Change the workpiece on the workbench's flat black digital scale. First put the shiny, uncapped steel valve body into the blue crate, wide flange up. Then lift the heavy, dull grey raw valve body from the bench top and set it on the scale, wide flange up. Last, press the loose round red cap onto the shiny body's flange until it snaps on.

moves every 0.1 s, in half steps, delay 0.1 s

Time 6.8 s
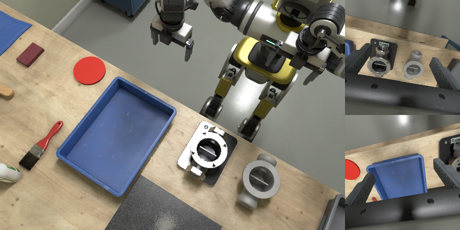C568 R503686381500600500585500448110e504645452 L589673353500600500585500448110e647649322

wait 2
R495498504498502499500
R488498510496506498500
R478496516496510495500
R470496523494514495500e499512529
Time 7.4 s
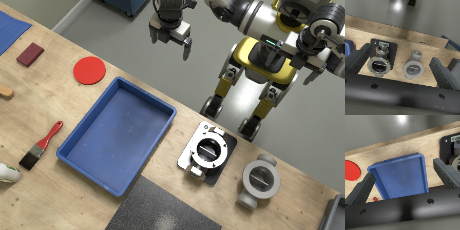C568 R501686383502600498583497444110e503646454 L589673353500600500585500448110e647649322

R464498531490518493500e498518539
R461500536489520490500e495526545
R457504541489522487500e492534546
R453510543487522486500e491542549
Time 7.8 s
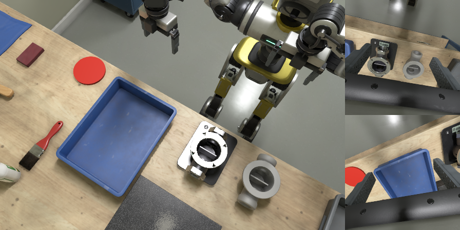C568 R494685389507599491575488435110e503650461 L589673353500600500585500448110e647648322

R453518548486524484500e490552551
R456526547486524479500e487560547
R458536542486522475500e485568542
R462546534485520472500e484576536
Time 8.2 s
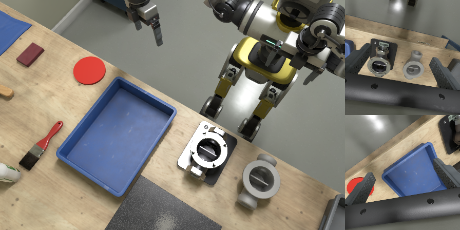C568 R484690398519596478560471425110e500661471 L589673353500600500585500448110e647649322

R469556525484516469500e480584526
R477562513486512470500e480588517
R488568496487506469500e479586502
R498570479490502468500e473590486
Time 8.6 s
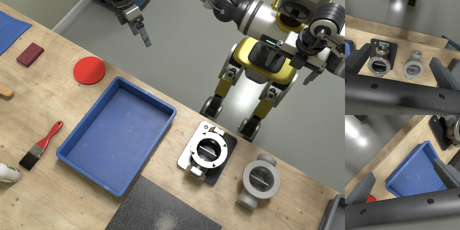C568 R478702402537586465542451424110e496679477 L589673353500600500585500448110e647649322

R507570461490496468500e470590467
R513568439490492470500e467586450
R513564417490490475500e469580433
R512552394488490480500e470564415
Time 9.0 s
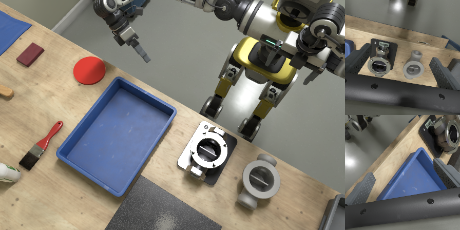C568 R480718390559571461531435430110e488702466 L589673353500600500585500448110e647648322

R513544378487492486500e474552406
R518536370488492494500e480536400
R526528365489490499500e485522393
R534518364492490503500e490510387
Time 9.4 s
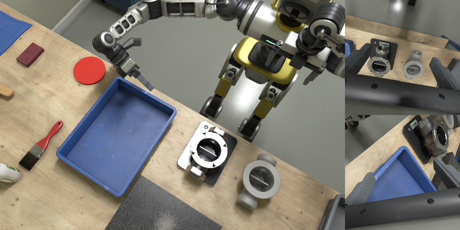C568 R484726366566563460530428437110e485710450 L589673353500600500585500448110e647648322

R541508368494488508500e497492388
R548500376495488513500e503480394
R550494384497488519500e511472400
R550490393498490521500e516466407
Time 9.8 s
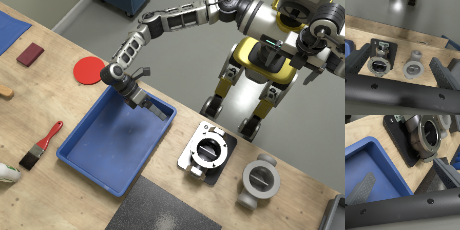C568 R494727339566566464541429443110e484709426 L589673353500600500585500448110e647648322

R547486405497490523500e521462416
R543484416497490523500e524458422
R538482425496492525500e525454434
R534480434496494525500e527454444 Le500500500
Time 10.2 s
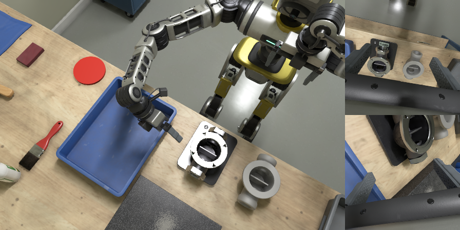C568 R504724319557576468557436449110e489701406 L589673353500600500585500448110e647649322

R530478446497494523500e527460456
R525480456496494521500e525466461
R518484464497496519500e522470471
R515486472497498514500e517472480
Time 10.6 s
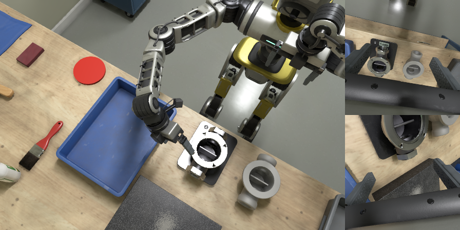C568 R511720307543584469570447453110e497690394 L589673353500600500585500448110e647649322

R510488480497498510500e513482484
R505492489499498506500
hold
R501500498499500502500
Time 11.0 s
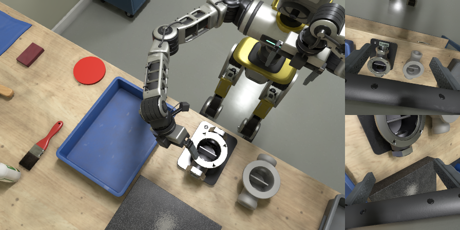C568 R513718305539586468574450455110e499687392 L589673353500600500585500448110e647649322

hold
R500500500
hold
L498502499
R500502500 L496506498497500501500e504494505
R501506498 L494512499496500503500e507494504
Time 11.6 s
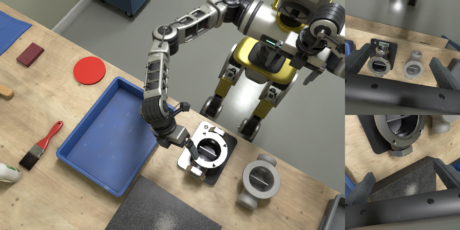C568 R513718305539586468574450455110e499688392 L588674353500600500585500448110e647648323

R505508496500500500495 L494518499494500504500e504498500
R507512495 L488528496492500503500e499504497
R507516495500500500495 L480534494491500504500
R507520495 L473542491487502507500
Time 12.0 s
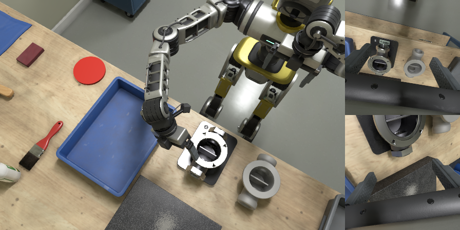C568 R514719304539586468574450455105e499688392 L587678353498600495585499448110e647648323

R510522494500500500496 L471550487485502508497
R512524490 L471556487485500508500
R512524490500500500497 L471556490484500510500
R512524490 L471558490482502509500
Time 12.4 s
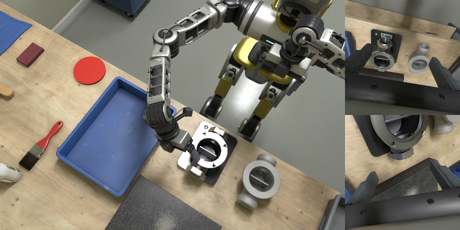C568 R516724302539586468574450455098e499691391 L581688350493599485585498447107e644650321

R512524490500500500496 L471560487482502509500
R511524488 L468558488484500510500
R511526488500500500497 L467556490484500510497e476502503
R510524489 L469556491482502509500
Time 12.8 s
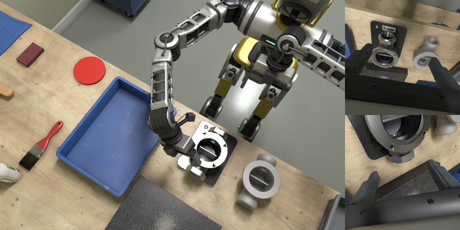C568 R519730300539586468574450455088e501694388 L574702347486595471585496447107e639652321

R509524491 L469558491482502509500
R509524491 L469558491484500510500
R510526489500500500497 L471556492484500510500
R510524489 L471554492484502510500
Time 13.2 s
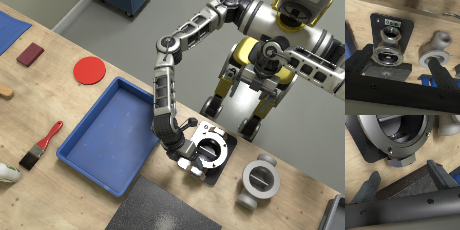C568 R521735298539586468574450455085e503696387 L567715345481589459585494447104e631654321

R512524490 L471552492482502509497
R512524490 L471552492482502509500
R513524489 L471552492482500509500
R510524489 L472554488485500508500
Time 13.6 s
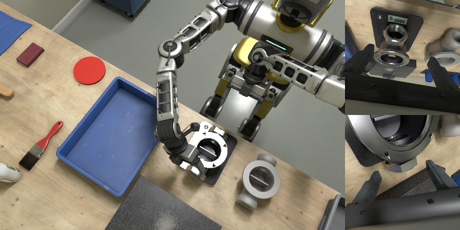C568 R523741296539586468574450455085e505699385 L561726343475582448585492447101e621658324

R510526489 L473554486487502507500e460520513
R510526489 L474554480490502506500
R511524492 L475552474491500504497
R511524492 L479550467
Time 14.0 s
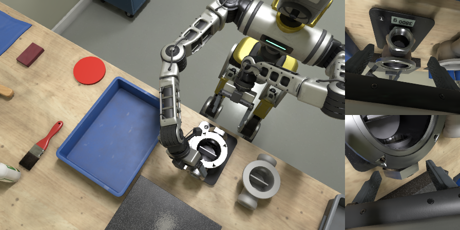C568 R525745294539586468574450455085e506701383 L556736340471576441585491448101e615661325

R511524492e508502493 L481546463
R509522491e509502491 L484540465
R505516494 L485536472
R506514496 L487530477
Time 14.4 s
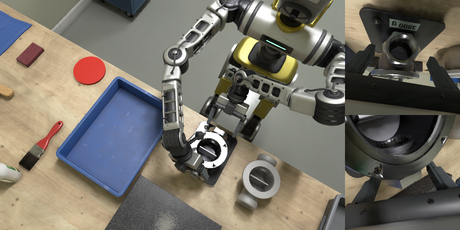C568 R528751292539586468574450455085e509703382 L551747332471574440585491448098e612669323

R505512496 L490522484
R504510497 L495516488
R503506499 L496510491
L496504494499500502500
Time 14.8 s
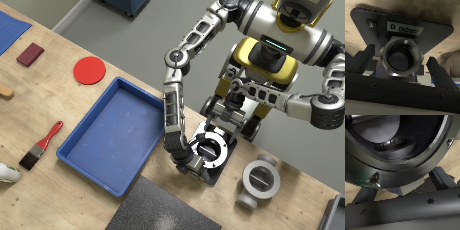C568 R529753291539586468574450455085e509704381 L549752328471574440585491448098e611672322

hold
hold
R500500500500500500493 L501502503500500500490
R500500500500500500460 L500504504500500500460
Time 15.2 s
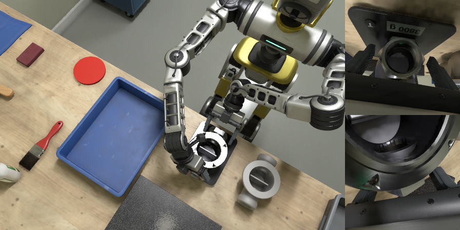C568 R529753291539586468574450455085e509704381 L549752328470574439585491448098e611672322

R500500500500500500460 L500504504500500500460
R501498498500500500490 L502502501500500500490
R500498500500500500490 L502502501501500498490
R500498500500500500490 L502502501501500498490
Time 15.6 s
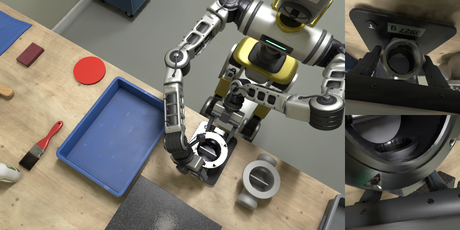C568 R529754291539586468574450455067e509704381 L549753328470574439585492448076e611673322

hold
hold
hold
hold
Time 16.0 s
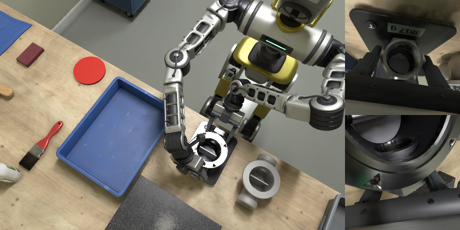C568 R529754291539586468574450455067e509704381 L549753328470574440585492448076e611673322

hold
hold
hold
R500496500
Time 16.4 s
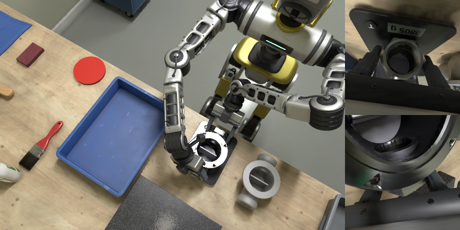C568 R529754291539586468574450455067e509704381 L549753328470574440585492448076e611673322

hold
hold
L501500503
R500494500 L501498503e497492505
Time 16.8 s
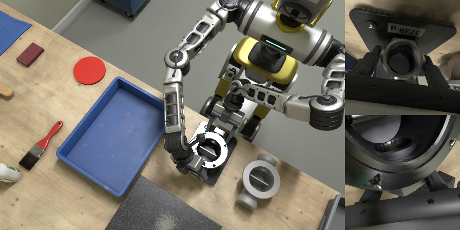C568 R529754291539586468574450455067e509704381 L549753328470574440585492448076e611673322

R500490500 L501494503
R498484499 L501490503
R498480499 L501484503
R500476500 L501480503
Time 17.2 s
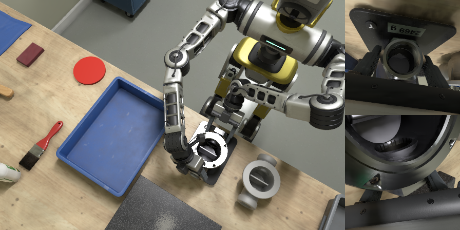C568 R529754291539586468574450455067e509704381 L549753328471575440585491448077e611672322

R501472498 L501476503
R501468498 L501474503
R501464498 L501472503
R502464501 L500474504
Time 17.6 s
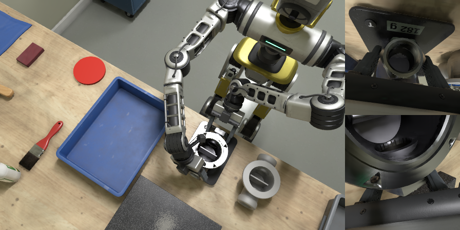C568 R529753291538588470575452454067e510703381 L549751328472575440585490448076e611671322

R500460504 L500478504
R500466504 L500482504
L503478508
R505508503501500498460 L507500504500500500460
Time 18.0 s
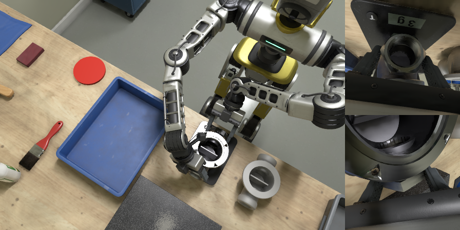C568 R528747291538586467574450455072e509701381 L548748328471574439585491448078e612669322

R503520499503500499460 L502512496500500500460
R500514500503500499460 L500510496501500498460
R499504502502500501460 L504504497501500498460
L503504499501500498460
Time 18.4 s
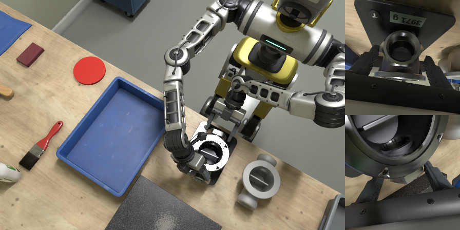C568 R529747291539586468574450455076e509701381 L549747328470574440585492448084e613669322

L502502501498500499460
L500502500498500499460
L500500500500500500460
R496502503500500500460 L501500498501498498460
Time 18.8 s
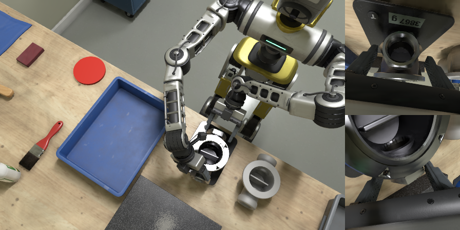C568 R529747291539586468574450455067e509701381 L549748328470574439585491448073e613669322

R497504501500500500490 L501500498501500498490
R497504501502502501523 L502508501501500498521
hold
R500498500500500500500
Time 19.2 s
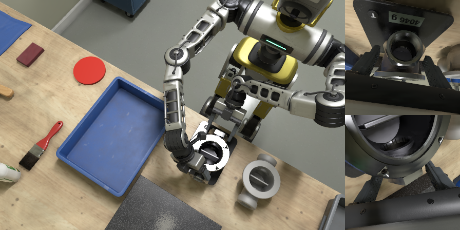C568 R529748291539586468574450455091e509702381 L549748328471574439585491448090e613669322

R502498501 L500498500
R500498500 L500496500502500501500
R498498499 L500496500
R497494501 L502492501502498501500
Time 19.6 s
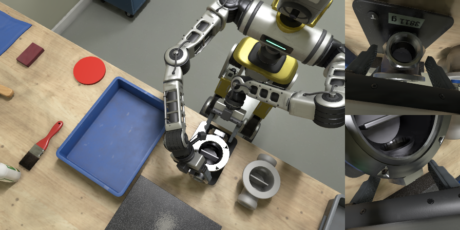C568 R529748291539586468574450455091e509702381 L549748328471574440585491448090e613669322

R496488503 L501486503504498502500
R493484505 L501480503505496503500
R493480505 L504476506507494504500
R492478507 L505474507507492504500e513482500
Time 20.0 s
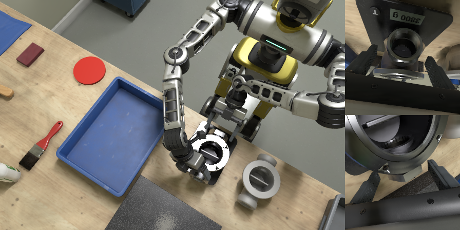C568 R528745292539586468574450455091e508700382 L550744329471575441586494450090e615668321

R490476511 L507474504510490503500e517482497
R489476512501502498500 L508476497513488505500
R489476512503506495500 L509482491519484507500
R492478512506512492500 L511488488520482508500
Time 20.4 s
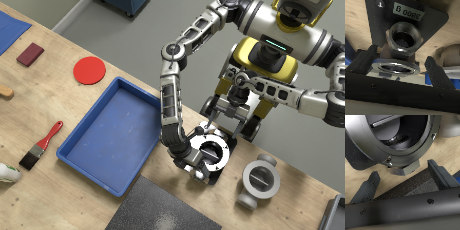C568 R525740294539586468573450454091e505698384 L551739329473579446590502457090e620665320

R495480513510516489500 L510492485522480509500
R497482514511518488497 L513494484524478510497
R495484513509520487500 L513492484524478510500
R494486512510520485500 L510490485524478510500
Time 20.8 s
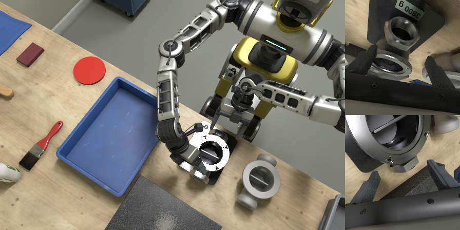C568 R524736297542585469564448443088e504697385 L553737327474585454595513470089e626667316

R495486513510520485500 L510492485524478510500
R495484513512522486500e486490513 L512492481524478510500
R497482514512520486500e488490514 L514492482524478510500
R495482513511520488497e489492512 L511492483524478510500
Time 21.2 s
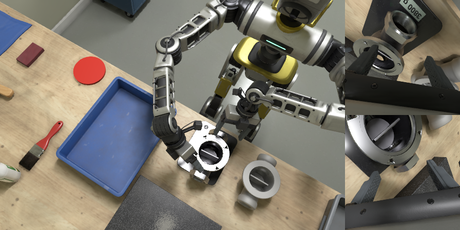C568 R523733299545583468548447430088e501696388 L556735323473590466596524490087e634669312

R495484513509520487500 L511492483524478510500
R496484512510520485500 L509490482524478510500
R495486511510520485500 L508488484524480510500
R495484511512520486500 L508488484524480510497
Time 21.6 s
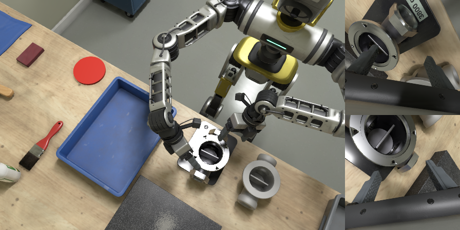C568 R522730302549581468532449420085e499695391 L558733320471593477594532510087e642672309

R495482511511520488500 L508488484524478510497
R496484512511522488497 L509488482524478510500
R498488513510522485500 L508490484524478510500
R499494515510520485500 L507494486524478510500
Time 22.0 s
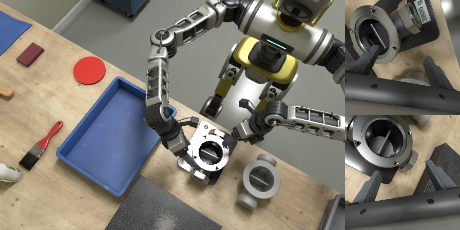C568 R521726305552579466511455412082e496695395 L561730316465593490587536534084e651676308

R501502516510520485500 L503500486524478510500
R503508517511520488500 L500506487524478510500
R505514516511520488500e485504526 L497510487524480510500
R505516516510520485500 L497510489524478510500e521514499
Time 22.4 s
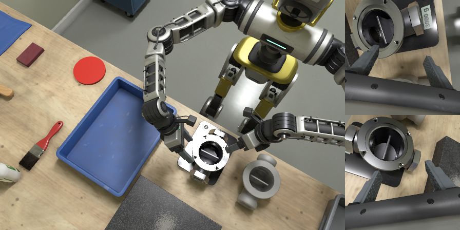C568 R521726308554576464493462408082e493696400 L561731313458591501577535554084e657681307

R505514516510520485500 L496510491524478510500
R505514516510520485500 L494508490524478510500
R505516516511520488500 L495510488524478510500
R505516516511520488500 L496510487523478512497
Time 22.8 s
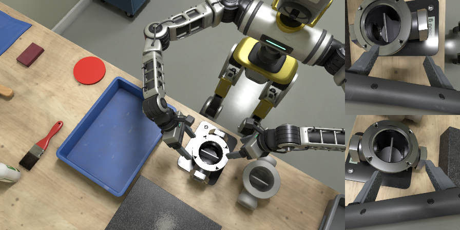C568 R522729311557573462477469408082e491698404 L560733311452587508566530569084e659684307

R505514516510520485500 L497510487523480512500
R507514517510520485500 L497510489524480510500
R508514515512520486500 L497510489524478510500
R504514513511520488500 L497508489522478509500
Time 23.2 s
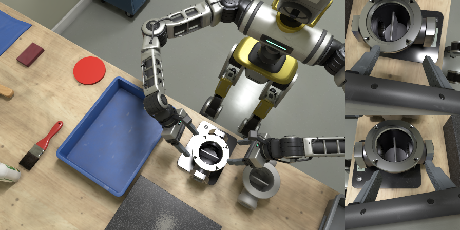C568 R523732315558571459461480410082e488700409 L560735308443581515551522583081e663689306

R504512513509518487500 L499506488520480508500
R503510513508516488500 L500506491520482508500
R503510511507516490500 L500506491518484509500
R503508511506514492500 L499506493514486507500
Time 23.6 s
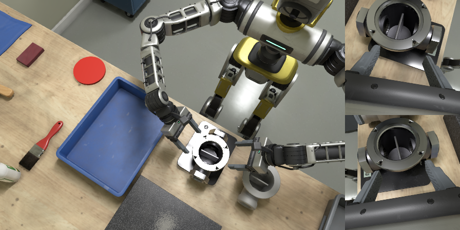C568 R524735318558568456447491415082e487701414 L559736306435574518537510592081e667693307

R502508510506510492500 L497502492512488506500
R501506507505508494500 L498502495512492504500
R502504505503508495500 L500504496510494503500
R502502505502506496500 L499504497505494503500
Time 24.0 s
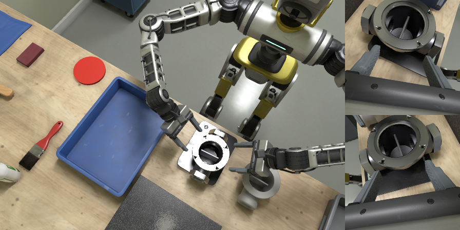C568 R525737320558567454440498420082e486702417 L559737304430569519528503596081e669696307

R500502504 L499502497504496502500
hold
R500502500
L500500500
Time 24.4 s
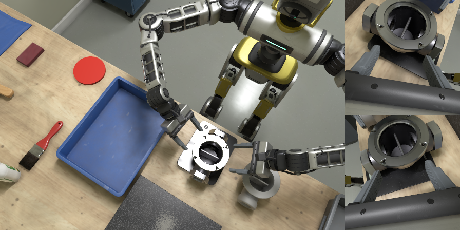C568 R525737320558567453438500422082e485702418 L559738304428567519525500597081e669697307

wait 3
R501502498 L498502499
R501504498e500496500 L496504500
R504508497501502498500e500498500 L493508501
R506510496e501502498 L492510503
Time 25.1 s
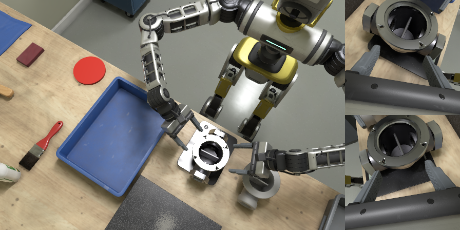C568 R525738320558567453438499422082e485702418 L558738304428567519525500597081e668697307

R507516495e502502492 L490514502
R508516493e503506490 L490514502
R509516491e503504490 L490514502
R511516492e503506495 L487512503
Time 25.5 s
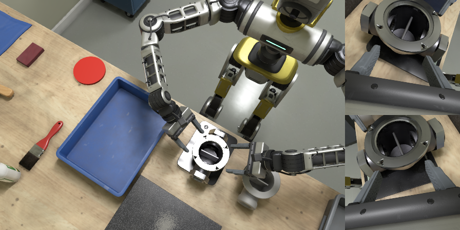C568 R526741319558567453437500422082e486703417 L557741304428567519526500597081e667698307

R511514492 L487512504500502500500
R510512494 L487512504
R509512491 L487512504
R509514491 L487514503
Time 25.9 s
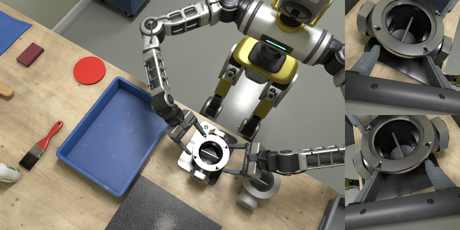C568 R529744317558567453437500422082e487704414 L553744305428567520526500596081e663699306

R508512493 L488514501
R507510495 L490512502
R506506496 L494506504
R505504498 L495504502
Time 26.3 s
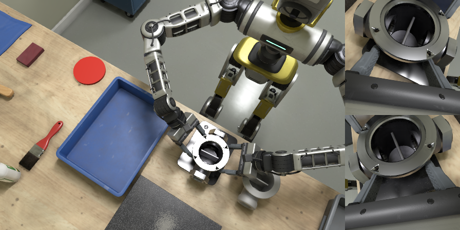C568 R531746316558567453437500422082e487705413 L551746305429567520527500596081e661700306

R503502499
L500500500
hold
hold
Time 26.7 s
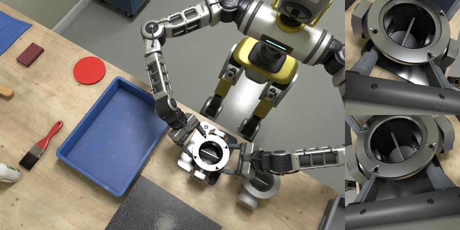C568 R531747316558567453437500422082e487706413 L551747305428567520526500596081e661700306

R500498500
R501496498 L497498501
R504496497 L496496503
R505494496 L495496502
R503492495 L495494502
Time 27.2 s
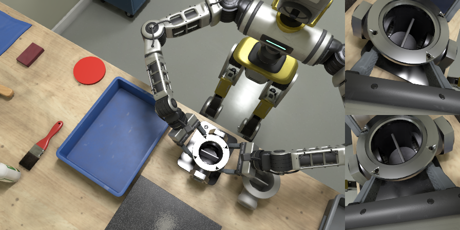C568 R532746315558567453437500422082e488705412 L550746306428567520526500596081e660700306

R502492496 L496492500
R502490496 L497490501
R502484496500502500500 L497486501
R504482497 L497484501
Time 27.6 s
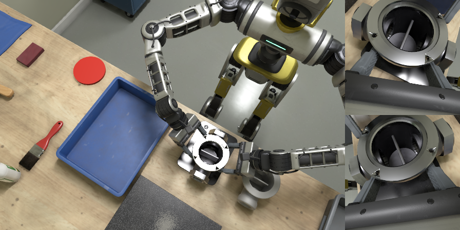C568 R532745315558568454437501422082e488705412 L550745306429568520527500596082e660700306

R504478497 L497480501
R504474497496500498497 L496476503500498504497e498486499
R505470496 L496474503
R505468496 L495470504
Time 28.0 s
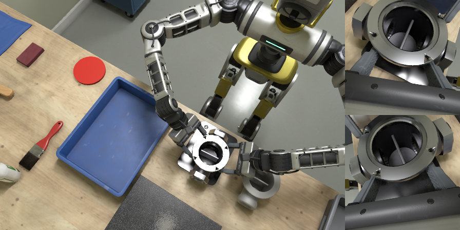C568 R531745315557568455437502423082e488704411 L550745305430568520525499597081e660698306

R506466496 L495468506
L495468506497502505500
R508470497 L496472507
L495474506
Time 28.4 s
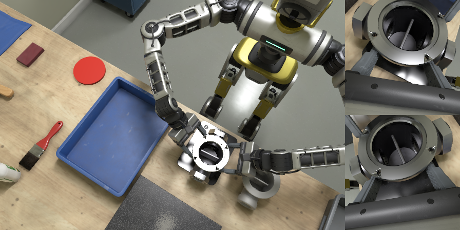C568 R531744315557568455437502423082e488703411 L550744305430569520525498597081e660697306

hold
hold
R506472496 L494474508
R506470496 L492472507
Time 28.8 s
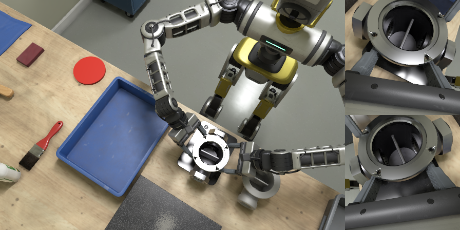C568 R531744315557569455437502423082e488703411 L550744305430569520525498597081e660697306

R505466498 L492470507
R505464498 L492466507
R505460498 L492462507
R505456498 L491456509
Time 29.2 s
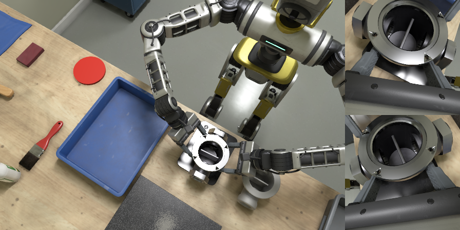C568 R531742315557569455437502423082e487703412 L550743305430569520525498597081e660697306

R504452500 L491452509
R505450503 L490448511
R505448503 L490448511496502507500
R505446503491500500500 L488446510
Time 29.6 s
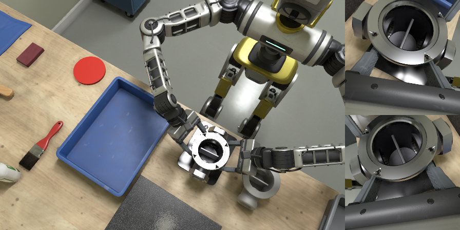C568 R530737316557569455437502423082e487701413 L549737306430569520526498597081e659694306

R505446503 L486446509
R503446504 L485448508497500510500
R503450504 L486448511
R501452503 L485450512
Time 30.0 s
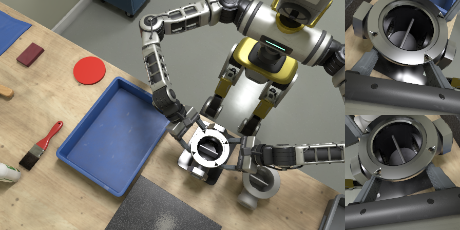C568 R529732317556569454436501423082e486699414 L548732307430569519526499597080e658693306

R500454504 L484452514
R497456505 L481454515
R495458506e495484509 L477458518
R492460507 L475458519
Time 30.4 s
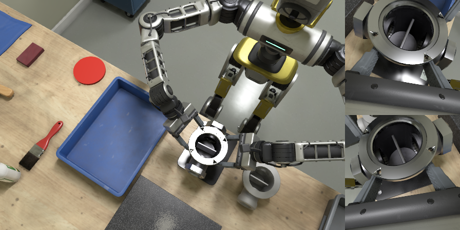C568 R526728318556568454436501423081e486697415 L545728308430569519526500597080e657690306

R491462509 L474462520
R491466509491498500500 L474464520
R490464511 L471466521496502507500
R489466512 L471466521
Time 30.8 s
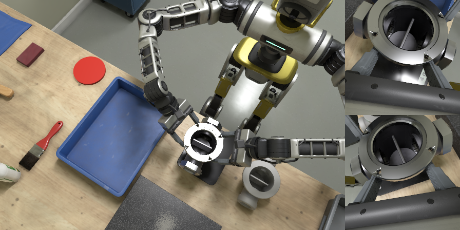C568 R522725320556568454436500423081e485696417 L541726310430569519525500597081e653689306

R489466512 L471468521
R487466511 L471468521e476486503
R487468511 L471468521e478484504
R486468513 L470468523e478486504
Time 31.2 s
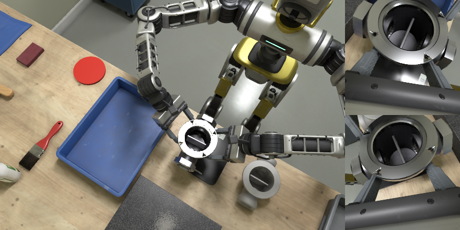C568 R516724323556568453436500423082e484696421 L535725313430569519526500597081e646686306

R486468513 L471466521e478488504
R487468511 L472464519e478490504
R491470509 L477466518e482490504
R496470507 L481466515e487488504
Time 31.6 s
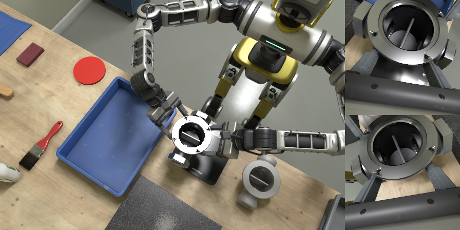C568 R512723326556568453436500423082e484696423 L531723316430569518526500597081e643685307

R499470506 L484468514
R503472504 L486468515
R505472503 L489470512
R507474499 L492470512
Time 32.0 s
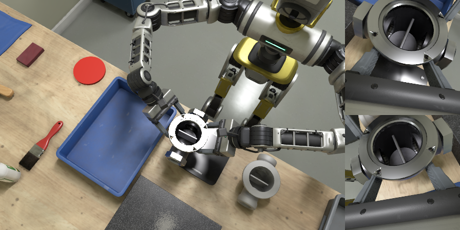C568 R510722327556568454436500423082e483696424 L529722317430569518526500597081e640684307

L493472510
hold
hold
R510474498 L493472510
L492472512
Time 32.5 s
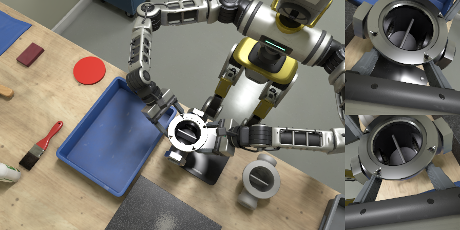C568 R509722328556568454436500423082e483696425 L528722317430569518526501597081e639684307

R506474501 L489472512
R504474500 L486472513
R502474501 L482470513
R499474502492500498500 L482470513
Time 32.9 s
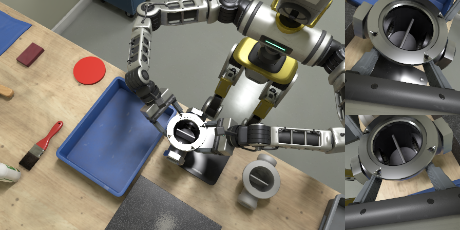C568 R507722328556568454436500423082e483696425 L527722318430569518526501597081e638684308

R497474505 L478472516500502509500
R495474506 L475472519
R491472509493500501500 L472472519500504509500
R490472511 L471472521
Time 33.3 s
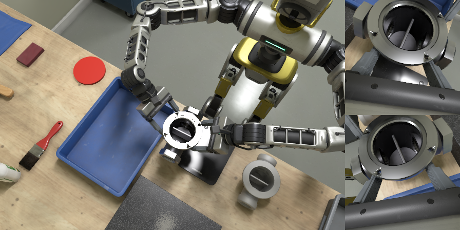C568 R504722330556568453436500423082e483696426 L523722319430569519526500596081e635684308

R488472510492500498500 L470472523
R486474511492500498500 L466470523498502508500
R485474512 L464472522498504508500
R486474513494500499500 L463472524
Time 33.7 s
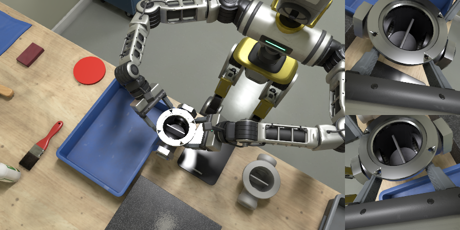C568 R499722333555568452435500424082e483696429 L518722322430569520528501596081e630684309

R487474511494500499500 L465474525
R486474509 L465472525500502509500
R485474508492500498500 L465472525
R485474508 L464470522498502508500
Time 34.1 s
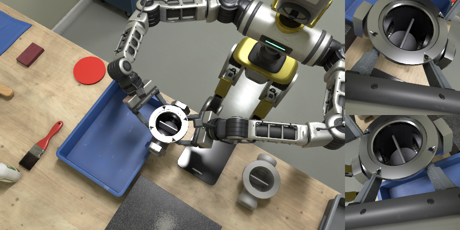C568 R492722336555568452434500425082e483696431 L511722325430569521529500596081e622685312

R484474510 L465470525
R484472510 L467470526
R486474509e500486504 L467470526e470490518
R485474508 L465470525e469490520
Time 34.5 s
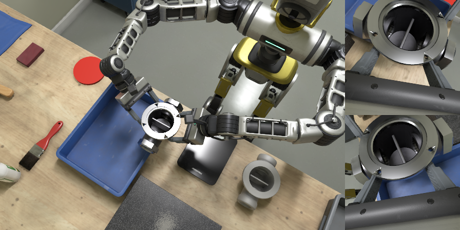C568 R486721338555568451433500425082e483697432 L505722327431569521529501596081e617686315

R485474508 L465472525e469494520
R486474506 L468474524e472496519
R487474507 L468474522
R487472507 L468472524
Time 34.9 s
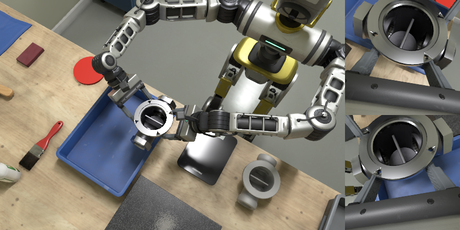C568 R480722341555568451433500425082e483695432 L499722330431569521529501596081e611685318

R486472509 L466472523
R485474508 L466474523
R486476506 L466476523
R486476506494496499500 L468476524
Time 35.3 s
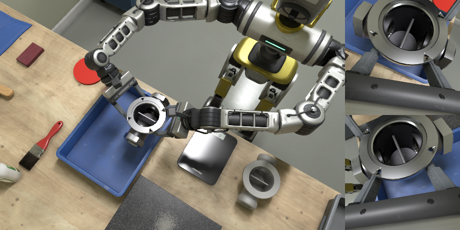C568 R473721344555568451433500426082e483695431 L492722333431569521530501596081e603687324

R487474507 L469476525
R490474506 L472478524
R493480505 L473482522499500506500
R495484504 L477486519
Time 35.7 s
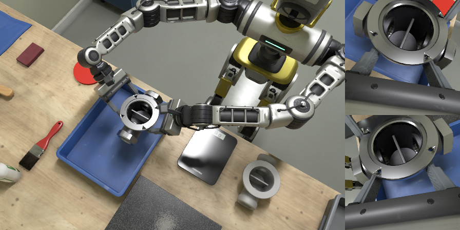C568 R468722346555568452434500425082e483695429 L487723335430569521529501596081e598688328

R498490504 L480488517500500509500
R502492501 L482490513
R504498497 L486496511
R506502496 L488498510
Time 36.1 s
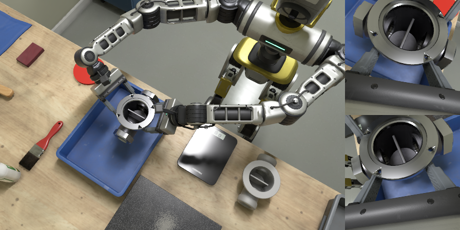C568 R464726348555568451433500425082e483696428 L483726337430569521529501596081e594691333

R511506497 L491504509
R512506495 L494506508
R513504493 L496504507
R513504493 L496502507
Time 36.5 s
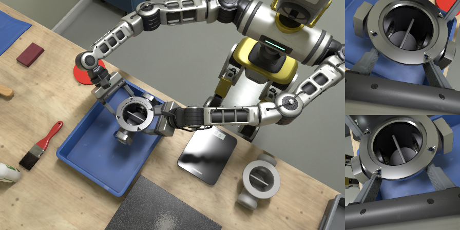C568 R463732348555568452433501425082e483699428 L482733337430568520529501596081e593694333

R512502495 L495498509
R510500498 L495496511
R511494497 L495492511
R512488495 L497490510
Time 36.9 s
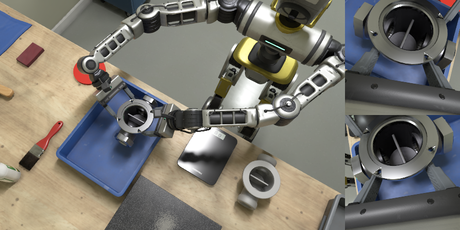C568 R463737348555568452433501425082e483701428 L482737337430569520529501596081e593697334

R512486495 L497486510
R512484495 L497486510
R512482495 L495484509
hold
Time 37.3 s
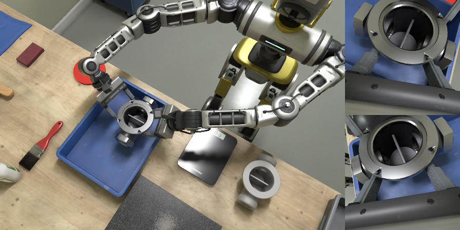C568 R463739348555568452434501425082e483702428 L482739337430568520529501596081e593698334

hold
hold
R512476495 L497476510
L498478508
R513480493 L498480508
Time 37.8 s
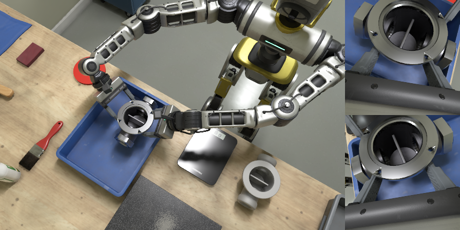C568 R463739348555568452434501425082e483702428 L482740337430568520529501596081e593699334

R513482493 L498482508
R512484495 L498482508e501488498
R512484495 L495484509e496490503
R513486493 L495484509e496496503
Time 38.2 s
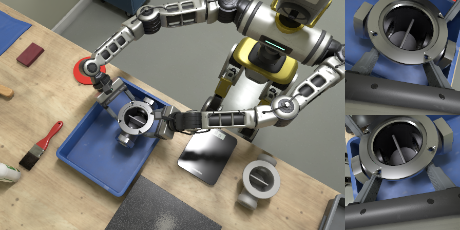C568 R463741348555568452434501425082e483702428 L482742337430569520529501596081e593698334

R513488493 L495486509e499502502
R513488493 L495486509
R512488495 L495484509
R513488493 L495484509
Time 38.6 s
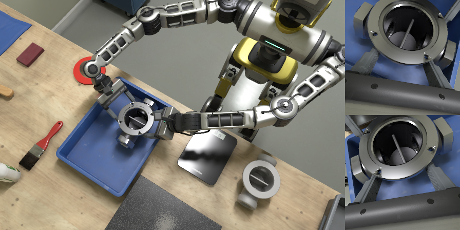C568 R463744348555568452433501425082e483704428 L482744337430569520529501596081e593700334

R514488491 L496486507
R514490491 L495488506
R514490491 L494488508
R513488493 L495488511
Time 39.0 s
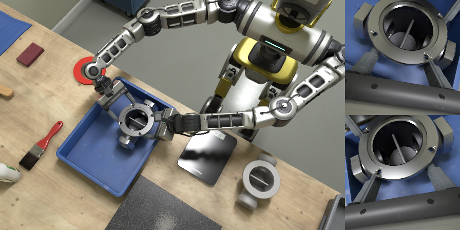C568 R463747348555568452433501426082e484705427 L482746337430569520529502596081e593701334

R513488493 L495488511
R510488494 L495488509
R508488493 L495488506502500505500
R505492494494496499500 L496492507
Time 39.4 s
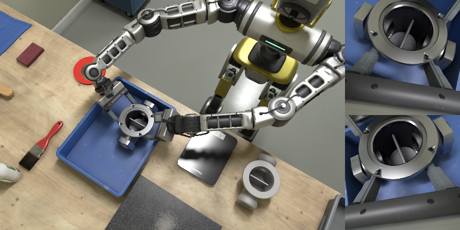C568 R463748348555568451433500425081e484706426 L482748337430568520529501596081e592703335

R505498496 L496496507503500504500
R502502496 L497502505
R501506498498498499500 L496506503
R501508498500498500500 L497508501502500501500
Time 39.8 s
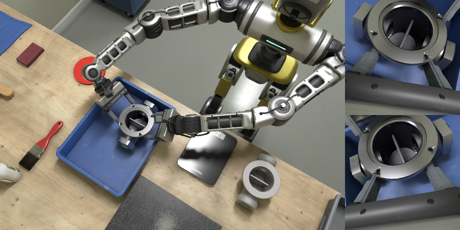C568 R463749348556566451434500425079e484706424 L482749338429567521529501596079e592704336

R497508501 L500508500
R497504501
R497502501 L500502500
hold
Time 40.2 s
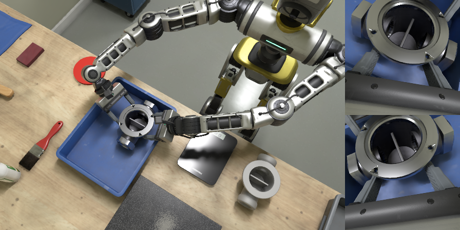C568 R463750348556567451435500424079e484707423 L482750338429567521529500596079e592705336

hold
hold
R499494502 L504496497
R495490506 L509492496
R488482510 L516484495
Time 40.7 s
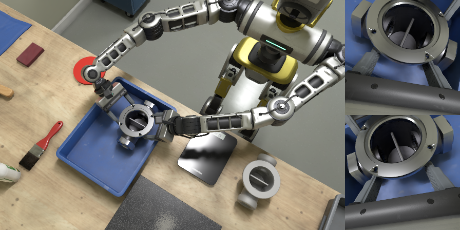C568 R462750348556567451435500424079e485707423 L482750337429567521529500596079e592705336

R484476514 L522478491
R483472516 L526474489
R485472517e498480499 L527474487
R489468512e498474504 L525474490
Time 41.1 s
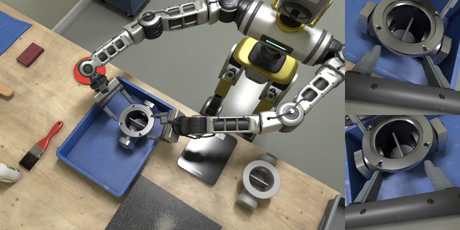C568 R459744352556567451435500424079e484704423 L488744335428567521528500596079e599701327

R495464509e496478507 L524472492
R496460507e499488506 L522470491501502498500
R497460505501502498500e499486506 L521468490
R498462504 L520470492500502500500
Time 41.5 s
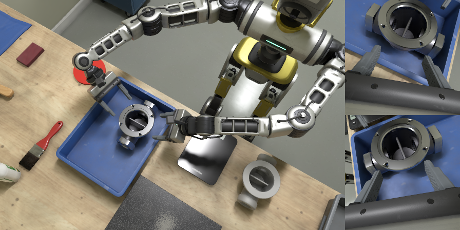C568 R458737353556567451435500424079e484701424 L492739334429567522529500596079e602697324

R498466504 L519472494
R498476504 L515480492
R499486502 L510488494
R499494502
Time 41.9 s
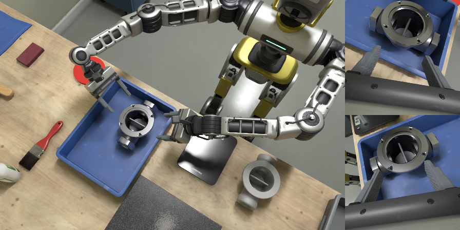C568 R457731354556566451434500425079e484697425 L496734332429567522530500596079e607694320

hold
hold
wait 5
R504500497 L504500497
R509502496 L509500496
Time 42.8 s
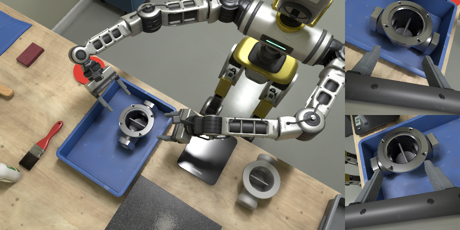C568 R457730354556566451434500425079e484697425 L496734332429567522530500596079e607694320

R516502490 L518500491
R523502487 L524498488
R531502482 L535498484
R540502478 L543498482e538488474
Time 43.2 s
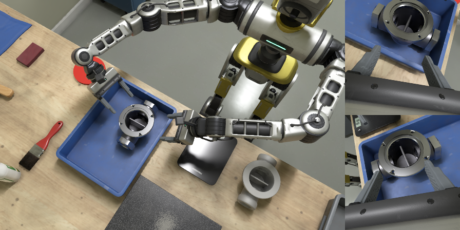C568 R461731352556567451434500425079e483698428 L500734330429567522530500596079e613693316

R552502473499502502500 L550498476
R559502472 L558498471
R566502469 L565498466500502500500
R568502463 L568496463
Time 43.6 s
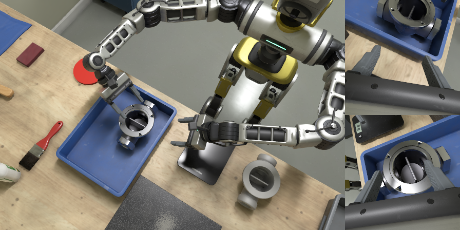C568 R471731347555567450433500425079e483699433 L510733326429567522529500596079e621692312

R571504462e499498502 L572498461
R571504462 L573498459
R570504464 L572498461e571496485
R572506465 L571498462e569500488
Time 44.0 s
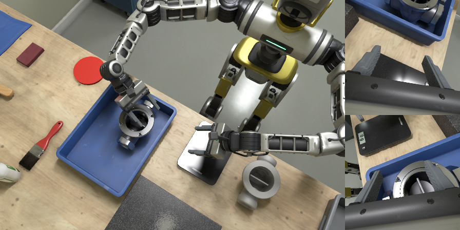C568 R488732338555567450433500425079e483700433 L528733317429567522530500595079e641692306

R572506465 L570496464e567506492
R574504466500502500500 L571500462501502498500e565508495
R574502466 L570500460
R571500467 L568500459
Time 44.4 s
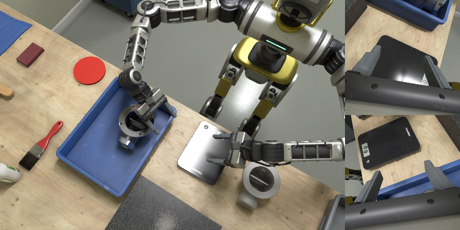C568 R504733331555567450433500426079e483700430 L543732309429567523531500595079e655694305

R572504465 L571502462
R570504464 L573502463
R570502464e506496462 L573500463
R570498464e507488461 L571500462
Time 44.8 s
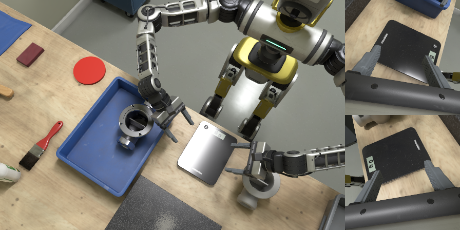C568 R518734325555567450433500426079e484700425 L557732302429567523531500595079e666695307

R569500466 L573500463500502500500
R569500466 L573500463
R570500464 L573498463e550496517
R570504464500502500500 L575496464
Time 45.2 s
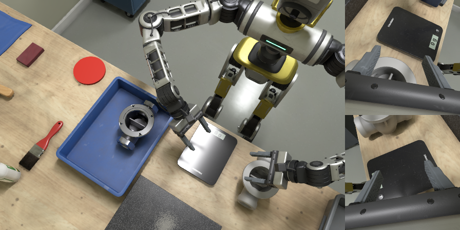C568 R533734318555567450433500426079e486699416 L573732295429567523532500595079e678697310

R571506462 L577496463
R574506461 L578500461
R570504464 L576500461
R566502469e526488450 L573500463
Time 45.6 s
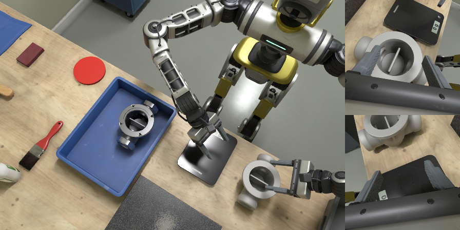C568 R549735310554567450432500427079e490698404 L589732287429567523532500595079e688697315

R561508473e526488455 L561506468
R556516475 L544516475500502500500
R546522476 L523528485
R536524478 L507538495
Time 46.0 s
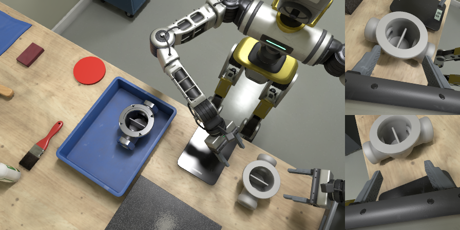C568 R562737304554567450432500427079e496696394 L603733281429567524532500595079e693698318

R529524483 L500540500
R522520489 L496534500
R514512491 L496524498
R506506492 L498516499
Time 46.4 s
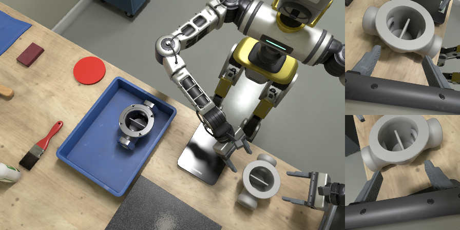C568 R570742301554567450432500427079e501698388 L603741280429567524532500595079e693700318

R502504496
hold
hold
hold
hold
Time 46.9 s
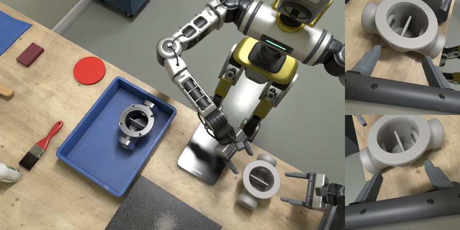C568 R570743300554567449432500427079e502699388 L603743280429567524532500595079e693701318

R501500498 L498500499
R502502496 L496502500
R505506496 L493506501
R506510492500502500500 L492510503
R509512491 L489510503500502500500
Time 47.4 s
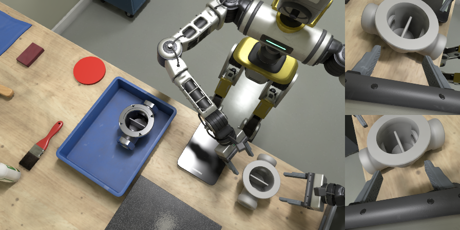C568 R571744299554567449432500427079e502699388 L602744280429567524532500595079e692701317

R509514491 L487512504
R509514491 L487512503
R509512491 L489512503
R509510491500502500500 L488512505
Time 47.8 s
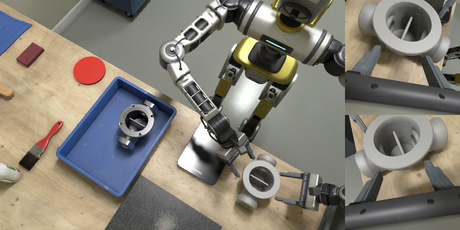C568 R573746297554567449432500427079e504700386 L600746280430567525533500594079e690702316

R507510490 L487512504
R509512491 L487510504
R509512491 L489510503
R507510490 L489512503e493496496
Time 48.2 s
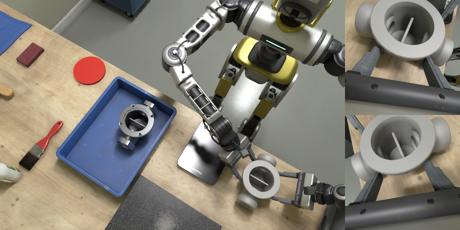C568 R575749295554567449431500428079e507702383 L597749282430567525533500594079e689703316

R506508492 L490512502
R505508494 L491508500
R504506497 L495506502
L497502501
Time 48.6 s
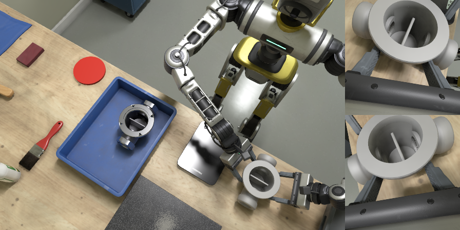C568 R576751294554567449431500428079e508703382 L595751282430567525533500594079e687703315

hold
hold
R501500498
L499498502
R504498497 L495496504
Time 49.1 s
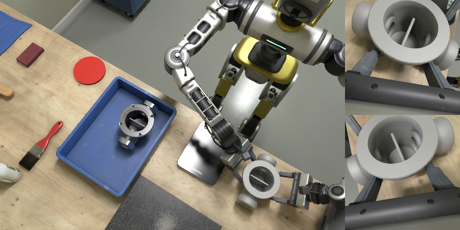C568 R576751293554567449431500428079e508703382 L595751282430567525533500594079e687703315

R504498497 L494496504
R505496496 L494496504
R503494495 L494494504
R502490496 L495490504
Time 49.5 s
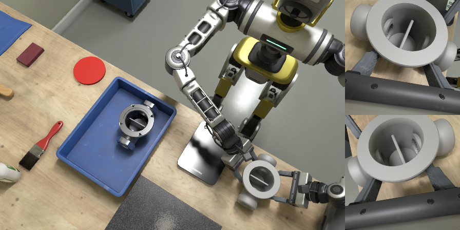C568 R577750293553567449431500428080e509703381 L594750283430567525533500594079e687703315

R501486498498500499500 L495486504
R501482498 L495480504
R502478496 L495476504
R502474496 L495472506498500504500
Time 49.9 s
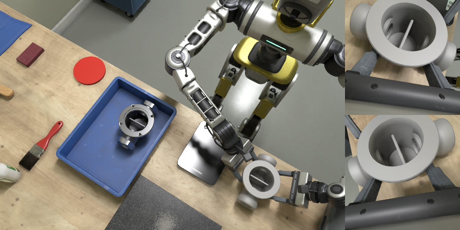C568 R577750293553568450431500427080e509702381 L594750283431568525533499594080e688702315

R505470496 L493468505
R505466496494500499500 L495466506
R506460496492500498500 L494466508495502506500
R508456497 L494464508
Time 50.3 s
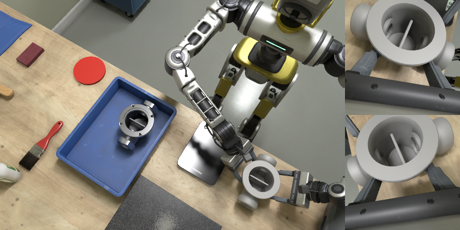C568 R576750293552569450431500427081e509701381 L595749283431568524532498595080e688702315

R508454497 L492462507
R509456496 L490464506
R509460496 L490466506495504509500
L490468506
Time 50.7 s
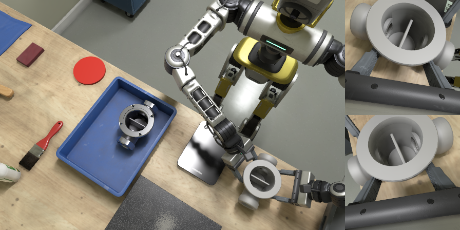C568 R576748293552569450431499427081e509700381 L595747283431568524532499595080e688701315

hold
hold
R508466497 L489470508
R505464498 L489468508
R504462500 L486466509
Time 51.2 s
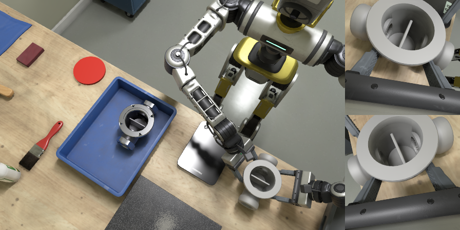C568 R576747293552569450431500428081e508700381 L594746283431568524532499595080e688701315

R504460500 L486466511
R504456502e493478505 L486464511
R502454501e492478507 L483460511
R499452502e493482505 L482458513
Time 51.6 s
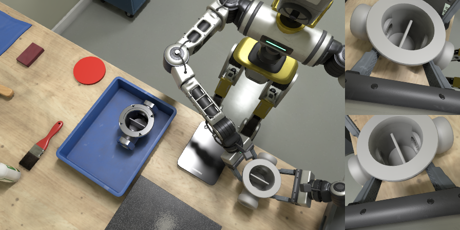C568 R575745294552569450431500428082e507698382 L593744283431568525532499595080e688701315

R498450504e489484508 L479454514
R497446505490500497500e487488511 L478454516
R495446506e486486513 L478452516
R492448507 L476452517
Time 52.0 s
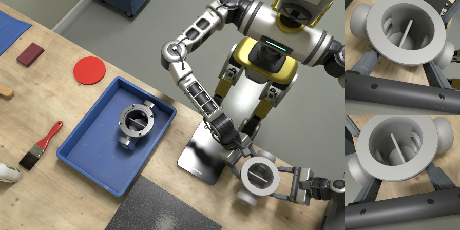C568 R573741295552569449431499428082e506697384 L591741285431568524532499595080e687700315

R491452509 L473456518
R487458511 L471464521
R483462511 L468468524
R480466512 L465470525
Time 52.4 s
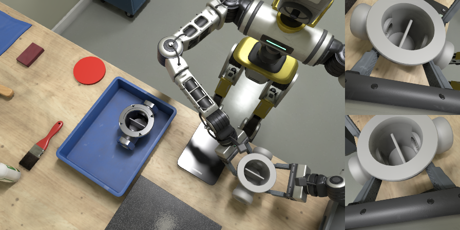C568 R568739298552569450431499428082e502695388 L586738287431568524532499595080e685698313

R482468513 L465472525
R484466514 L465470525
R486466513 L467470526
R486466513 L465472525
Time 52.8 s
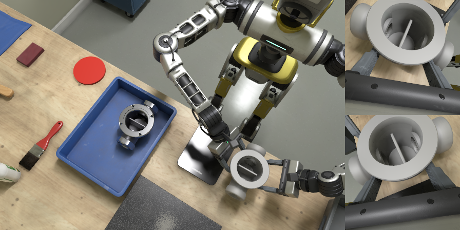C568 R563738301552569450431499428082e499696391 L581738290431568524532499595080e683698312

R487468511 L463474524
R487468511 L463474524
R488468514 L463472524
R488468514 L463470524
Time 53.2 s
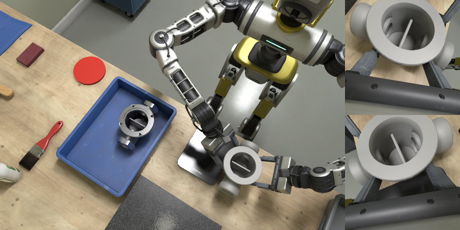C568 R557739304552569449431499428082e495697396 L576738293431568525533499595080e680698311

R488468514 L463470524e481488493
R488470514e487492520 L463472524
R490470515 L463472524
R490466515 L463470524
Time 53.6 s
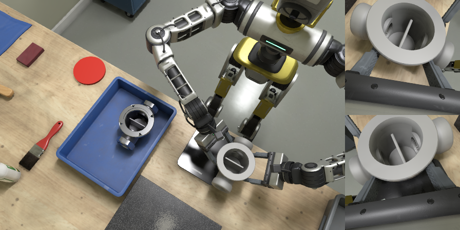C568 R551739308552569449430499428082e492697401 L570739297431568525533499594081e676698309

R488466514 L463468524
R488466514 L463470524
R488470514 L464472526
R489470512 L465472525
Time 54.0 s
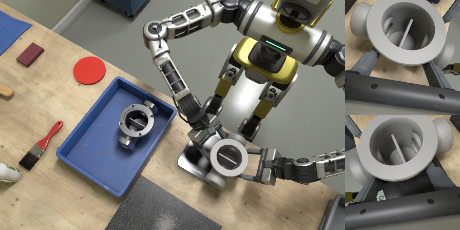C568 R546738311552569449430499428082e490697405 L564739300432569525533499594081e672698308

R488472514 L464470526
R488470514 L462470526
R486470513 L462472526
R488468510 L463470524
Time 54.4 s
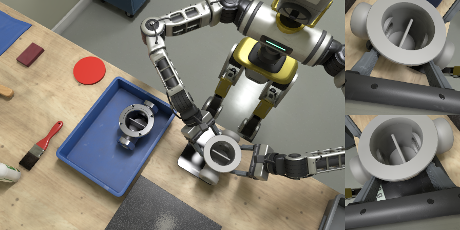C568 R540739315552569449430500428082e488698410 L559739304432569525533499594081e668697307

R490470511 L466470523e476486494
R492470512 L466472523
R494474512 L468474522
R498478508 L472478519
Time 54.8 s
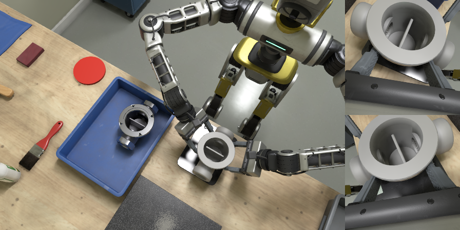C568 R535739318552569449430499428082e486699416 L553739307432569525533499594081e662696306

R502482505 L476480517
R504482502 L479480514
R505482503 L482478513
R506480501 L483476511
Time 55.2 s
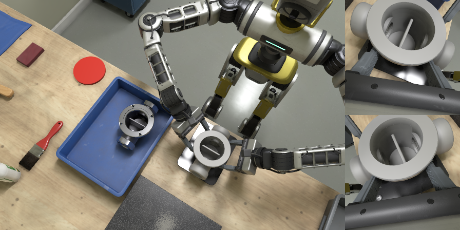C568 R532741319552569449430500428082e485700418 L551741308432569525533499594081e660697306

R507478499 L484476510
R510476498 L486474509
L488472510
hold
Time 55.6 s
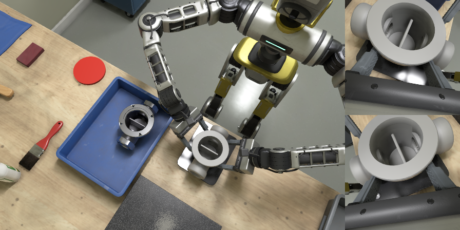C568 R531743320552569449430500428082e485702419 L550743309432569524533499594081e659697306

R513470496
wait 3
R513472496 L489470508
R513474496 L489472508
R513478496 L488476510
R513478496 L486478509
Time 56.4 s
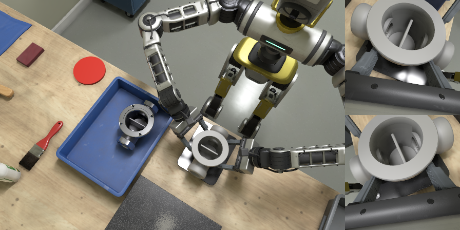C568 R531744320552569449430500428082e485702419 L550743309432569524533500594081e659698306

R514480494 L486478509
R514480494 L489478508
R514482494 L489478508
R512486495 L490482506
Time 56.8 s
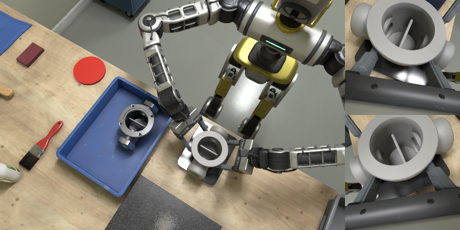C568 R531745320552568449430500428082e485703419 L550745309431568524533500594081e659699306

R511490497495498497500 L490486506
R510494498496498498500 L491490504497502505500
R509498500 L494492504498502504500
R507500499 L494496504
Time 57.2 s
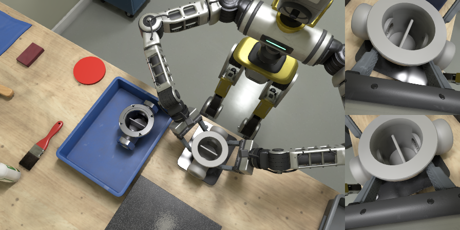C568 R531745320553567448430500429081e485703419 L549745309431568524533500594080e659699306

R504504500500496500500 L495500502
R503504499 L495504502
R502506501501498498500
L497504501502502501500
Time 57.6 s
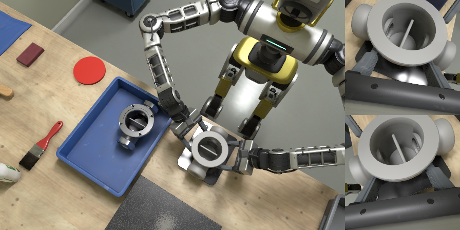C568 R532746320554567449431500428079e486704418 L549746309430567524533501594079e658700306

L500502500
hold
L502500501
hold
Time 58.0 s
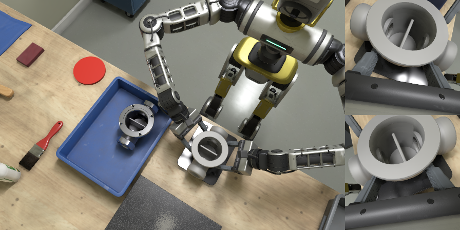C568 R532746320554567449431500428079e485704418 L549746309430567525534500594079e658701306

hold
R496498503 L504496497
R495494506 L511490497
R489486512 L519480494
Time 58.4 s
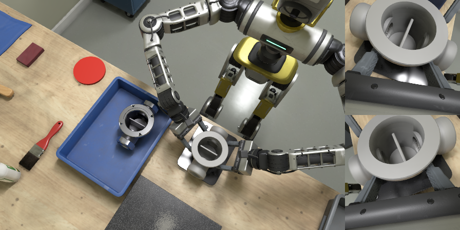C568 R531746320554567449431500428079e485704419 L549746309430567525534500594079e659701306

R485478517 L528472490
R481472519 L533468488
R481472519e494482520 L536468491
R480470517 L537472494
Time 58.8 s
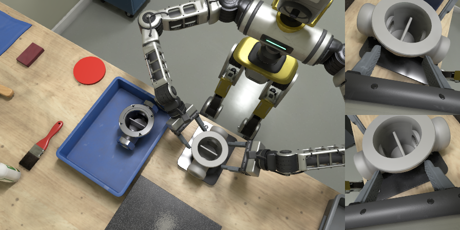C568 R528741324554567449431500428079e484702423 L556740307430567525534500594079e666698307

R483470516 L539474495e538482506
R486466515 L540476496
R490464515 L544476498
R490464515 L545474496
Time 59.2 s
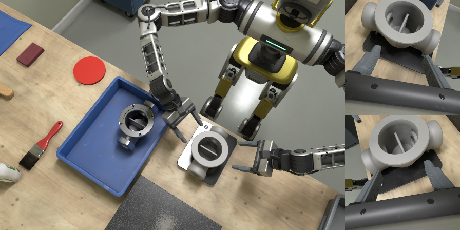C568 R524735327554567449431500428079e483699427 L564735306430567525534500594079e674696309

R490466515 L545476496
R489470512 L543476495
R488472510 L539478495
R492478507 L529484497
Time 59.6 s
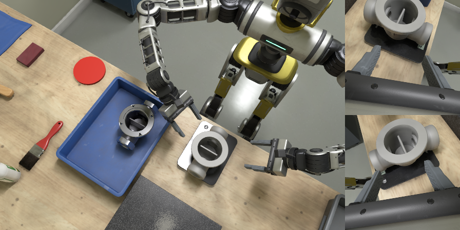C568 R522729330554567449431500428079e483697429 L573730305430567525534500594079e681695311

R495486504 L517490497
L507494499
hold
R500500500
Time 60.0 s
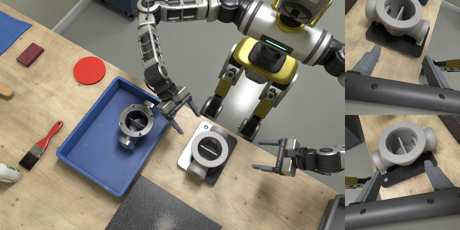C568 R521725331554567449431500428079e483696430 L577727305430567525534500594079e685694313

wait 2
R497500501
R494500504501500503500
R486500511500502504500
R477500515502504505496
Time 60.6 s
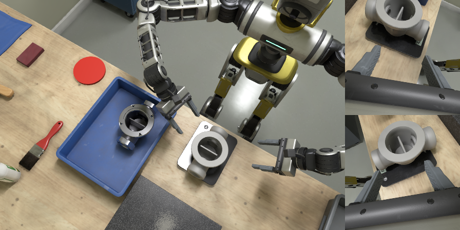C568 R520725331553568449431500428079e483696430 L577727305430567525534500594079e684694313

R469500518502504505500
R461502518503504508492
R451502525503504511500
R445500533505506512486e501488530
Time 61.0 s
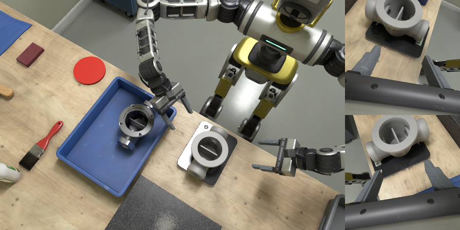C568 R511726336547572448429496430079e482695436 L577727305430567525534500594079e684694313

R438502538504506513500e501486532
R432506540505506516489
R427506541507508517500
R426504543505508516494
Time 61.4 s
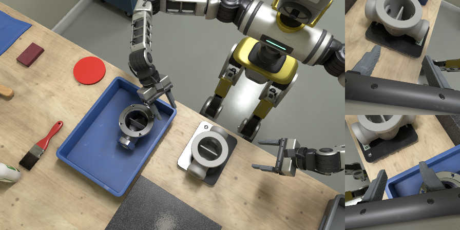C568 R499726343538577449426491433061e482694441 L577728305430567525534500594079e684694313

R425504545505508516500
R425504545507508517495
R427502541507508517500
R425502540505508516495
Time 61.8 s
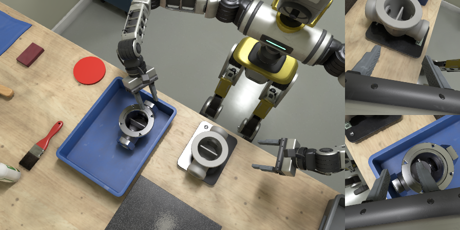C568 R480727353523584450424484438050e483693450 L577727305430567525534500594079e684694313

R425502540505508516500
R426504543507508517494
R428504544507508517500
R428504544505508516495
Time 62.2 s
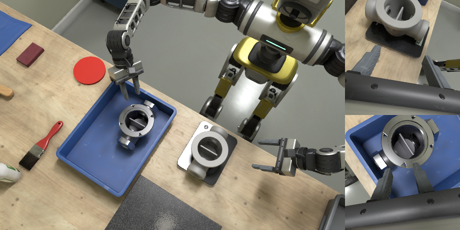C568 R464728362510588453423477441039e484694454 L577727305430567525534500594079e684694313

R426504543505508516500e507490517
R425504545507508517495e505492516
R424502542507508517500
R423504544507508517494
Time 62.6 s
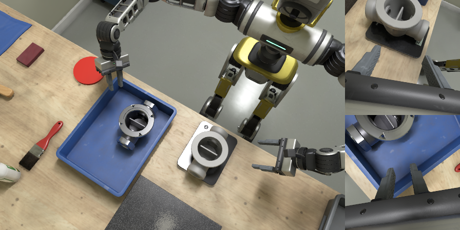C568 R448728371496590456422470445029e485693457 L577727305430567525534500594079e684694313

R423504544505508516500
R425506545505508516495
R426508543505508516500
R424512542505508516496
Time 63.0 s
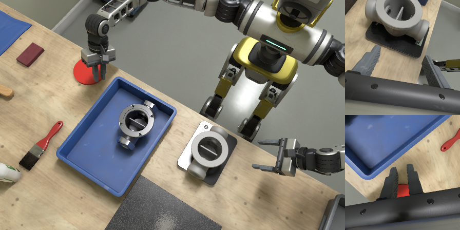C568 R431730380483590460423463448018e485693457 L577727305430567525534500594079e684694313

R427518537505508516500
R433526531505506516496
R435536530504506513500
R437542531504506513500
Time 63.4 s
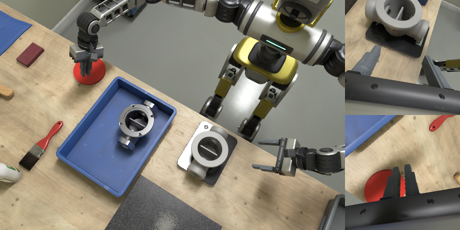C568 R416735387472589464425456450010e484694455 L577727305430567525534500594079e684694313

R441548528504506513500
R444552525503506511497
R448550523503506511500
R453544516503504511495e491506473
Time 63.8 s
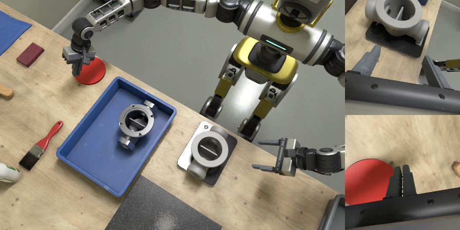C568 R404746392463587468427451452004e483697451 L577727305430567525534500594079e684694313

R459538515503504508500
R467530512501504507500
R474526511502504505500
R480520508502502505500
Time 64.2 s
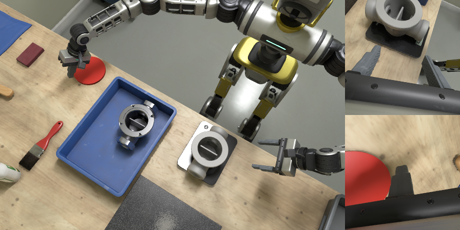C568 R397752394458586470428448453000e483698447 L577727305430567525534500594079e684694313

R488514505
R493508505
R496504503
hold
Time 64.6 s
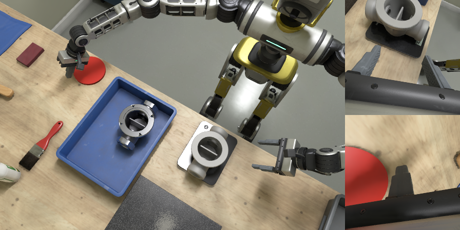C568 R394755396456585470429447453000e483700444 L577727305430567525534500594079e684694313

hold
hold
R500506500
R500514500
R497520501
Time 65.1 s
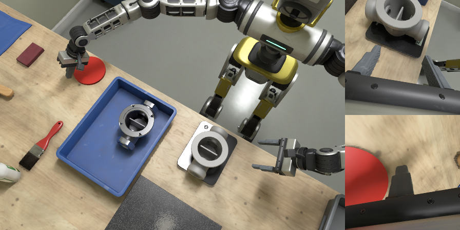C568 R394756396456585471429447453000e483700444 L577727305430567525534500594079e684694313

R496524503
R497526501
R499526502
R499522502
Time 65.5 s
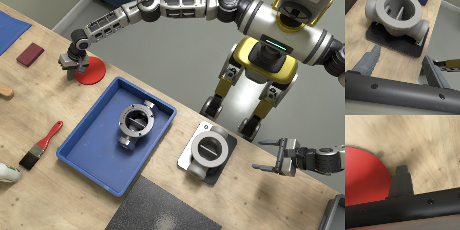C568 R394761396456585470429447453000e483703442 L577727305430567525534500594079e684694313

R499516502
R502510501
R504504502
R507500504
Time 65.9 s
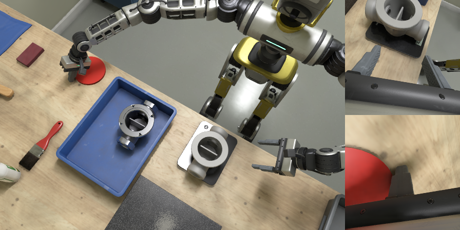C568 R394764396456585470429447453000e483704441 L577727305430567525534500594079e684694313

R509500505
R512500506
R515500510
R517500511
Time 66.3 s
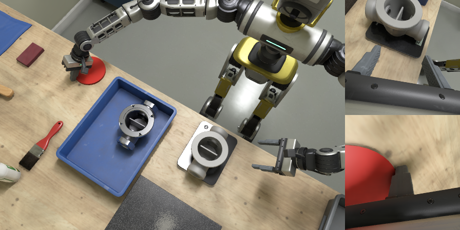C568 R396764397456585471429447453000e483704445 L577727305430567525534500594079e684694313

R519502512
R522502514
R522502514
R520502513
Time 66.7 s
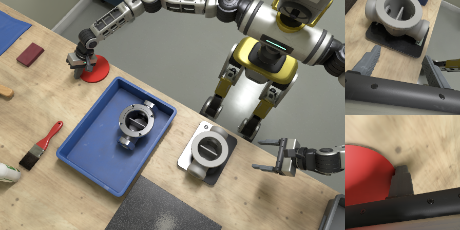C568 R401764400456585471429447453000e484702454 L577727305430567525534500594079e684694313

R520502513500500500500
R520500513
R520500513
R519500512
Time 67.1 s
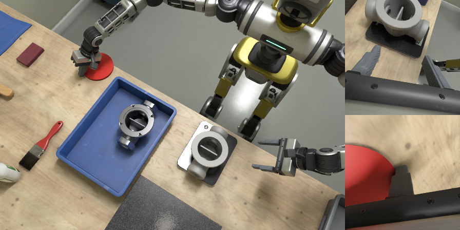C568 R405764403456585471429447453000e486700461 L577727305430567525534500594079e684694313

R517502511
R513500509
R511500505
R507500504
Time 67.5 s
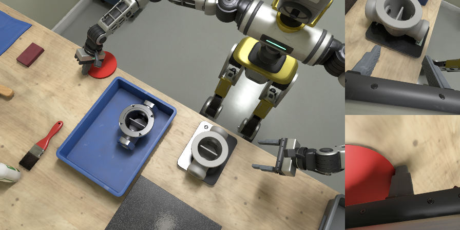C568 R408764405456585471429447453000e487699465 L577727305430567525534500594079e684694313

R505500503
hold
hold
hold
R498490499
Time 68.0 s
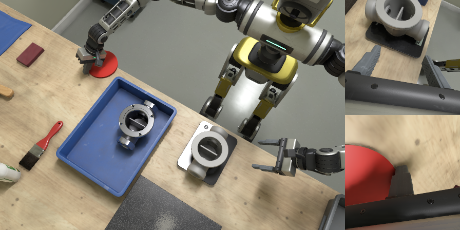C568 R409764406456585470429447453000e488699465 L577727305430567525534500594079e684694313

R498480499
R498470499
R498466499
R498468499
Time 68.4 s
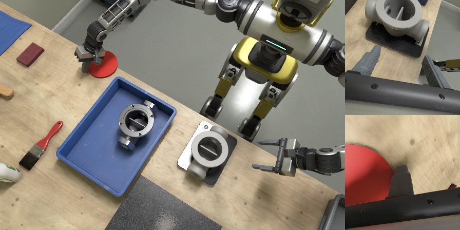C568 R408760406456585471429447453000e488699466 L577727305430567525534500594079e684694313

R498476499
R498486499
hold
hold
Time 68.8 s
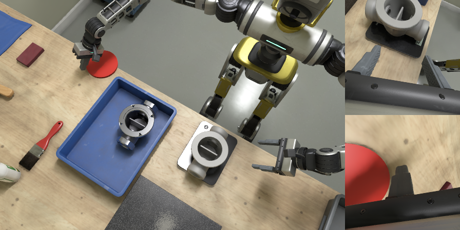C568 R408755405456585471429447453000e488698466 L577727305430567525534500594079e684694313

hold
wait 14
Re509592496
Re509610491
Re515622492
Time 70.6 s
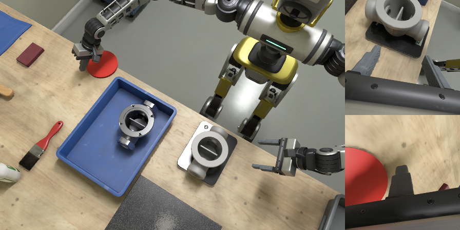C568 R408754402456584469431447451000e488699466 L577727305430567525534500594079e684694313

Re521624495
Re526628493
Re528624490
Re530614482
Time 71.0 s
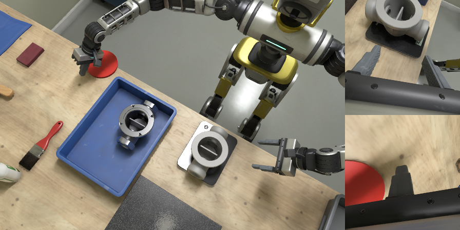C568 R409753398457584468433446449000e488714461 L577728305430567525534500594079e684694313

Re526598471
Re519576458
Re510550454
Re504526466
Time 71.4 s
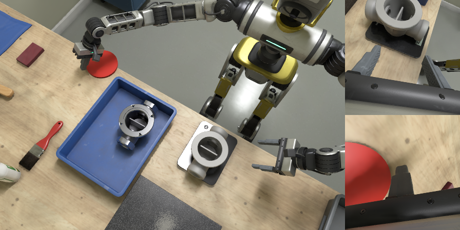C568 R408756406456585470429447453000e493731454 L577727305430567525534500594079e684694313

hold
hold
R498498499
hold
hold
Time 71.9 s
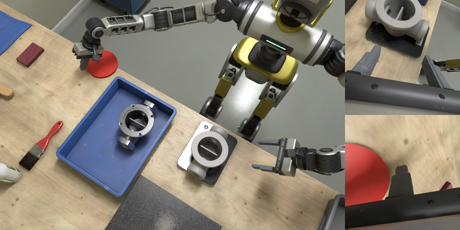C568 R408755405456585471429447453000e493732452 L577727305430567525534500594079e684694313

R502500501
R504498502499500502500
R507500504497500505500
R512500506495500506514
R518498509493500510507
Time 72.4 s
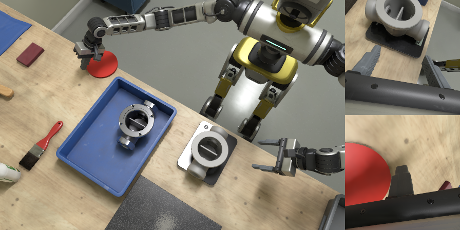C568 R410755406454583469431444454000e495734455 L577727305430567525534500594079e684694313

R521496511492498512508
R526496515490498515500
R529494517489498517504
R533496519488498519500
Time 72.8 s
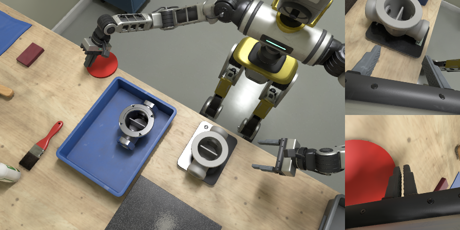C568 R415754410446575462438434458010e503742462 L577727305430567525534500594079e684694313

R533494519486498518503
R534496522486498518500
R533496524485498520503
R530498524487498520500
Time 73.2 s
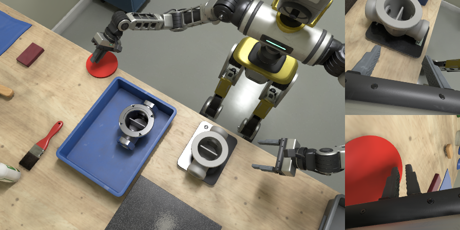C568 R421753414438564455447423464016e512749466 L577727305430567525534500594079e684694313

R528496524488498519503
R529494522488498519500
R531492523485498520503
R533494524485498520500
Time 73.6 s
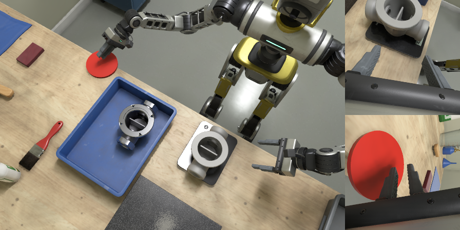C568 R428752419430550449459413471022e525756469 L577727305430567525534500594079e684694313

R534496522486498518503
R535496520488498519500
R536494521487498520503
R536494523485498520500
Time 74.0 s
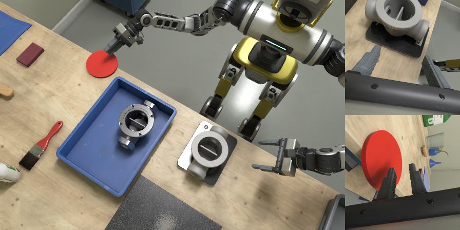C568 R436750425425532443474405481028e542762470 L577727305430567525534500594079e684694313

R533496524486498518503
R527502518489498517500
R521508515489500517500
R516520513490500515500
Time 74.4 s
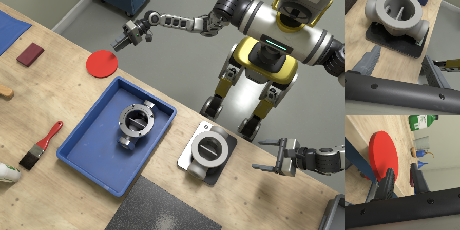C568 R441750429422518440485402489031e551763471 L577727305430567525534500594079e684694313

R512528508492500512503
R507534504493498510500
R505536503493498510500
R504536502494498508500
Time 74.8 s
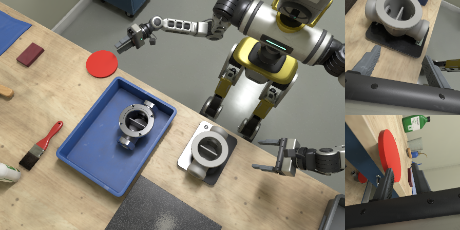C568 R444757431422506438495400496034e558765465 L577727305430567525534500594079e684694313

R504532502496500507500
R502524501497500505500
R502520501497500505500
R500512500
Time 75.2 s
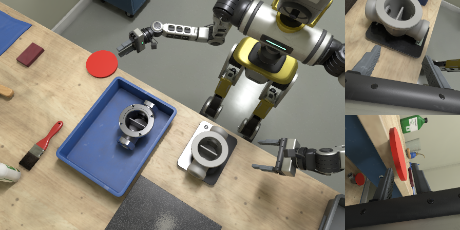C568 R444763431421501438499400499034e559767460 L577727305430567525534500594079e684694313

R500508500
R500504500
hold
hold
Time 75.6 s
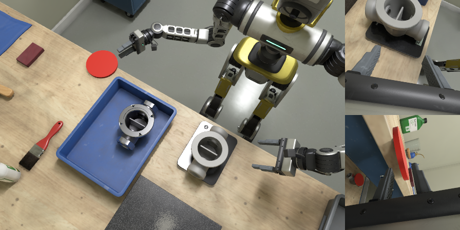C568 R444764431421500438500400499034e559767459 L577727305430567525534500594079e684694313

R496502498
R491502495500498500497
R487500491
R484500487
R484502487
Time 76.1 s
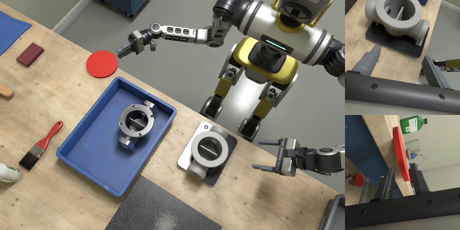C568 R442764430422500437500400500031e557768459 L577727305430567525534500594079e684694313

R484502487500502500494
R483500489
R483500489
R487502491
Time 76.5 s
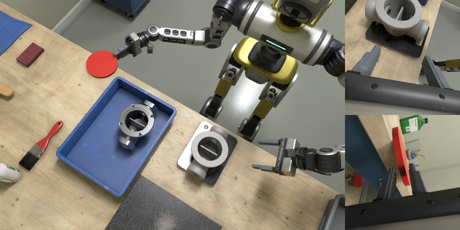C568 R439764427421500438500400500025e554768457 L577727305430567525534500594079e684694313

R490500493
R495500497
hold
hold
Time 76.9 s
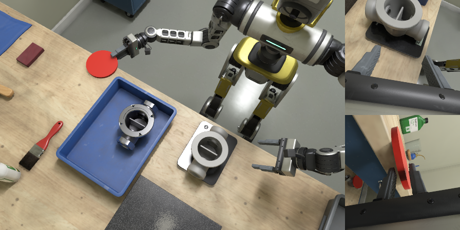C568 R437764426422500438500400500025e552768457 L577727305430567525534500594079e684694313

R500500500
R500500500500500500475
hold
hold
hold
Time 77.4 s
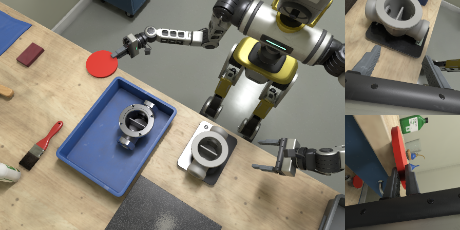C568 R437764426422500438500400500011e552768457 L577727305430567525534500594079e684694313

hold
hold
R500496500
R501490498
R501482498
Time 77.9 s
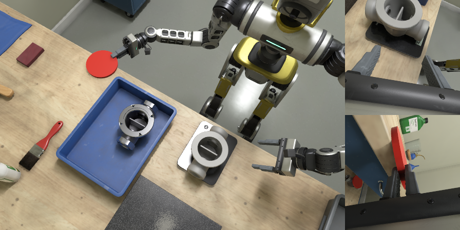C568 R437764426421500438500400500011e552768457 L577727305430567525534500594079e684694313

R501476498
R502476501
R502478501
R500476500
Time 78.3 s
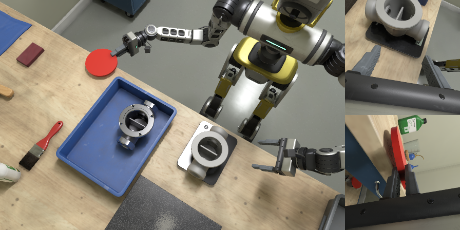C568 R437759426421501438500400500011e552767460 L577727305430567525534500594079e684694313

R498476499
R498480499
R498486499
R500492500
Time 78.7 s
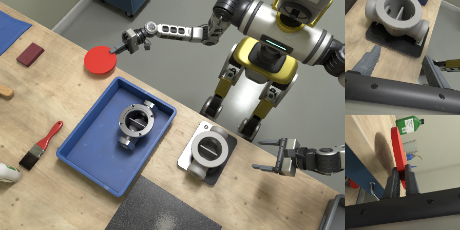C568 R437755425421501438500400500011e552767461 L577727305430567525534500594079e684694313

hold
hold
hold
R501498498
R501494498
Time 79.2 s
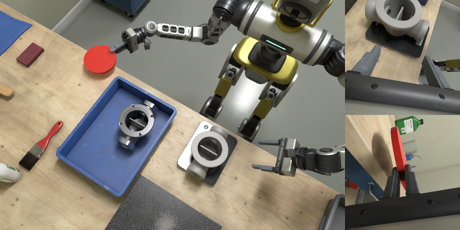C568 R437754425421500438500400500011e551766462 L577727305430567525534500594079e684694313

R500488496500498500500
R502482492e495494513
R502476487500498500500
R504470484
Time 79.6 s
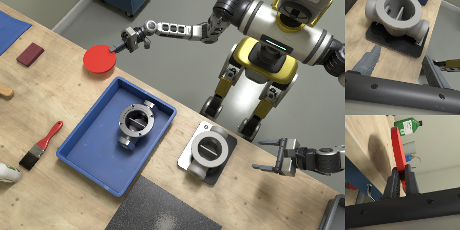C568 R438751424422501437500400500011e551766464 L577727305430567525534500594079e684694313

R503462481499498502500
R504456479499496502500
R505452478500496500500
R504450475500496500500
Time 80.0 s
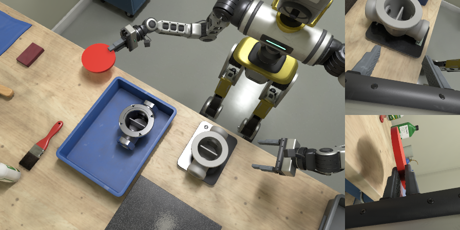C568 R438742419424500436500400500011e548765466 L577727305430567525534500594079e684694313

R507450472500496500500
R511454470500494500500
R515462463500494500500
R517472455500492500500
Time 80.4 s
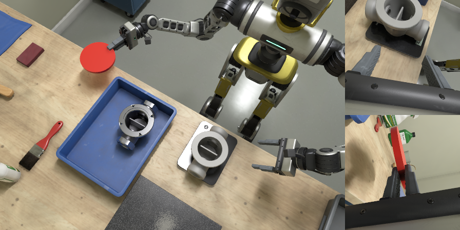C568 R440733414426500433500400499011e545764466 L577727305430567525534500594079e684694313

R523482451501490498500
R528488449501490498500
R532492447501490498500
R530494446503488499500
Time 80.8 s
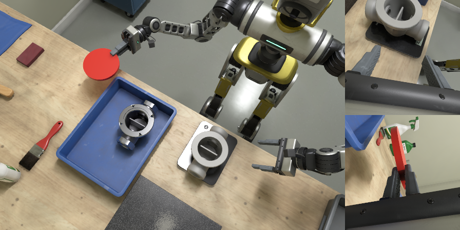C568 R446729403430502428499400499011e543764464 L577727305430567525534500594079e684694313

R530496446503488499500
R531494444501488498500
R533492445501488498500
R532490447503490499500
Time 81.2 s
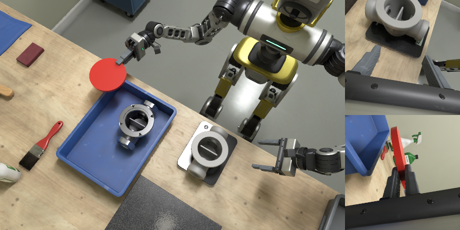C568 R453728392437503423498400497011e542765461 L577727305430567525534500594079e684694313

R532490447503490499500
R532492447502488496500
R533492445501488498500
R533492445501488498500
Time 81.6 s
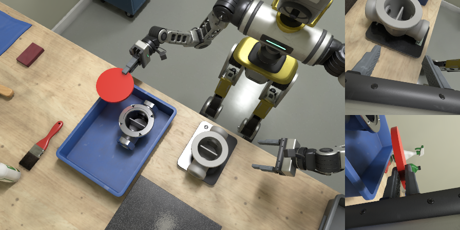C568 R461726379444506417497400495011e540767455 L577727305430567525534500594079e684694313

R532496447501490498500
R531500448503490499500
R532504447503488499500
R531506448503488499500
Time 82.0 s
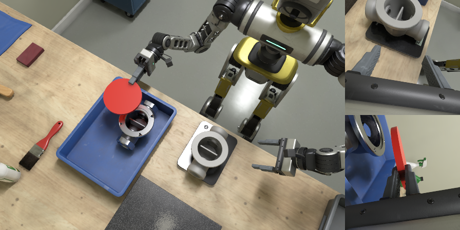C568 R467726369450507414496400494011e539767451 L577727305430567525534500594079e684694313

R529506452503490499500
R526506457503490499500
R524506463501492498500
R519506467501494498500
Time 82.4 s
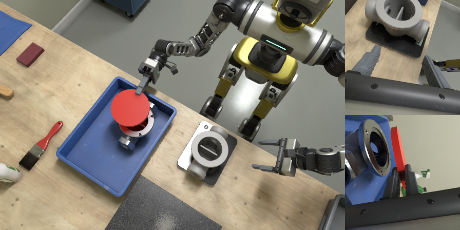C568 R473727359457510410496400491011e539768446 L577727305430567525534500594079e684694313

R514504473501494498500
R508504480
R505504487500498500500
R504502493500498500500
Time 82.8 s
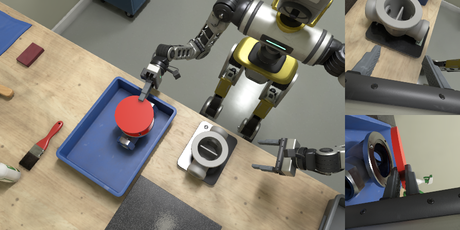C568 R476728354460510409495401491011e539768442 L577727305430567525534500594079e684694313

R504500497
hold
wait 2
R498500499
R498502499
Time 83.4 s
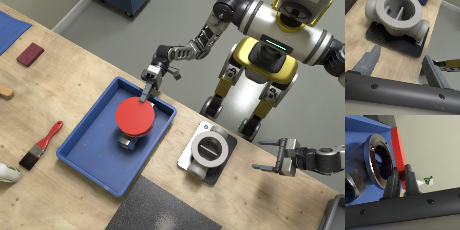C568 R477728353460511409495401490011e539768442 L577727305430567525534500594079e684694313

R498502499
R498504499503500499500
R499508497
R499512497503500499500
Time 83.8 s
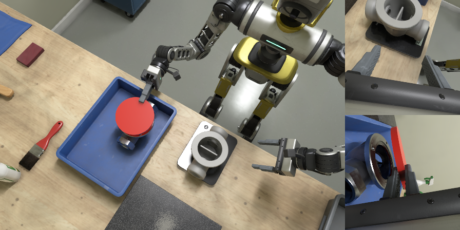C568 R476729353460512409495401489011e538768442 L577727305430567525534500594079e684694313

R499514497
R498514499503500499500
R499516497
R499516497503500499500
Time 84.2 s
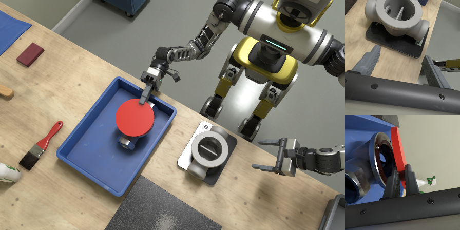C568 R476732352460514409495401488011e539768443 L577727305430567525534500594079e684694313

R499514497
R500512500
R500510500
R500508500
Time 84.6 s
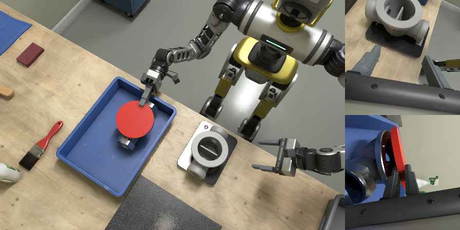C568 R476735352460514409494401487011e540768443 L577727305430567525534500594079e684694313

R501506498
hold
hold
hold
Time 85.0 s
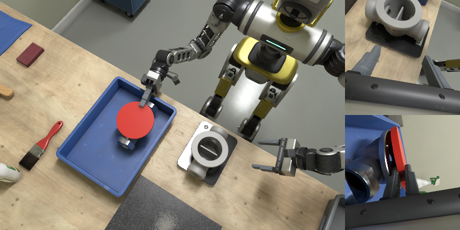C568 R476736352460514409494401487011e541768444 L577727305430567525534500594079e684694313

R501500503
R502500505
hold
R500500500500500500515
R500498500500500500509
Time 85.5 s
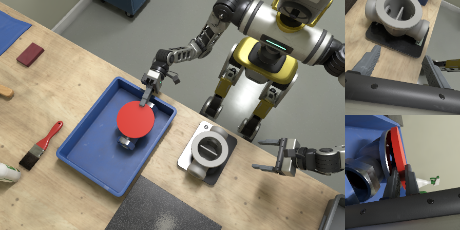C568 R476736353460514409494401487011e541768444 L577727305430567525534500594079e684694313

R500496500
R500500500
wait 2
R501498503
hold
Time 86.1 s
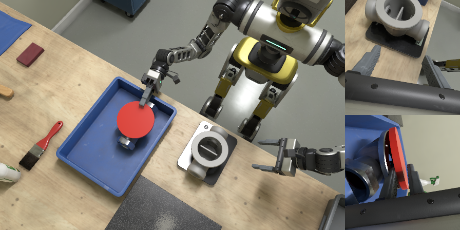C568 R476735352460514409494401487020e541768444 L577727305430567525534500594079e684694313

R502500505
R503500508
R503498508
R504498509
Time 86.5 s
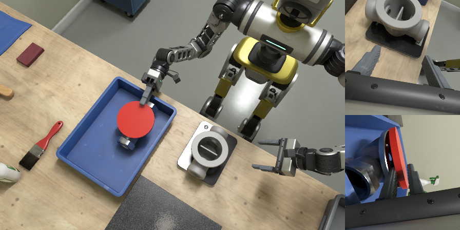C568 R477735354461514409494401487020e541768445 L577727305430567525534500594079e684694313

R504498509
R504500509
R503498508
R503498508
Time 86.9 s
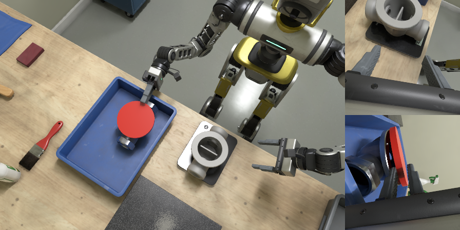C568 R478735356460514409494401487020e542768447 L577727305430567525534500594079e684694313

R503500508
R505500507
R505498507
R504500506
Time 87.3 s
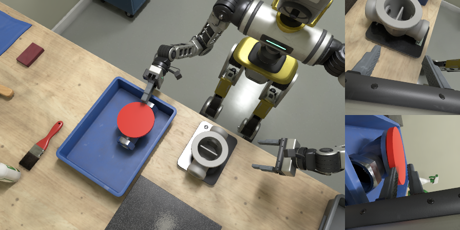C568 R478735357461514409494401487020e542768448 L577727305430567525534500594079e684694313

R502500505
hold
R501500503
hold
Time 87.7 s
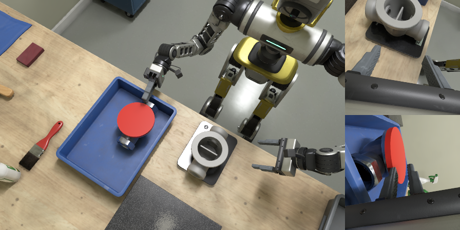C568 R479735358460514409494401487020e543768449 L577727305430567525534500594079e684694313

hold
hold
R500498500501500498500
R497496501504502497497
R495490502507504495500
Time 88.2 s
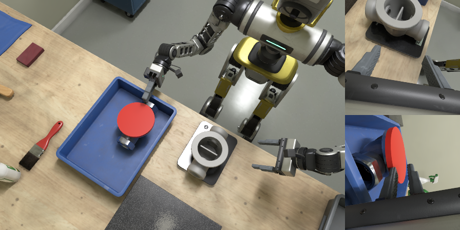C568 R479734359460515409493401486020e542768449 L577727305430567525534500594079e684694313

R492488503512506490500
R488484505517506489500
R486482506521508486497
R479486505522510484500
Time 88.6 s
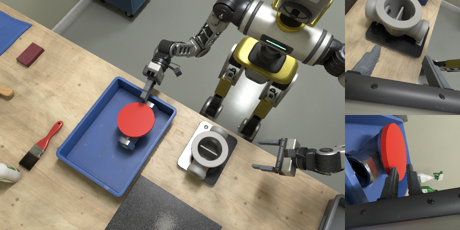C568 R477732359458525412488403479017e537767445 L577727305430567525534500594079e684694313

R474492502523512482497
R470498498523512482500
R468502497524510483500
R466504496524510483500
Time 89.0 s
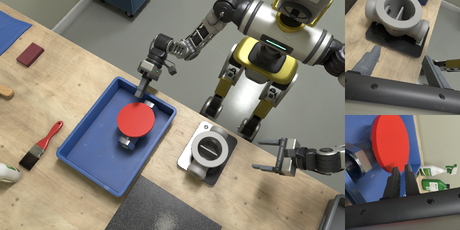C568 R472730359456544422474410465011e524763437 L577727305430567525534500594079e684694313

R465504498523510482497
R468504497523510482500
R468502497524512483500
R470500498524512483500
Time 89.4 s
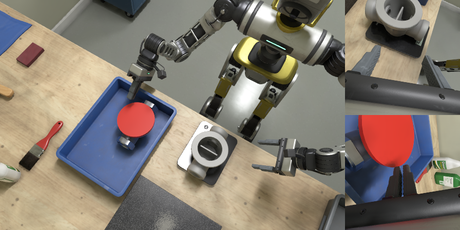C568 R464731358457564436458424451005e510753427 L577727305430567525534500594079e684694313

R471500499524510483495
R471502499523510482500
R472506497522510484500
R479518498519510485500
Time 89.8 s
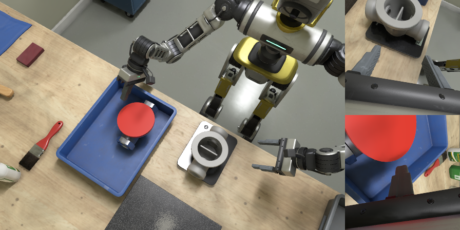C568 R458731358461578451447437443000e504746422 L577727305430567525534500594079e684694313

R487528498518508487500
R495534497514506489500
R497536496511506492500
R498532495510504494500
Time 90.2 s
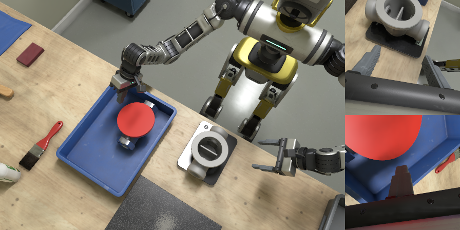C568 R455737357467588465437452439000e502741417 L577727305430567525534500594079e684694313

R498526495507502495500
R499518497505502496500
R500512500
hold
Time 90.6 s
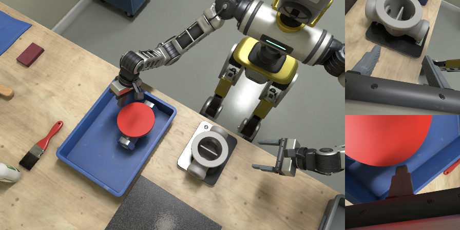C568 R455742357469590470434457438000e502741416 L577727305430567525534500594079e684694313

R500502500
hold
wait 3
R501500498
R504500497
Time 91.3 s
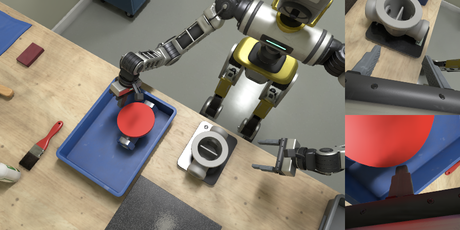C568 R455743357470591470434458438000e502742417 L577727305430567525534500594079e684694313

R505500496
R505498496
R503498495
R503498495
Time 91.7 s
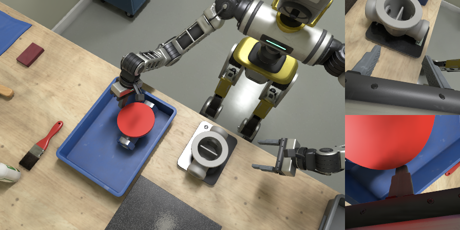C568 R455743356470591470434458438000e502742416 L577727305430567525534500594079e684694313

R505500496
hold
R504502497
R504502497
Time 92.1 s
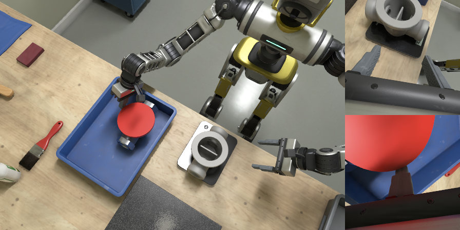C568 R456743355470591470434457438000e503742415 L577727305430567525534500594079e684694313

R502502496
hold
R502500496
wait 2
R501498498500500500500
R498496499
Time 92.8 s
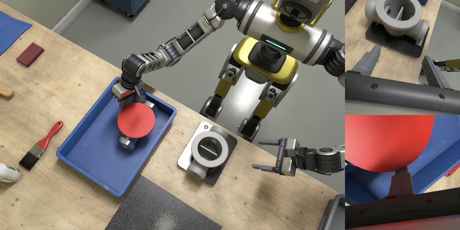C568 R456743355469591471434458438000e503742415 L577727305430567525534500594079e684694313

R495490504501500498500
R494484508
R495478506502500496500
R499472502505500496500e480472499
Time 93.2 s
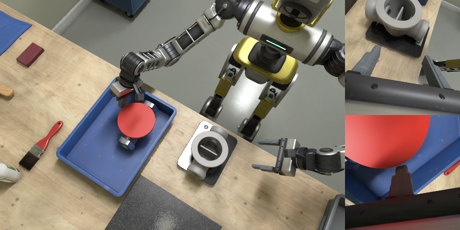C568 R455740356471591472434459437000e501739414 L577727305430567525534500594079e684694313

R502468501505500496500e465458516
R501468503505500496500e459452526
R504470497505500494500e462450521
R508474493505500494500e470452514
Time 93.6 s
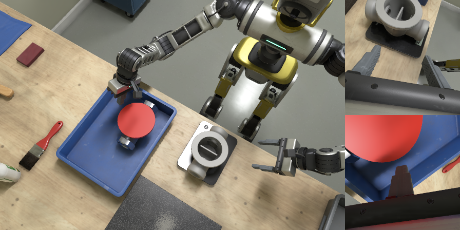C568 R456734356473593475433463436000e496733417 L577727305430567525534500594079e684694313

R514488485506500492500e482464500
R519498476506500492500e493474487
R522504471506500492500e496478482
R522504471505500494500e498482481
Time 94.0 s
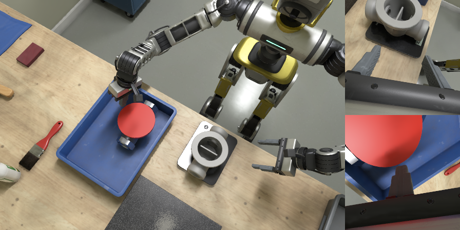C568 R460732351479596480430471434000e491723416 L577727305430567525534500594079e684694313

R523506473505500494500e499484479
R523504473506500492500e502482479
R521504472506498492500e503482477
R521506472505500494500e503484477
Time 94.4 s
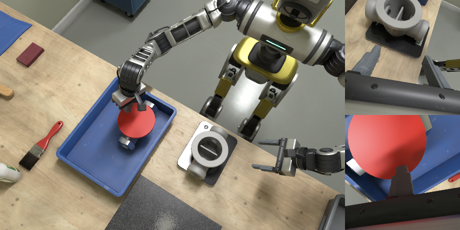C568 R464733346483597485429477433000e491720412 L577727305430567525534500594079e684694313

R522508475504500493500e504490479
R520506479503500495500e504490479
R517508484502500496500e504496488
R514510487e501498498
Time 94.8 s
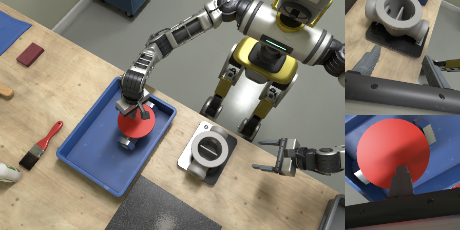C568 R468734341487598488428482432000e492718408 L577727305430567525534500594079e684694313

R509508491e497496501
R505504496e496494503
hold
R501500498
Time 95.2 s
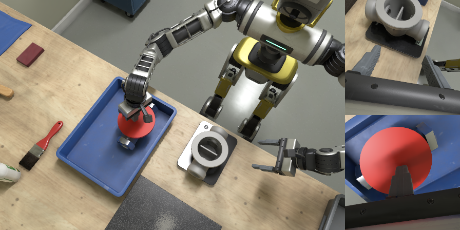C568 R470736340488598488428483433000e492717408 L577727305430567525534500594079e684694313

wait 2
R500502500
Re495492506
R500504500
R499504502
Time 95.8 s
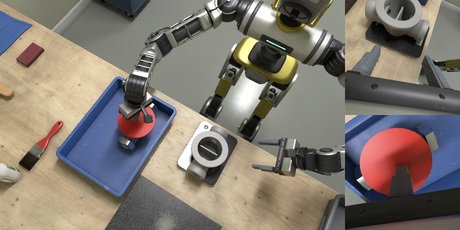C568 R470736340488598488428483433000e491716408 L577727305430567525534500594079e684694313

R500508500e495496509
R500510500e493492510
R500510500e495494511
R500510500e496496507
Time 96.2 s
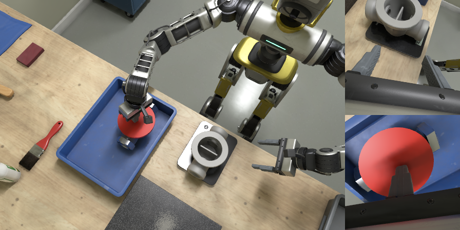C568 R470738340488598488428483433000e490715410 L577727305430567525534500594079e684694313

R500508500
R500508500
R500510500
R500512500
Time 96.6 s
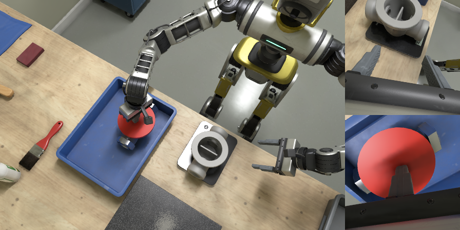C568 R470739340488598488428482433000e490715411 L577727305430567525534500594079e684694313

R501512498
R501514498
hold
R500516500
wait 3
R500520500
R500522500
R500524500
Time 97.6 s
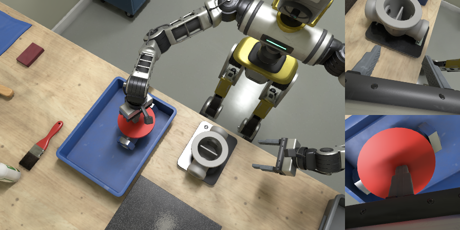C568 R470740340487598487428482433000e490715411 L577727305430567525534500594079e684694313

R500528500
R501530498
R501532498
R500534500
R500536500
hold
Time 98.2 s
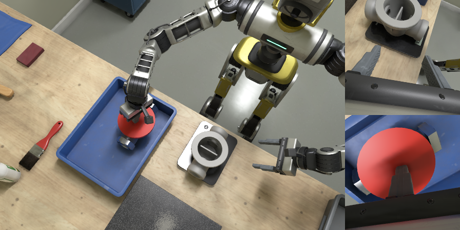C568 R470740340486598486428481433000e490716411 L577727305430566525534500594079e684694313

hold
R500534500
R500530500
R500522500
R498514499
R499504497
R499496497e496486500
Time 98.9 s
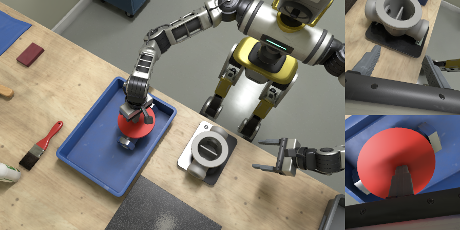C568 R470740340487598487428482433000e490715411 L577727305430567525534500594079e684694313

R499488497e493478501
R501482498e495480502
R500482500
R500490500
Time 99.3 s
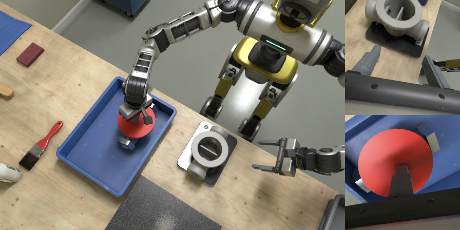C568 R470737339488598488428483432000e489712411 L577727305430567525534500594079e684694313

R500496500
hold
hold
hold
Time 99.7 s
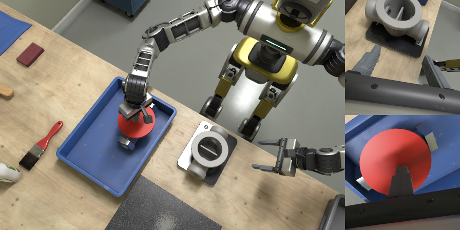C568 R470736339488598488428483433000e489711411 L577727305430567525534500594079e684694313

R497502501
R495502504499500497500
R493502510498500495500
R491500513496498491500
R486500518494498490500
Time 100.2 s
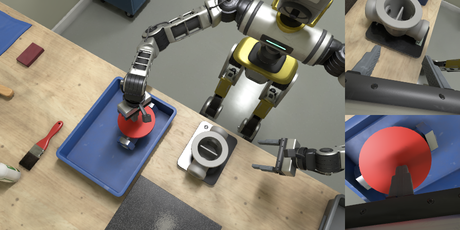C568 R470736340490599487428484433000e489711412 L577727305430567525534500594079e684694313

R485500521493498487500
R481500524491500486500
R479502523490498484500
R479502523490498484500
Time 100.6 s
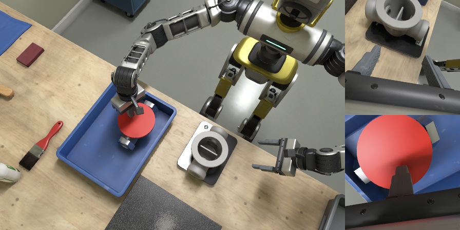C568 R466736344499598482427487432000e487712417 L577727305430567525534500594079e684694313

R481502524492498485500
R478500525492500485500
R478500525492498485500
R477500527490498484500
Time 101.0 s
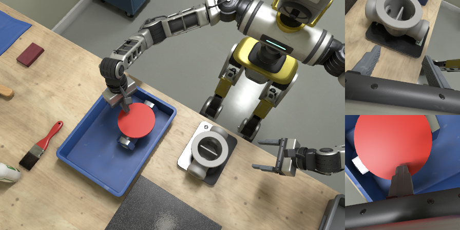C568 R461736350512596475427492432000e486712422 L577727305430567525534500594079e684694313

R479500528490498484500
R483500525492500485500
R485504521494500486500
R487510516493498487500
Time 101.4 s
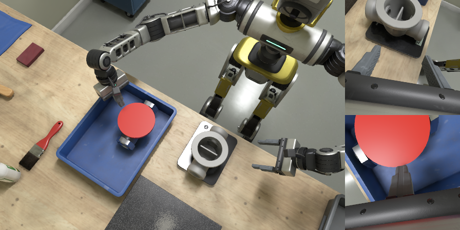C568 R457736355524592469427496432000e485712425 L577727305430567525534500594079e684694313

R493516510494498490500
R499522502495500493500
R504526493496500494500
R507528490498500495500
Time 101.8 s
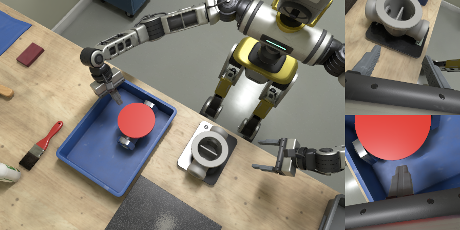C568 R455739357530589466427498431000e485713426 L577727305430567525534500594079e684694313

R510528489
R509524491499500497500
R508518493
R505512494498500499500
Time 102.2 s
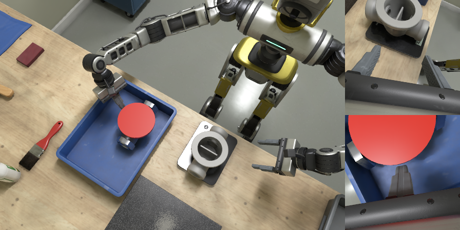C568 R457745355533588466427500431000e486716425 L577727305430567525534500594079e684694313

R502508496
R501504498
hold
hold
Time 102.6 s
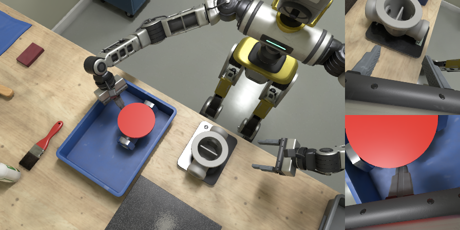C568 R458747354533588465427500431000e487717425 L577727305430567525534500594079e684694313

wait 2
R503498499
hold
R503498499
R503498499
R504496497
R504494497
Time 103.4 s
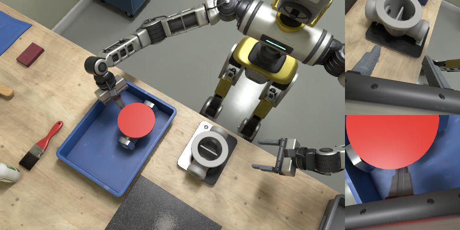C568 R458747354533588465427500432000e487718425 L577727305430567525534500594079e684694313

hold
R501492498
R501494498
R501496498
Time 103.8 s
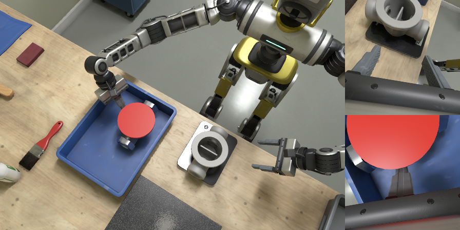C568 R458745354533588465427500432000e487717425 L577727305430567525534500594079e684694313

hold
hold
hold
R498500499
R497502501
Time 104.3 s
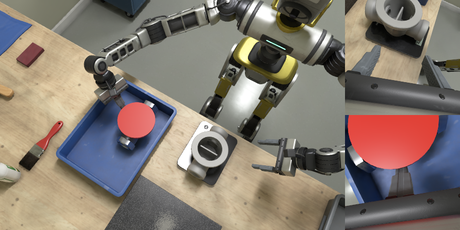C568 R458745354533588465427500431000e487717425 L577727305430567525534500594079e684694313

R495504504
R494502508
R493496510
R491490509
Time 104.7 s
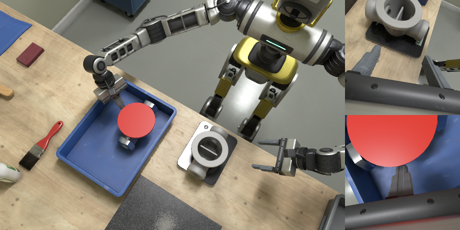C568 R457745355533588465427500431000e486717425 L577727305430567525534500594079e684694313

R492486507
R493484505
R493486505
R494488508
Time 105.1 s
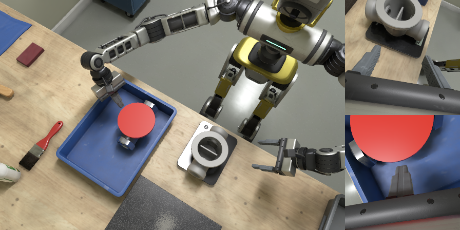C568 R456742356533588465427500431000e486715425 L577727305430567525534500594079e684694313

R495490506
R496492503
hold
hold
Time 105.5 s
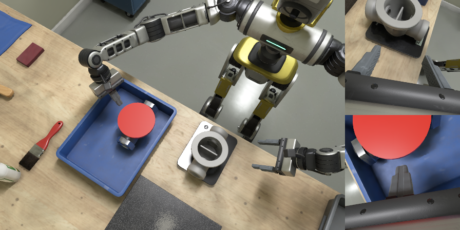C568 R455741357533588465427500431000e486714425 L577727305430567525534500594079e684694313

hold
R502498501
R503494499503500504500
R504486497504500509500
R505478496505500512500
R505474494508502515500
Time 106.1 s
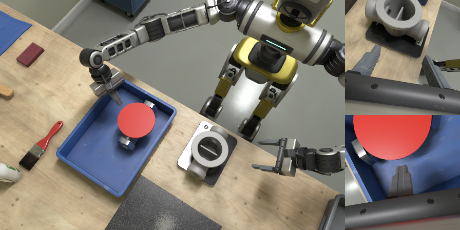C568 R455739357530589466427499431000e486714425 L577727305430567525534500594079e684694313

R507472490511502517500
R513480484511502517500e500488496
R518492478509502518500
R519500476509502518500
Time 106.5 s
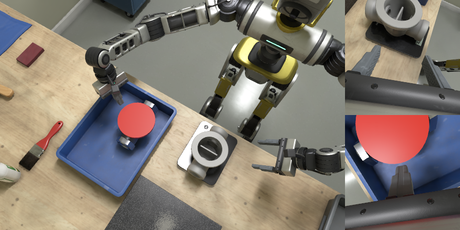C568 R458734354517595473427494432000e485711424 L577727305430567525534500594079e684694313

R522502475510502516500
R522502475510502516500
R524502476510500516500
R522502475510500516500
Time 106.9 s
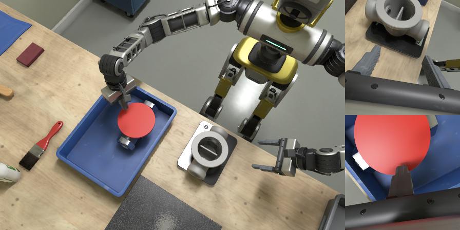C568 R462734350506597478427489433000e486711421 L577727305430567525534500594079e684694313

R520502474509502518500
R520502474509502518500
R519504476510502516500e504488479
R517506475506500510500e503486481
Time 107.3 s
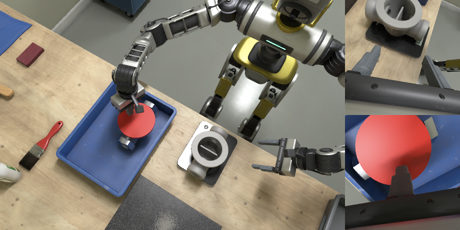C568 R467735344491599486428484432000e487710415 L577727305430567525534500594079e684694313

R515508479503500504500e503492486
R512508486e503498490
R508504493
R504502497500500500500
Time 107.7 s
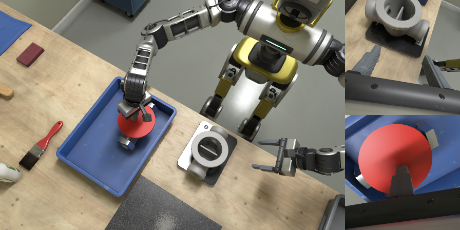C568 R470736340488599488428483432000e488709413 L577727305430567525534500594079e684694313

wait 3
R500500500
hold
R501504498
R501506498
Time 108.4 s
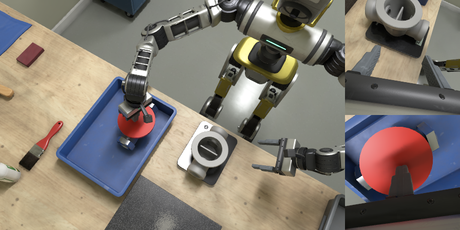C568 R470736340488599488428483432000e488709412 L577727305430567525534500594079e684694313

R500508500
R500510500
R500510500
R498512499
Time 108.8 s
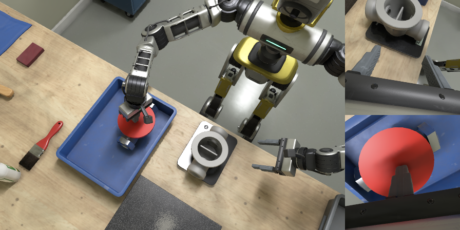C568 R470738340488599488428483432000e488711413 L577727305430567525534500594079e684694313

R498512499
R500512500
R500514500
R500518500
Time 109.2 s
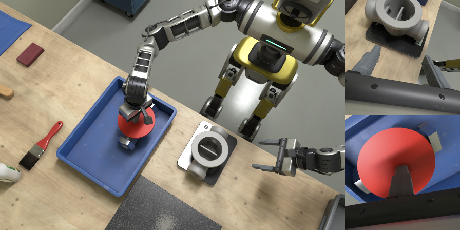C568 R470739340488598488429483432000e488711413 L577727305430567525534500594079e684694313

R500522500
R501526498
R501528498
R501530498
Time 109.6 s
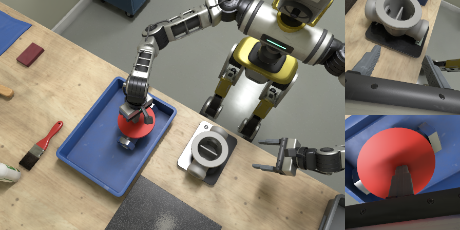C568 R470740340487598487429481432000e488711413 L577727305430566525534500594079e684694313

R501532498
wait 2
R500534500
R502536501
R502540501
R500542500
R500546500
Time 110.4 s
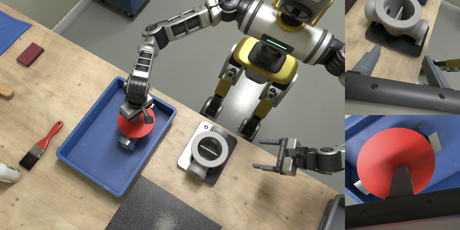C568 R470740340486598486429481433000e488712413 L577727305430566525534500594079e684694313

R500548500
R500550500
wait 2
R500548500
R500544500
R500538500
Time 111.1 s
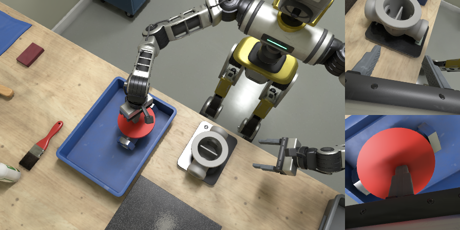C568 R470740340486598486429480433000e488712414 L578727305430566525534500594079e684694313

R501530498
R500520500
R500510500
R500500500
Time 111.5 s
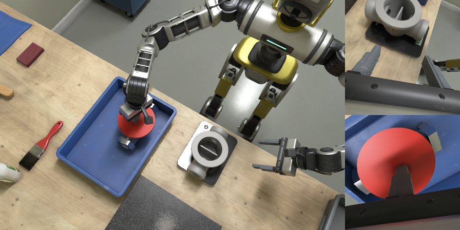C568 R470740340487598487429482432000e488712413 L577727305430567525534500594079e684694313

R500492500
R499484502
R500478500
R500484500
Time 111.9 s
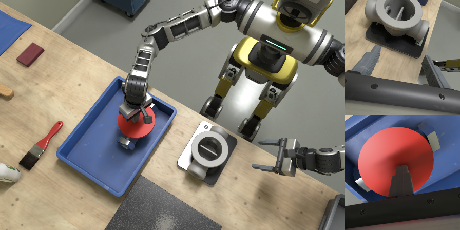C568 R470737340488599488428483432000e488711412 L577727305430567525534500594079e684694313

R500492500
hold
hold
hold
R502502501499502502514
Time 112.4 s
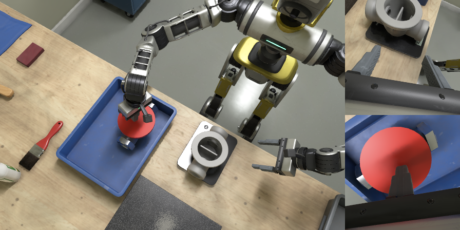C568 R470735340488599488428483432000e488710412 L577727305430567525534500594079e684694313

R506502501498504504510
R511500501497510505500
R514498503495514509512
R521498504494518512500
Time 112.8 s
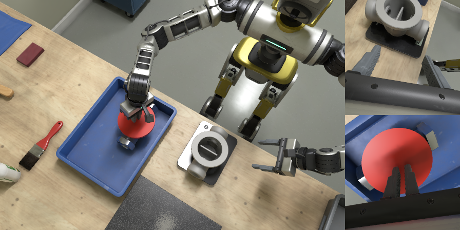C568 R471735340485598487426480435010e488710413 L577727305430567525534500594079e684694313

R525498504493520514524
R525498504493522514500e497504510
R525498508493524514512
R525494508492524516500
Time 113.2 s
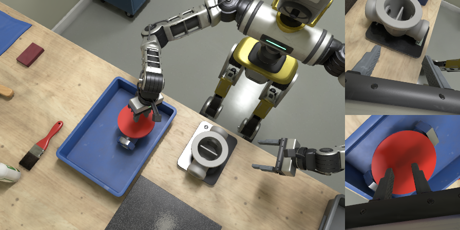C568 R476735341474595485420470448034e488712415 L577727305430567525534500594079e684694313

R526496507494524517513
R524496506494524515500
R521496506493522514509
R520498506493520514500
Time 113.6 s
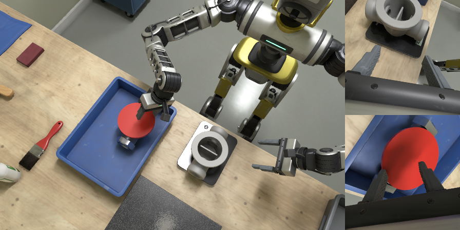C568 R481734343460590485417457465059e488714415 L577727305430567525534500594079e684694313

R513504502495514511504
R501510498497510505500e508518493
R492516498498508504500e509522496
R487522498e506520501
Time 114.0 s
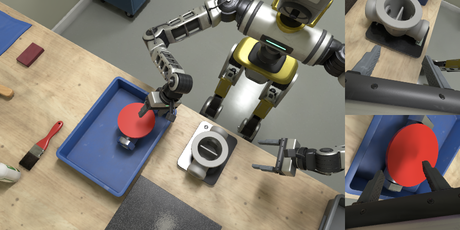C568 R484734343451586486417449476072e489716413 L577727305430567525534500594079e684694313

R484524496e502512505
R484522496
R488520496
R492514498
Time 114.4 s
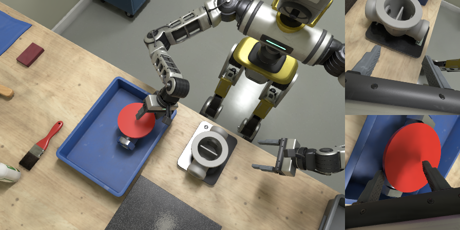C568 R481739343450586487417449478072e490720414 L577727305430567525534500594079e684694313

R494508499
hold
hold
hold
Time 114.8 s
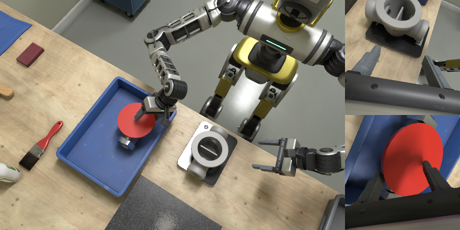C568 R480741342450586487417449478072e490720415 L577727305430567525534500594079e684694313

R498500499500500500497
R498500499500500500496
hold
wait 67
R497500501499500502511
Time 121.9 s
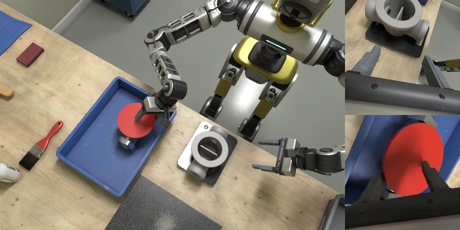C568 R480741342451586487417449478069e490720415 L577727305430567525534500594079e684694313

hold
hold
hold
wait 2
R503496499
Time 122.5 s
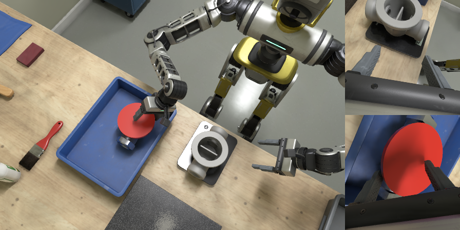C568 R479741342450586487417448478080e490720415 L577727305430567525534500594079e684694313

R504492500500500500505
R510484503
R515476506500500500509
R517472502501498498500
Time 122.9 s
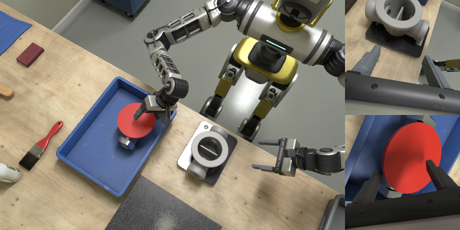C568 R481738343450585487417448478090e490719414 L577727305430567525534500594079e684694313

R513472500502496496504e496478491
R504478500504490493500
R496484500505486491504
R489488499506480488500
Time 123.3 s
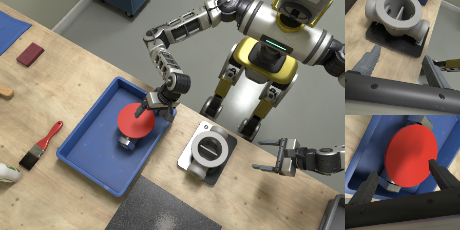C568 R483733343454587486417452473098e489716413 L577727305430567525534500594079e684694313

R486488497506478485504
R484490496506476485500
R483492498507476486504
R483492498507476486500
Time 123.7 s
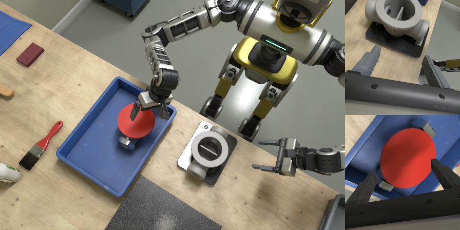C568 R480731342465592484418462457106e488714415 L577727305430567525534500594079e684694313

R484490496506478485503e494476504
R486492497505480487500e491468509
R487494498505482489500e493470505
R491496500504488493500e496484503
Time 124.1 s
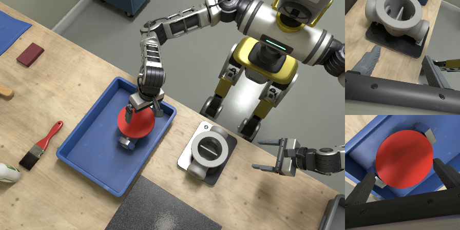C568 R476729342479596484424473441109e487708416 L577727305430567525534500594079e684694313

R494496499502492496500e499492497
hold
hold
hold
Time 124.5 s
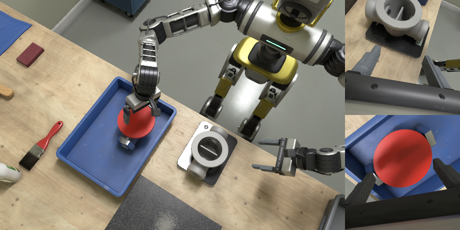C568 R476729342481597484425475438109e487707415 L577727305430567525534500594079e684694313

R500502500499500497500
R497502501499500497493
R493502505497500496500
R492502507496498494485
R486504511496498491500
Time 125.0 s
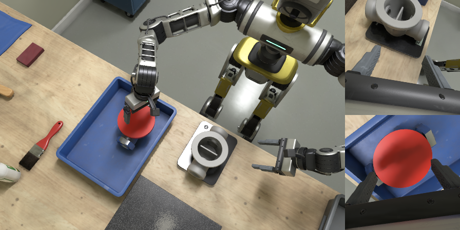C568 R475729342483597483425476438102e486707416 L577727305430567525534500594079e684694313

R480506512495498488488
R478506516494496486500
R479508519494496486487
R478508520492496485500
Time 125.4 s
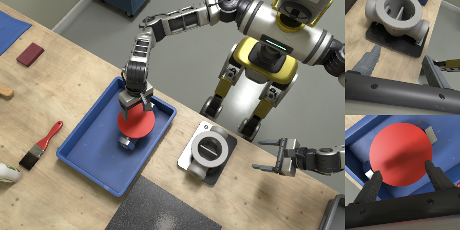C568 R471730345493598479425481437069e485708421 L577727305430567525534500594079e684694313

R477508519492496485487
R475508519492496485500
R477506519492496485488
R476504521494496486500
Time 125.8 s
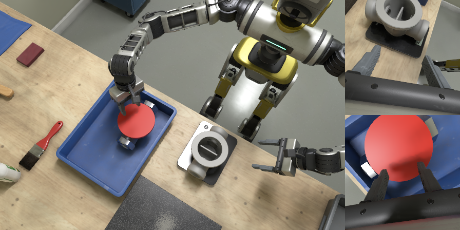C568 R465732349505596474425486436044e484709426 L577727305430567525534500594079e684694313

R474506520495496484487
R475508519493496483500
R475508519492496485488
R475506519494498486500
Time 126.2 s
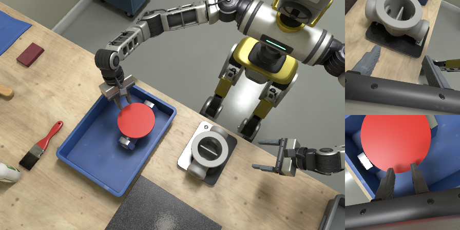C568 R460733353518594470425493434019e484709428 L577727305430567525534500594079e684694313

R477504518494498486491
R482510513493496487500
R486516509495496488500
R494520504496498491500
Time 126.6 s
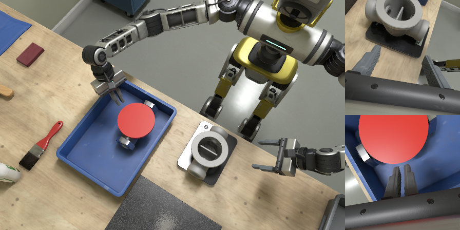C568 R456735356527590466426497433008e484709427 L577727305430567525534500594079e684694313

R500524500498498495500
R506528496499500497500
R512530490499500497492
R510528489499500497500
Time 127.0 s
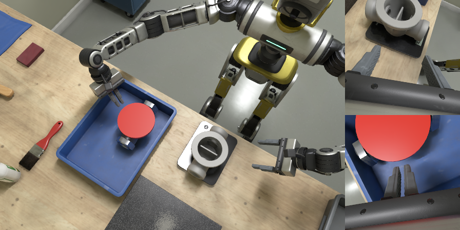C568 R456740356532588465427499432008e485711427 L577727305430567525534500594079e684694313

R507524490
R506520492
R508516493
R505512496498500499500
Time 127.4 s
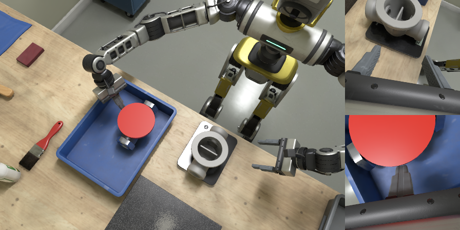C568 R457745354533588465427500432000e485714427 L577727305430567525534500594079e684694313

hold
R501504498
hold
hold
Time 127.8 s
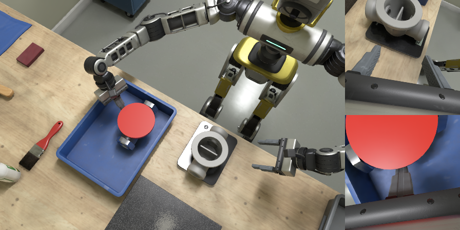C568 R458747354533587464427500432000e486715427 L577727305430567525534500594079e684694313

hold
R499498502
R501496503
hold
R502496501
R501496498
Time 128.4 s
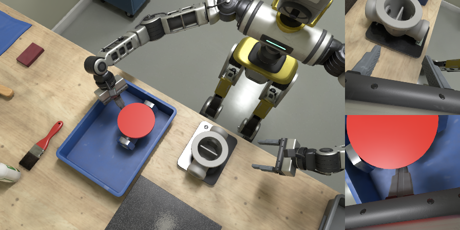C568 R458746354533587464427500432000e485715427 L577727305430567525534500594079e684694313

hold
hold
R500500500
R496500503500498500514
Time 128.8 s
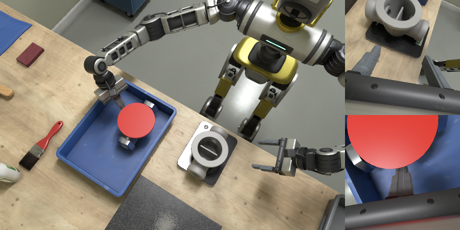C568 R458746354533587464427500432000e485715427 L577727305430567525534500594079e684694313

R494498508500500500507
R490494511
R488480514500500500509
R490468515500500500519
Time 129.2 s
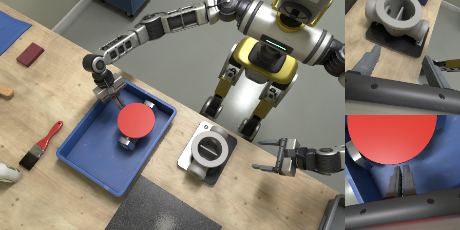C568 R456745356533587464427500432004e485714428 L577727305430567525534500594079e684694313

R486466518
R485468520502500501512e495476506
R492470525503500504500
R501470530503500508514
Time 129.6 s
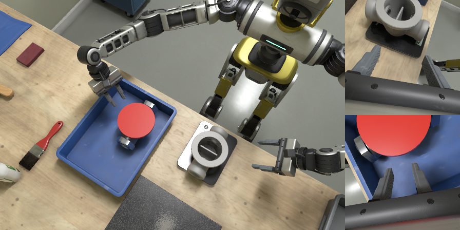C568 R454737360532588465427499432035e484709430 L577728305430567525534500594079e684694313

R506472532503500511500
R506472532503502511513
R504474531504502509500
R506476532504502509513
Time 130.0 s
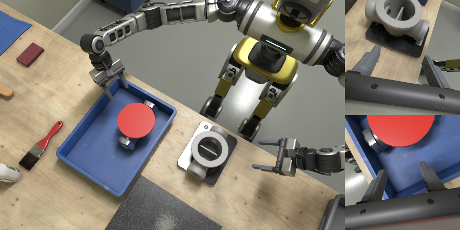C568 R455731367525591467427495432062e483708437 L577727305430567525534500594079e684694313

R507476530504502509500
R507474530503500511513
R506472532505500512500
R507470535506502510512
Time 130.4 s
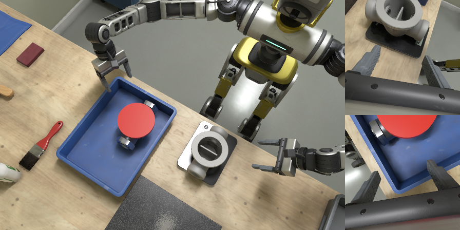C568 R456726374517594469427491433088e483706444 L577727305430567525534500594079e684694313

R508470533504502509500
R508472529503500508507
R508478524503500508500
R505482521504500506503
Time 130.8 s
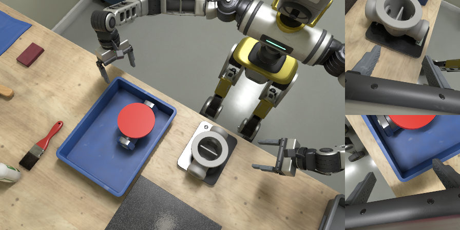C568 R457720380511595471427488433107e483704449 L577727305430567525534500594079e684694313

R503490515503500504500
R501494507
R501498503
hold
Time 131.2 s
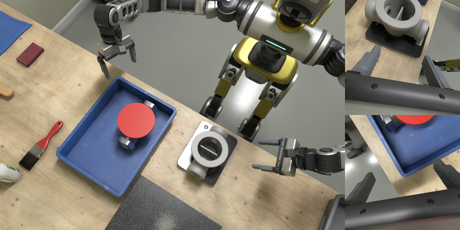C568 R458718383508596472427487433110e484703451 L577727305430567525534500594079e684694313

hold
hold
hold
hold
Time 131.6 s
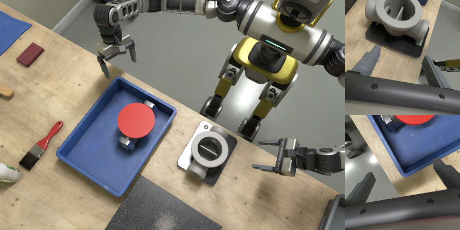C568 R458718383509596472427487433110e484703451 L577727305430567525534500594079e684694313

hold
hold
hold
hold
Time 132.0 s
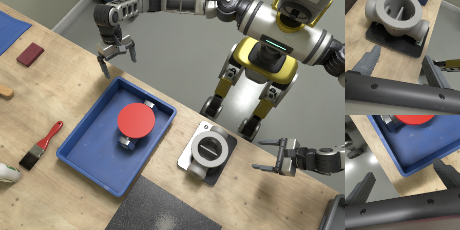C568 R458718383509596472427487433110e484703451 L577727305430567525534500594079e684694313

done
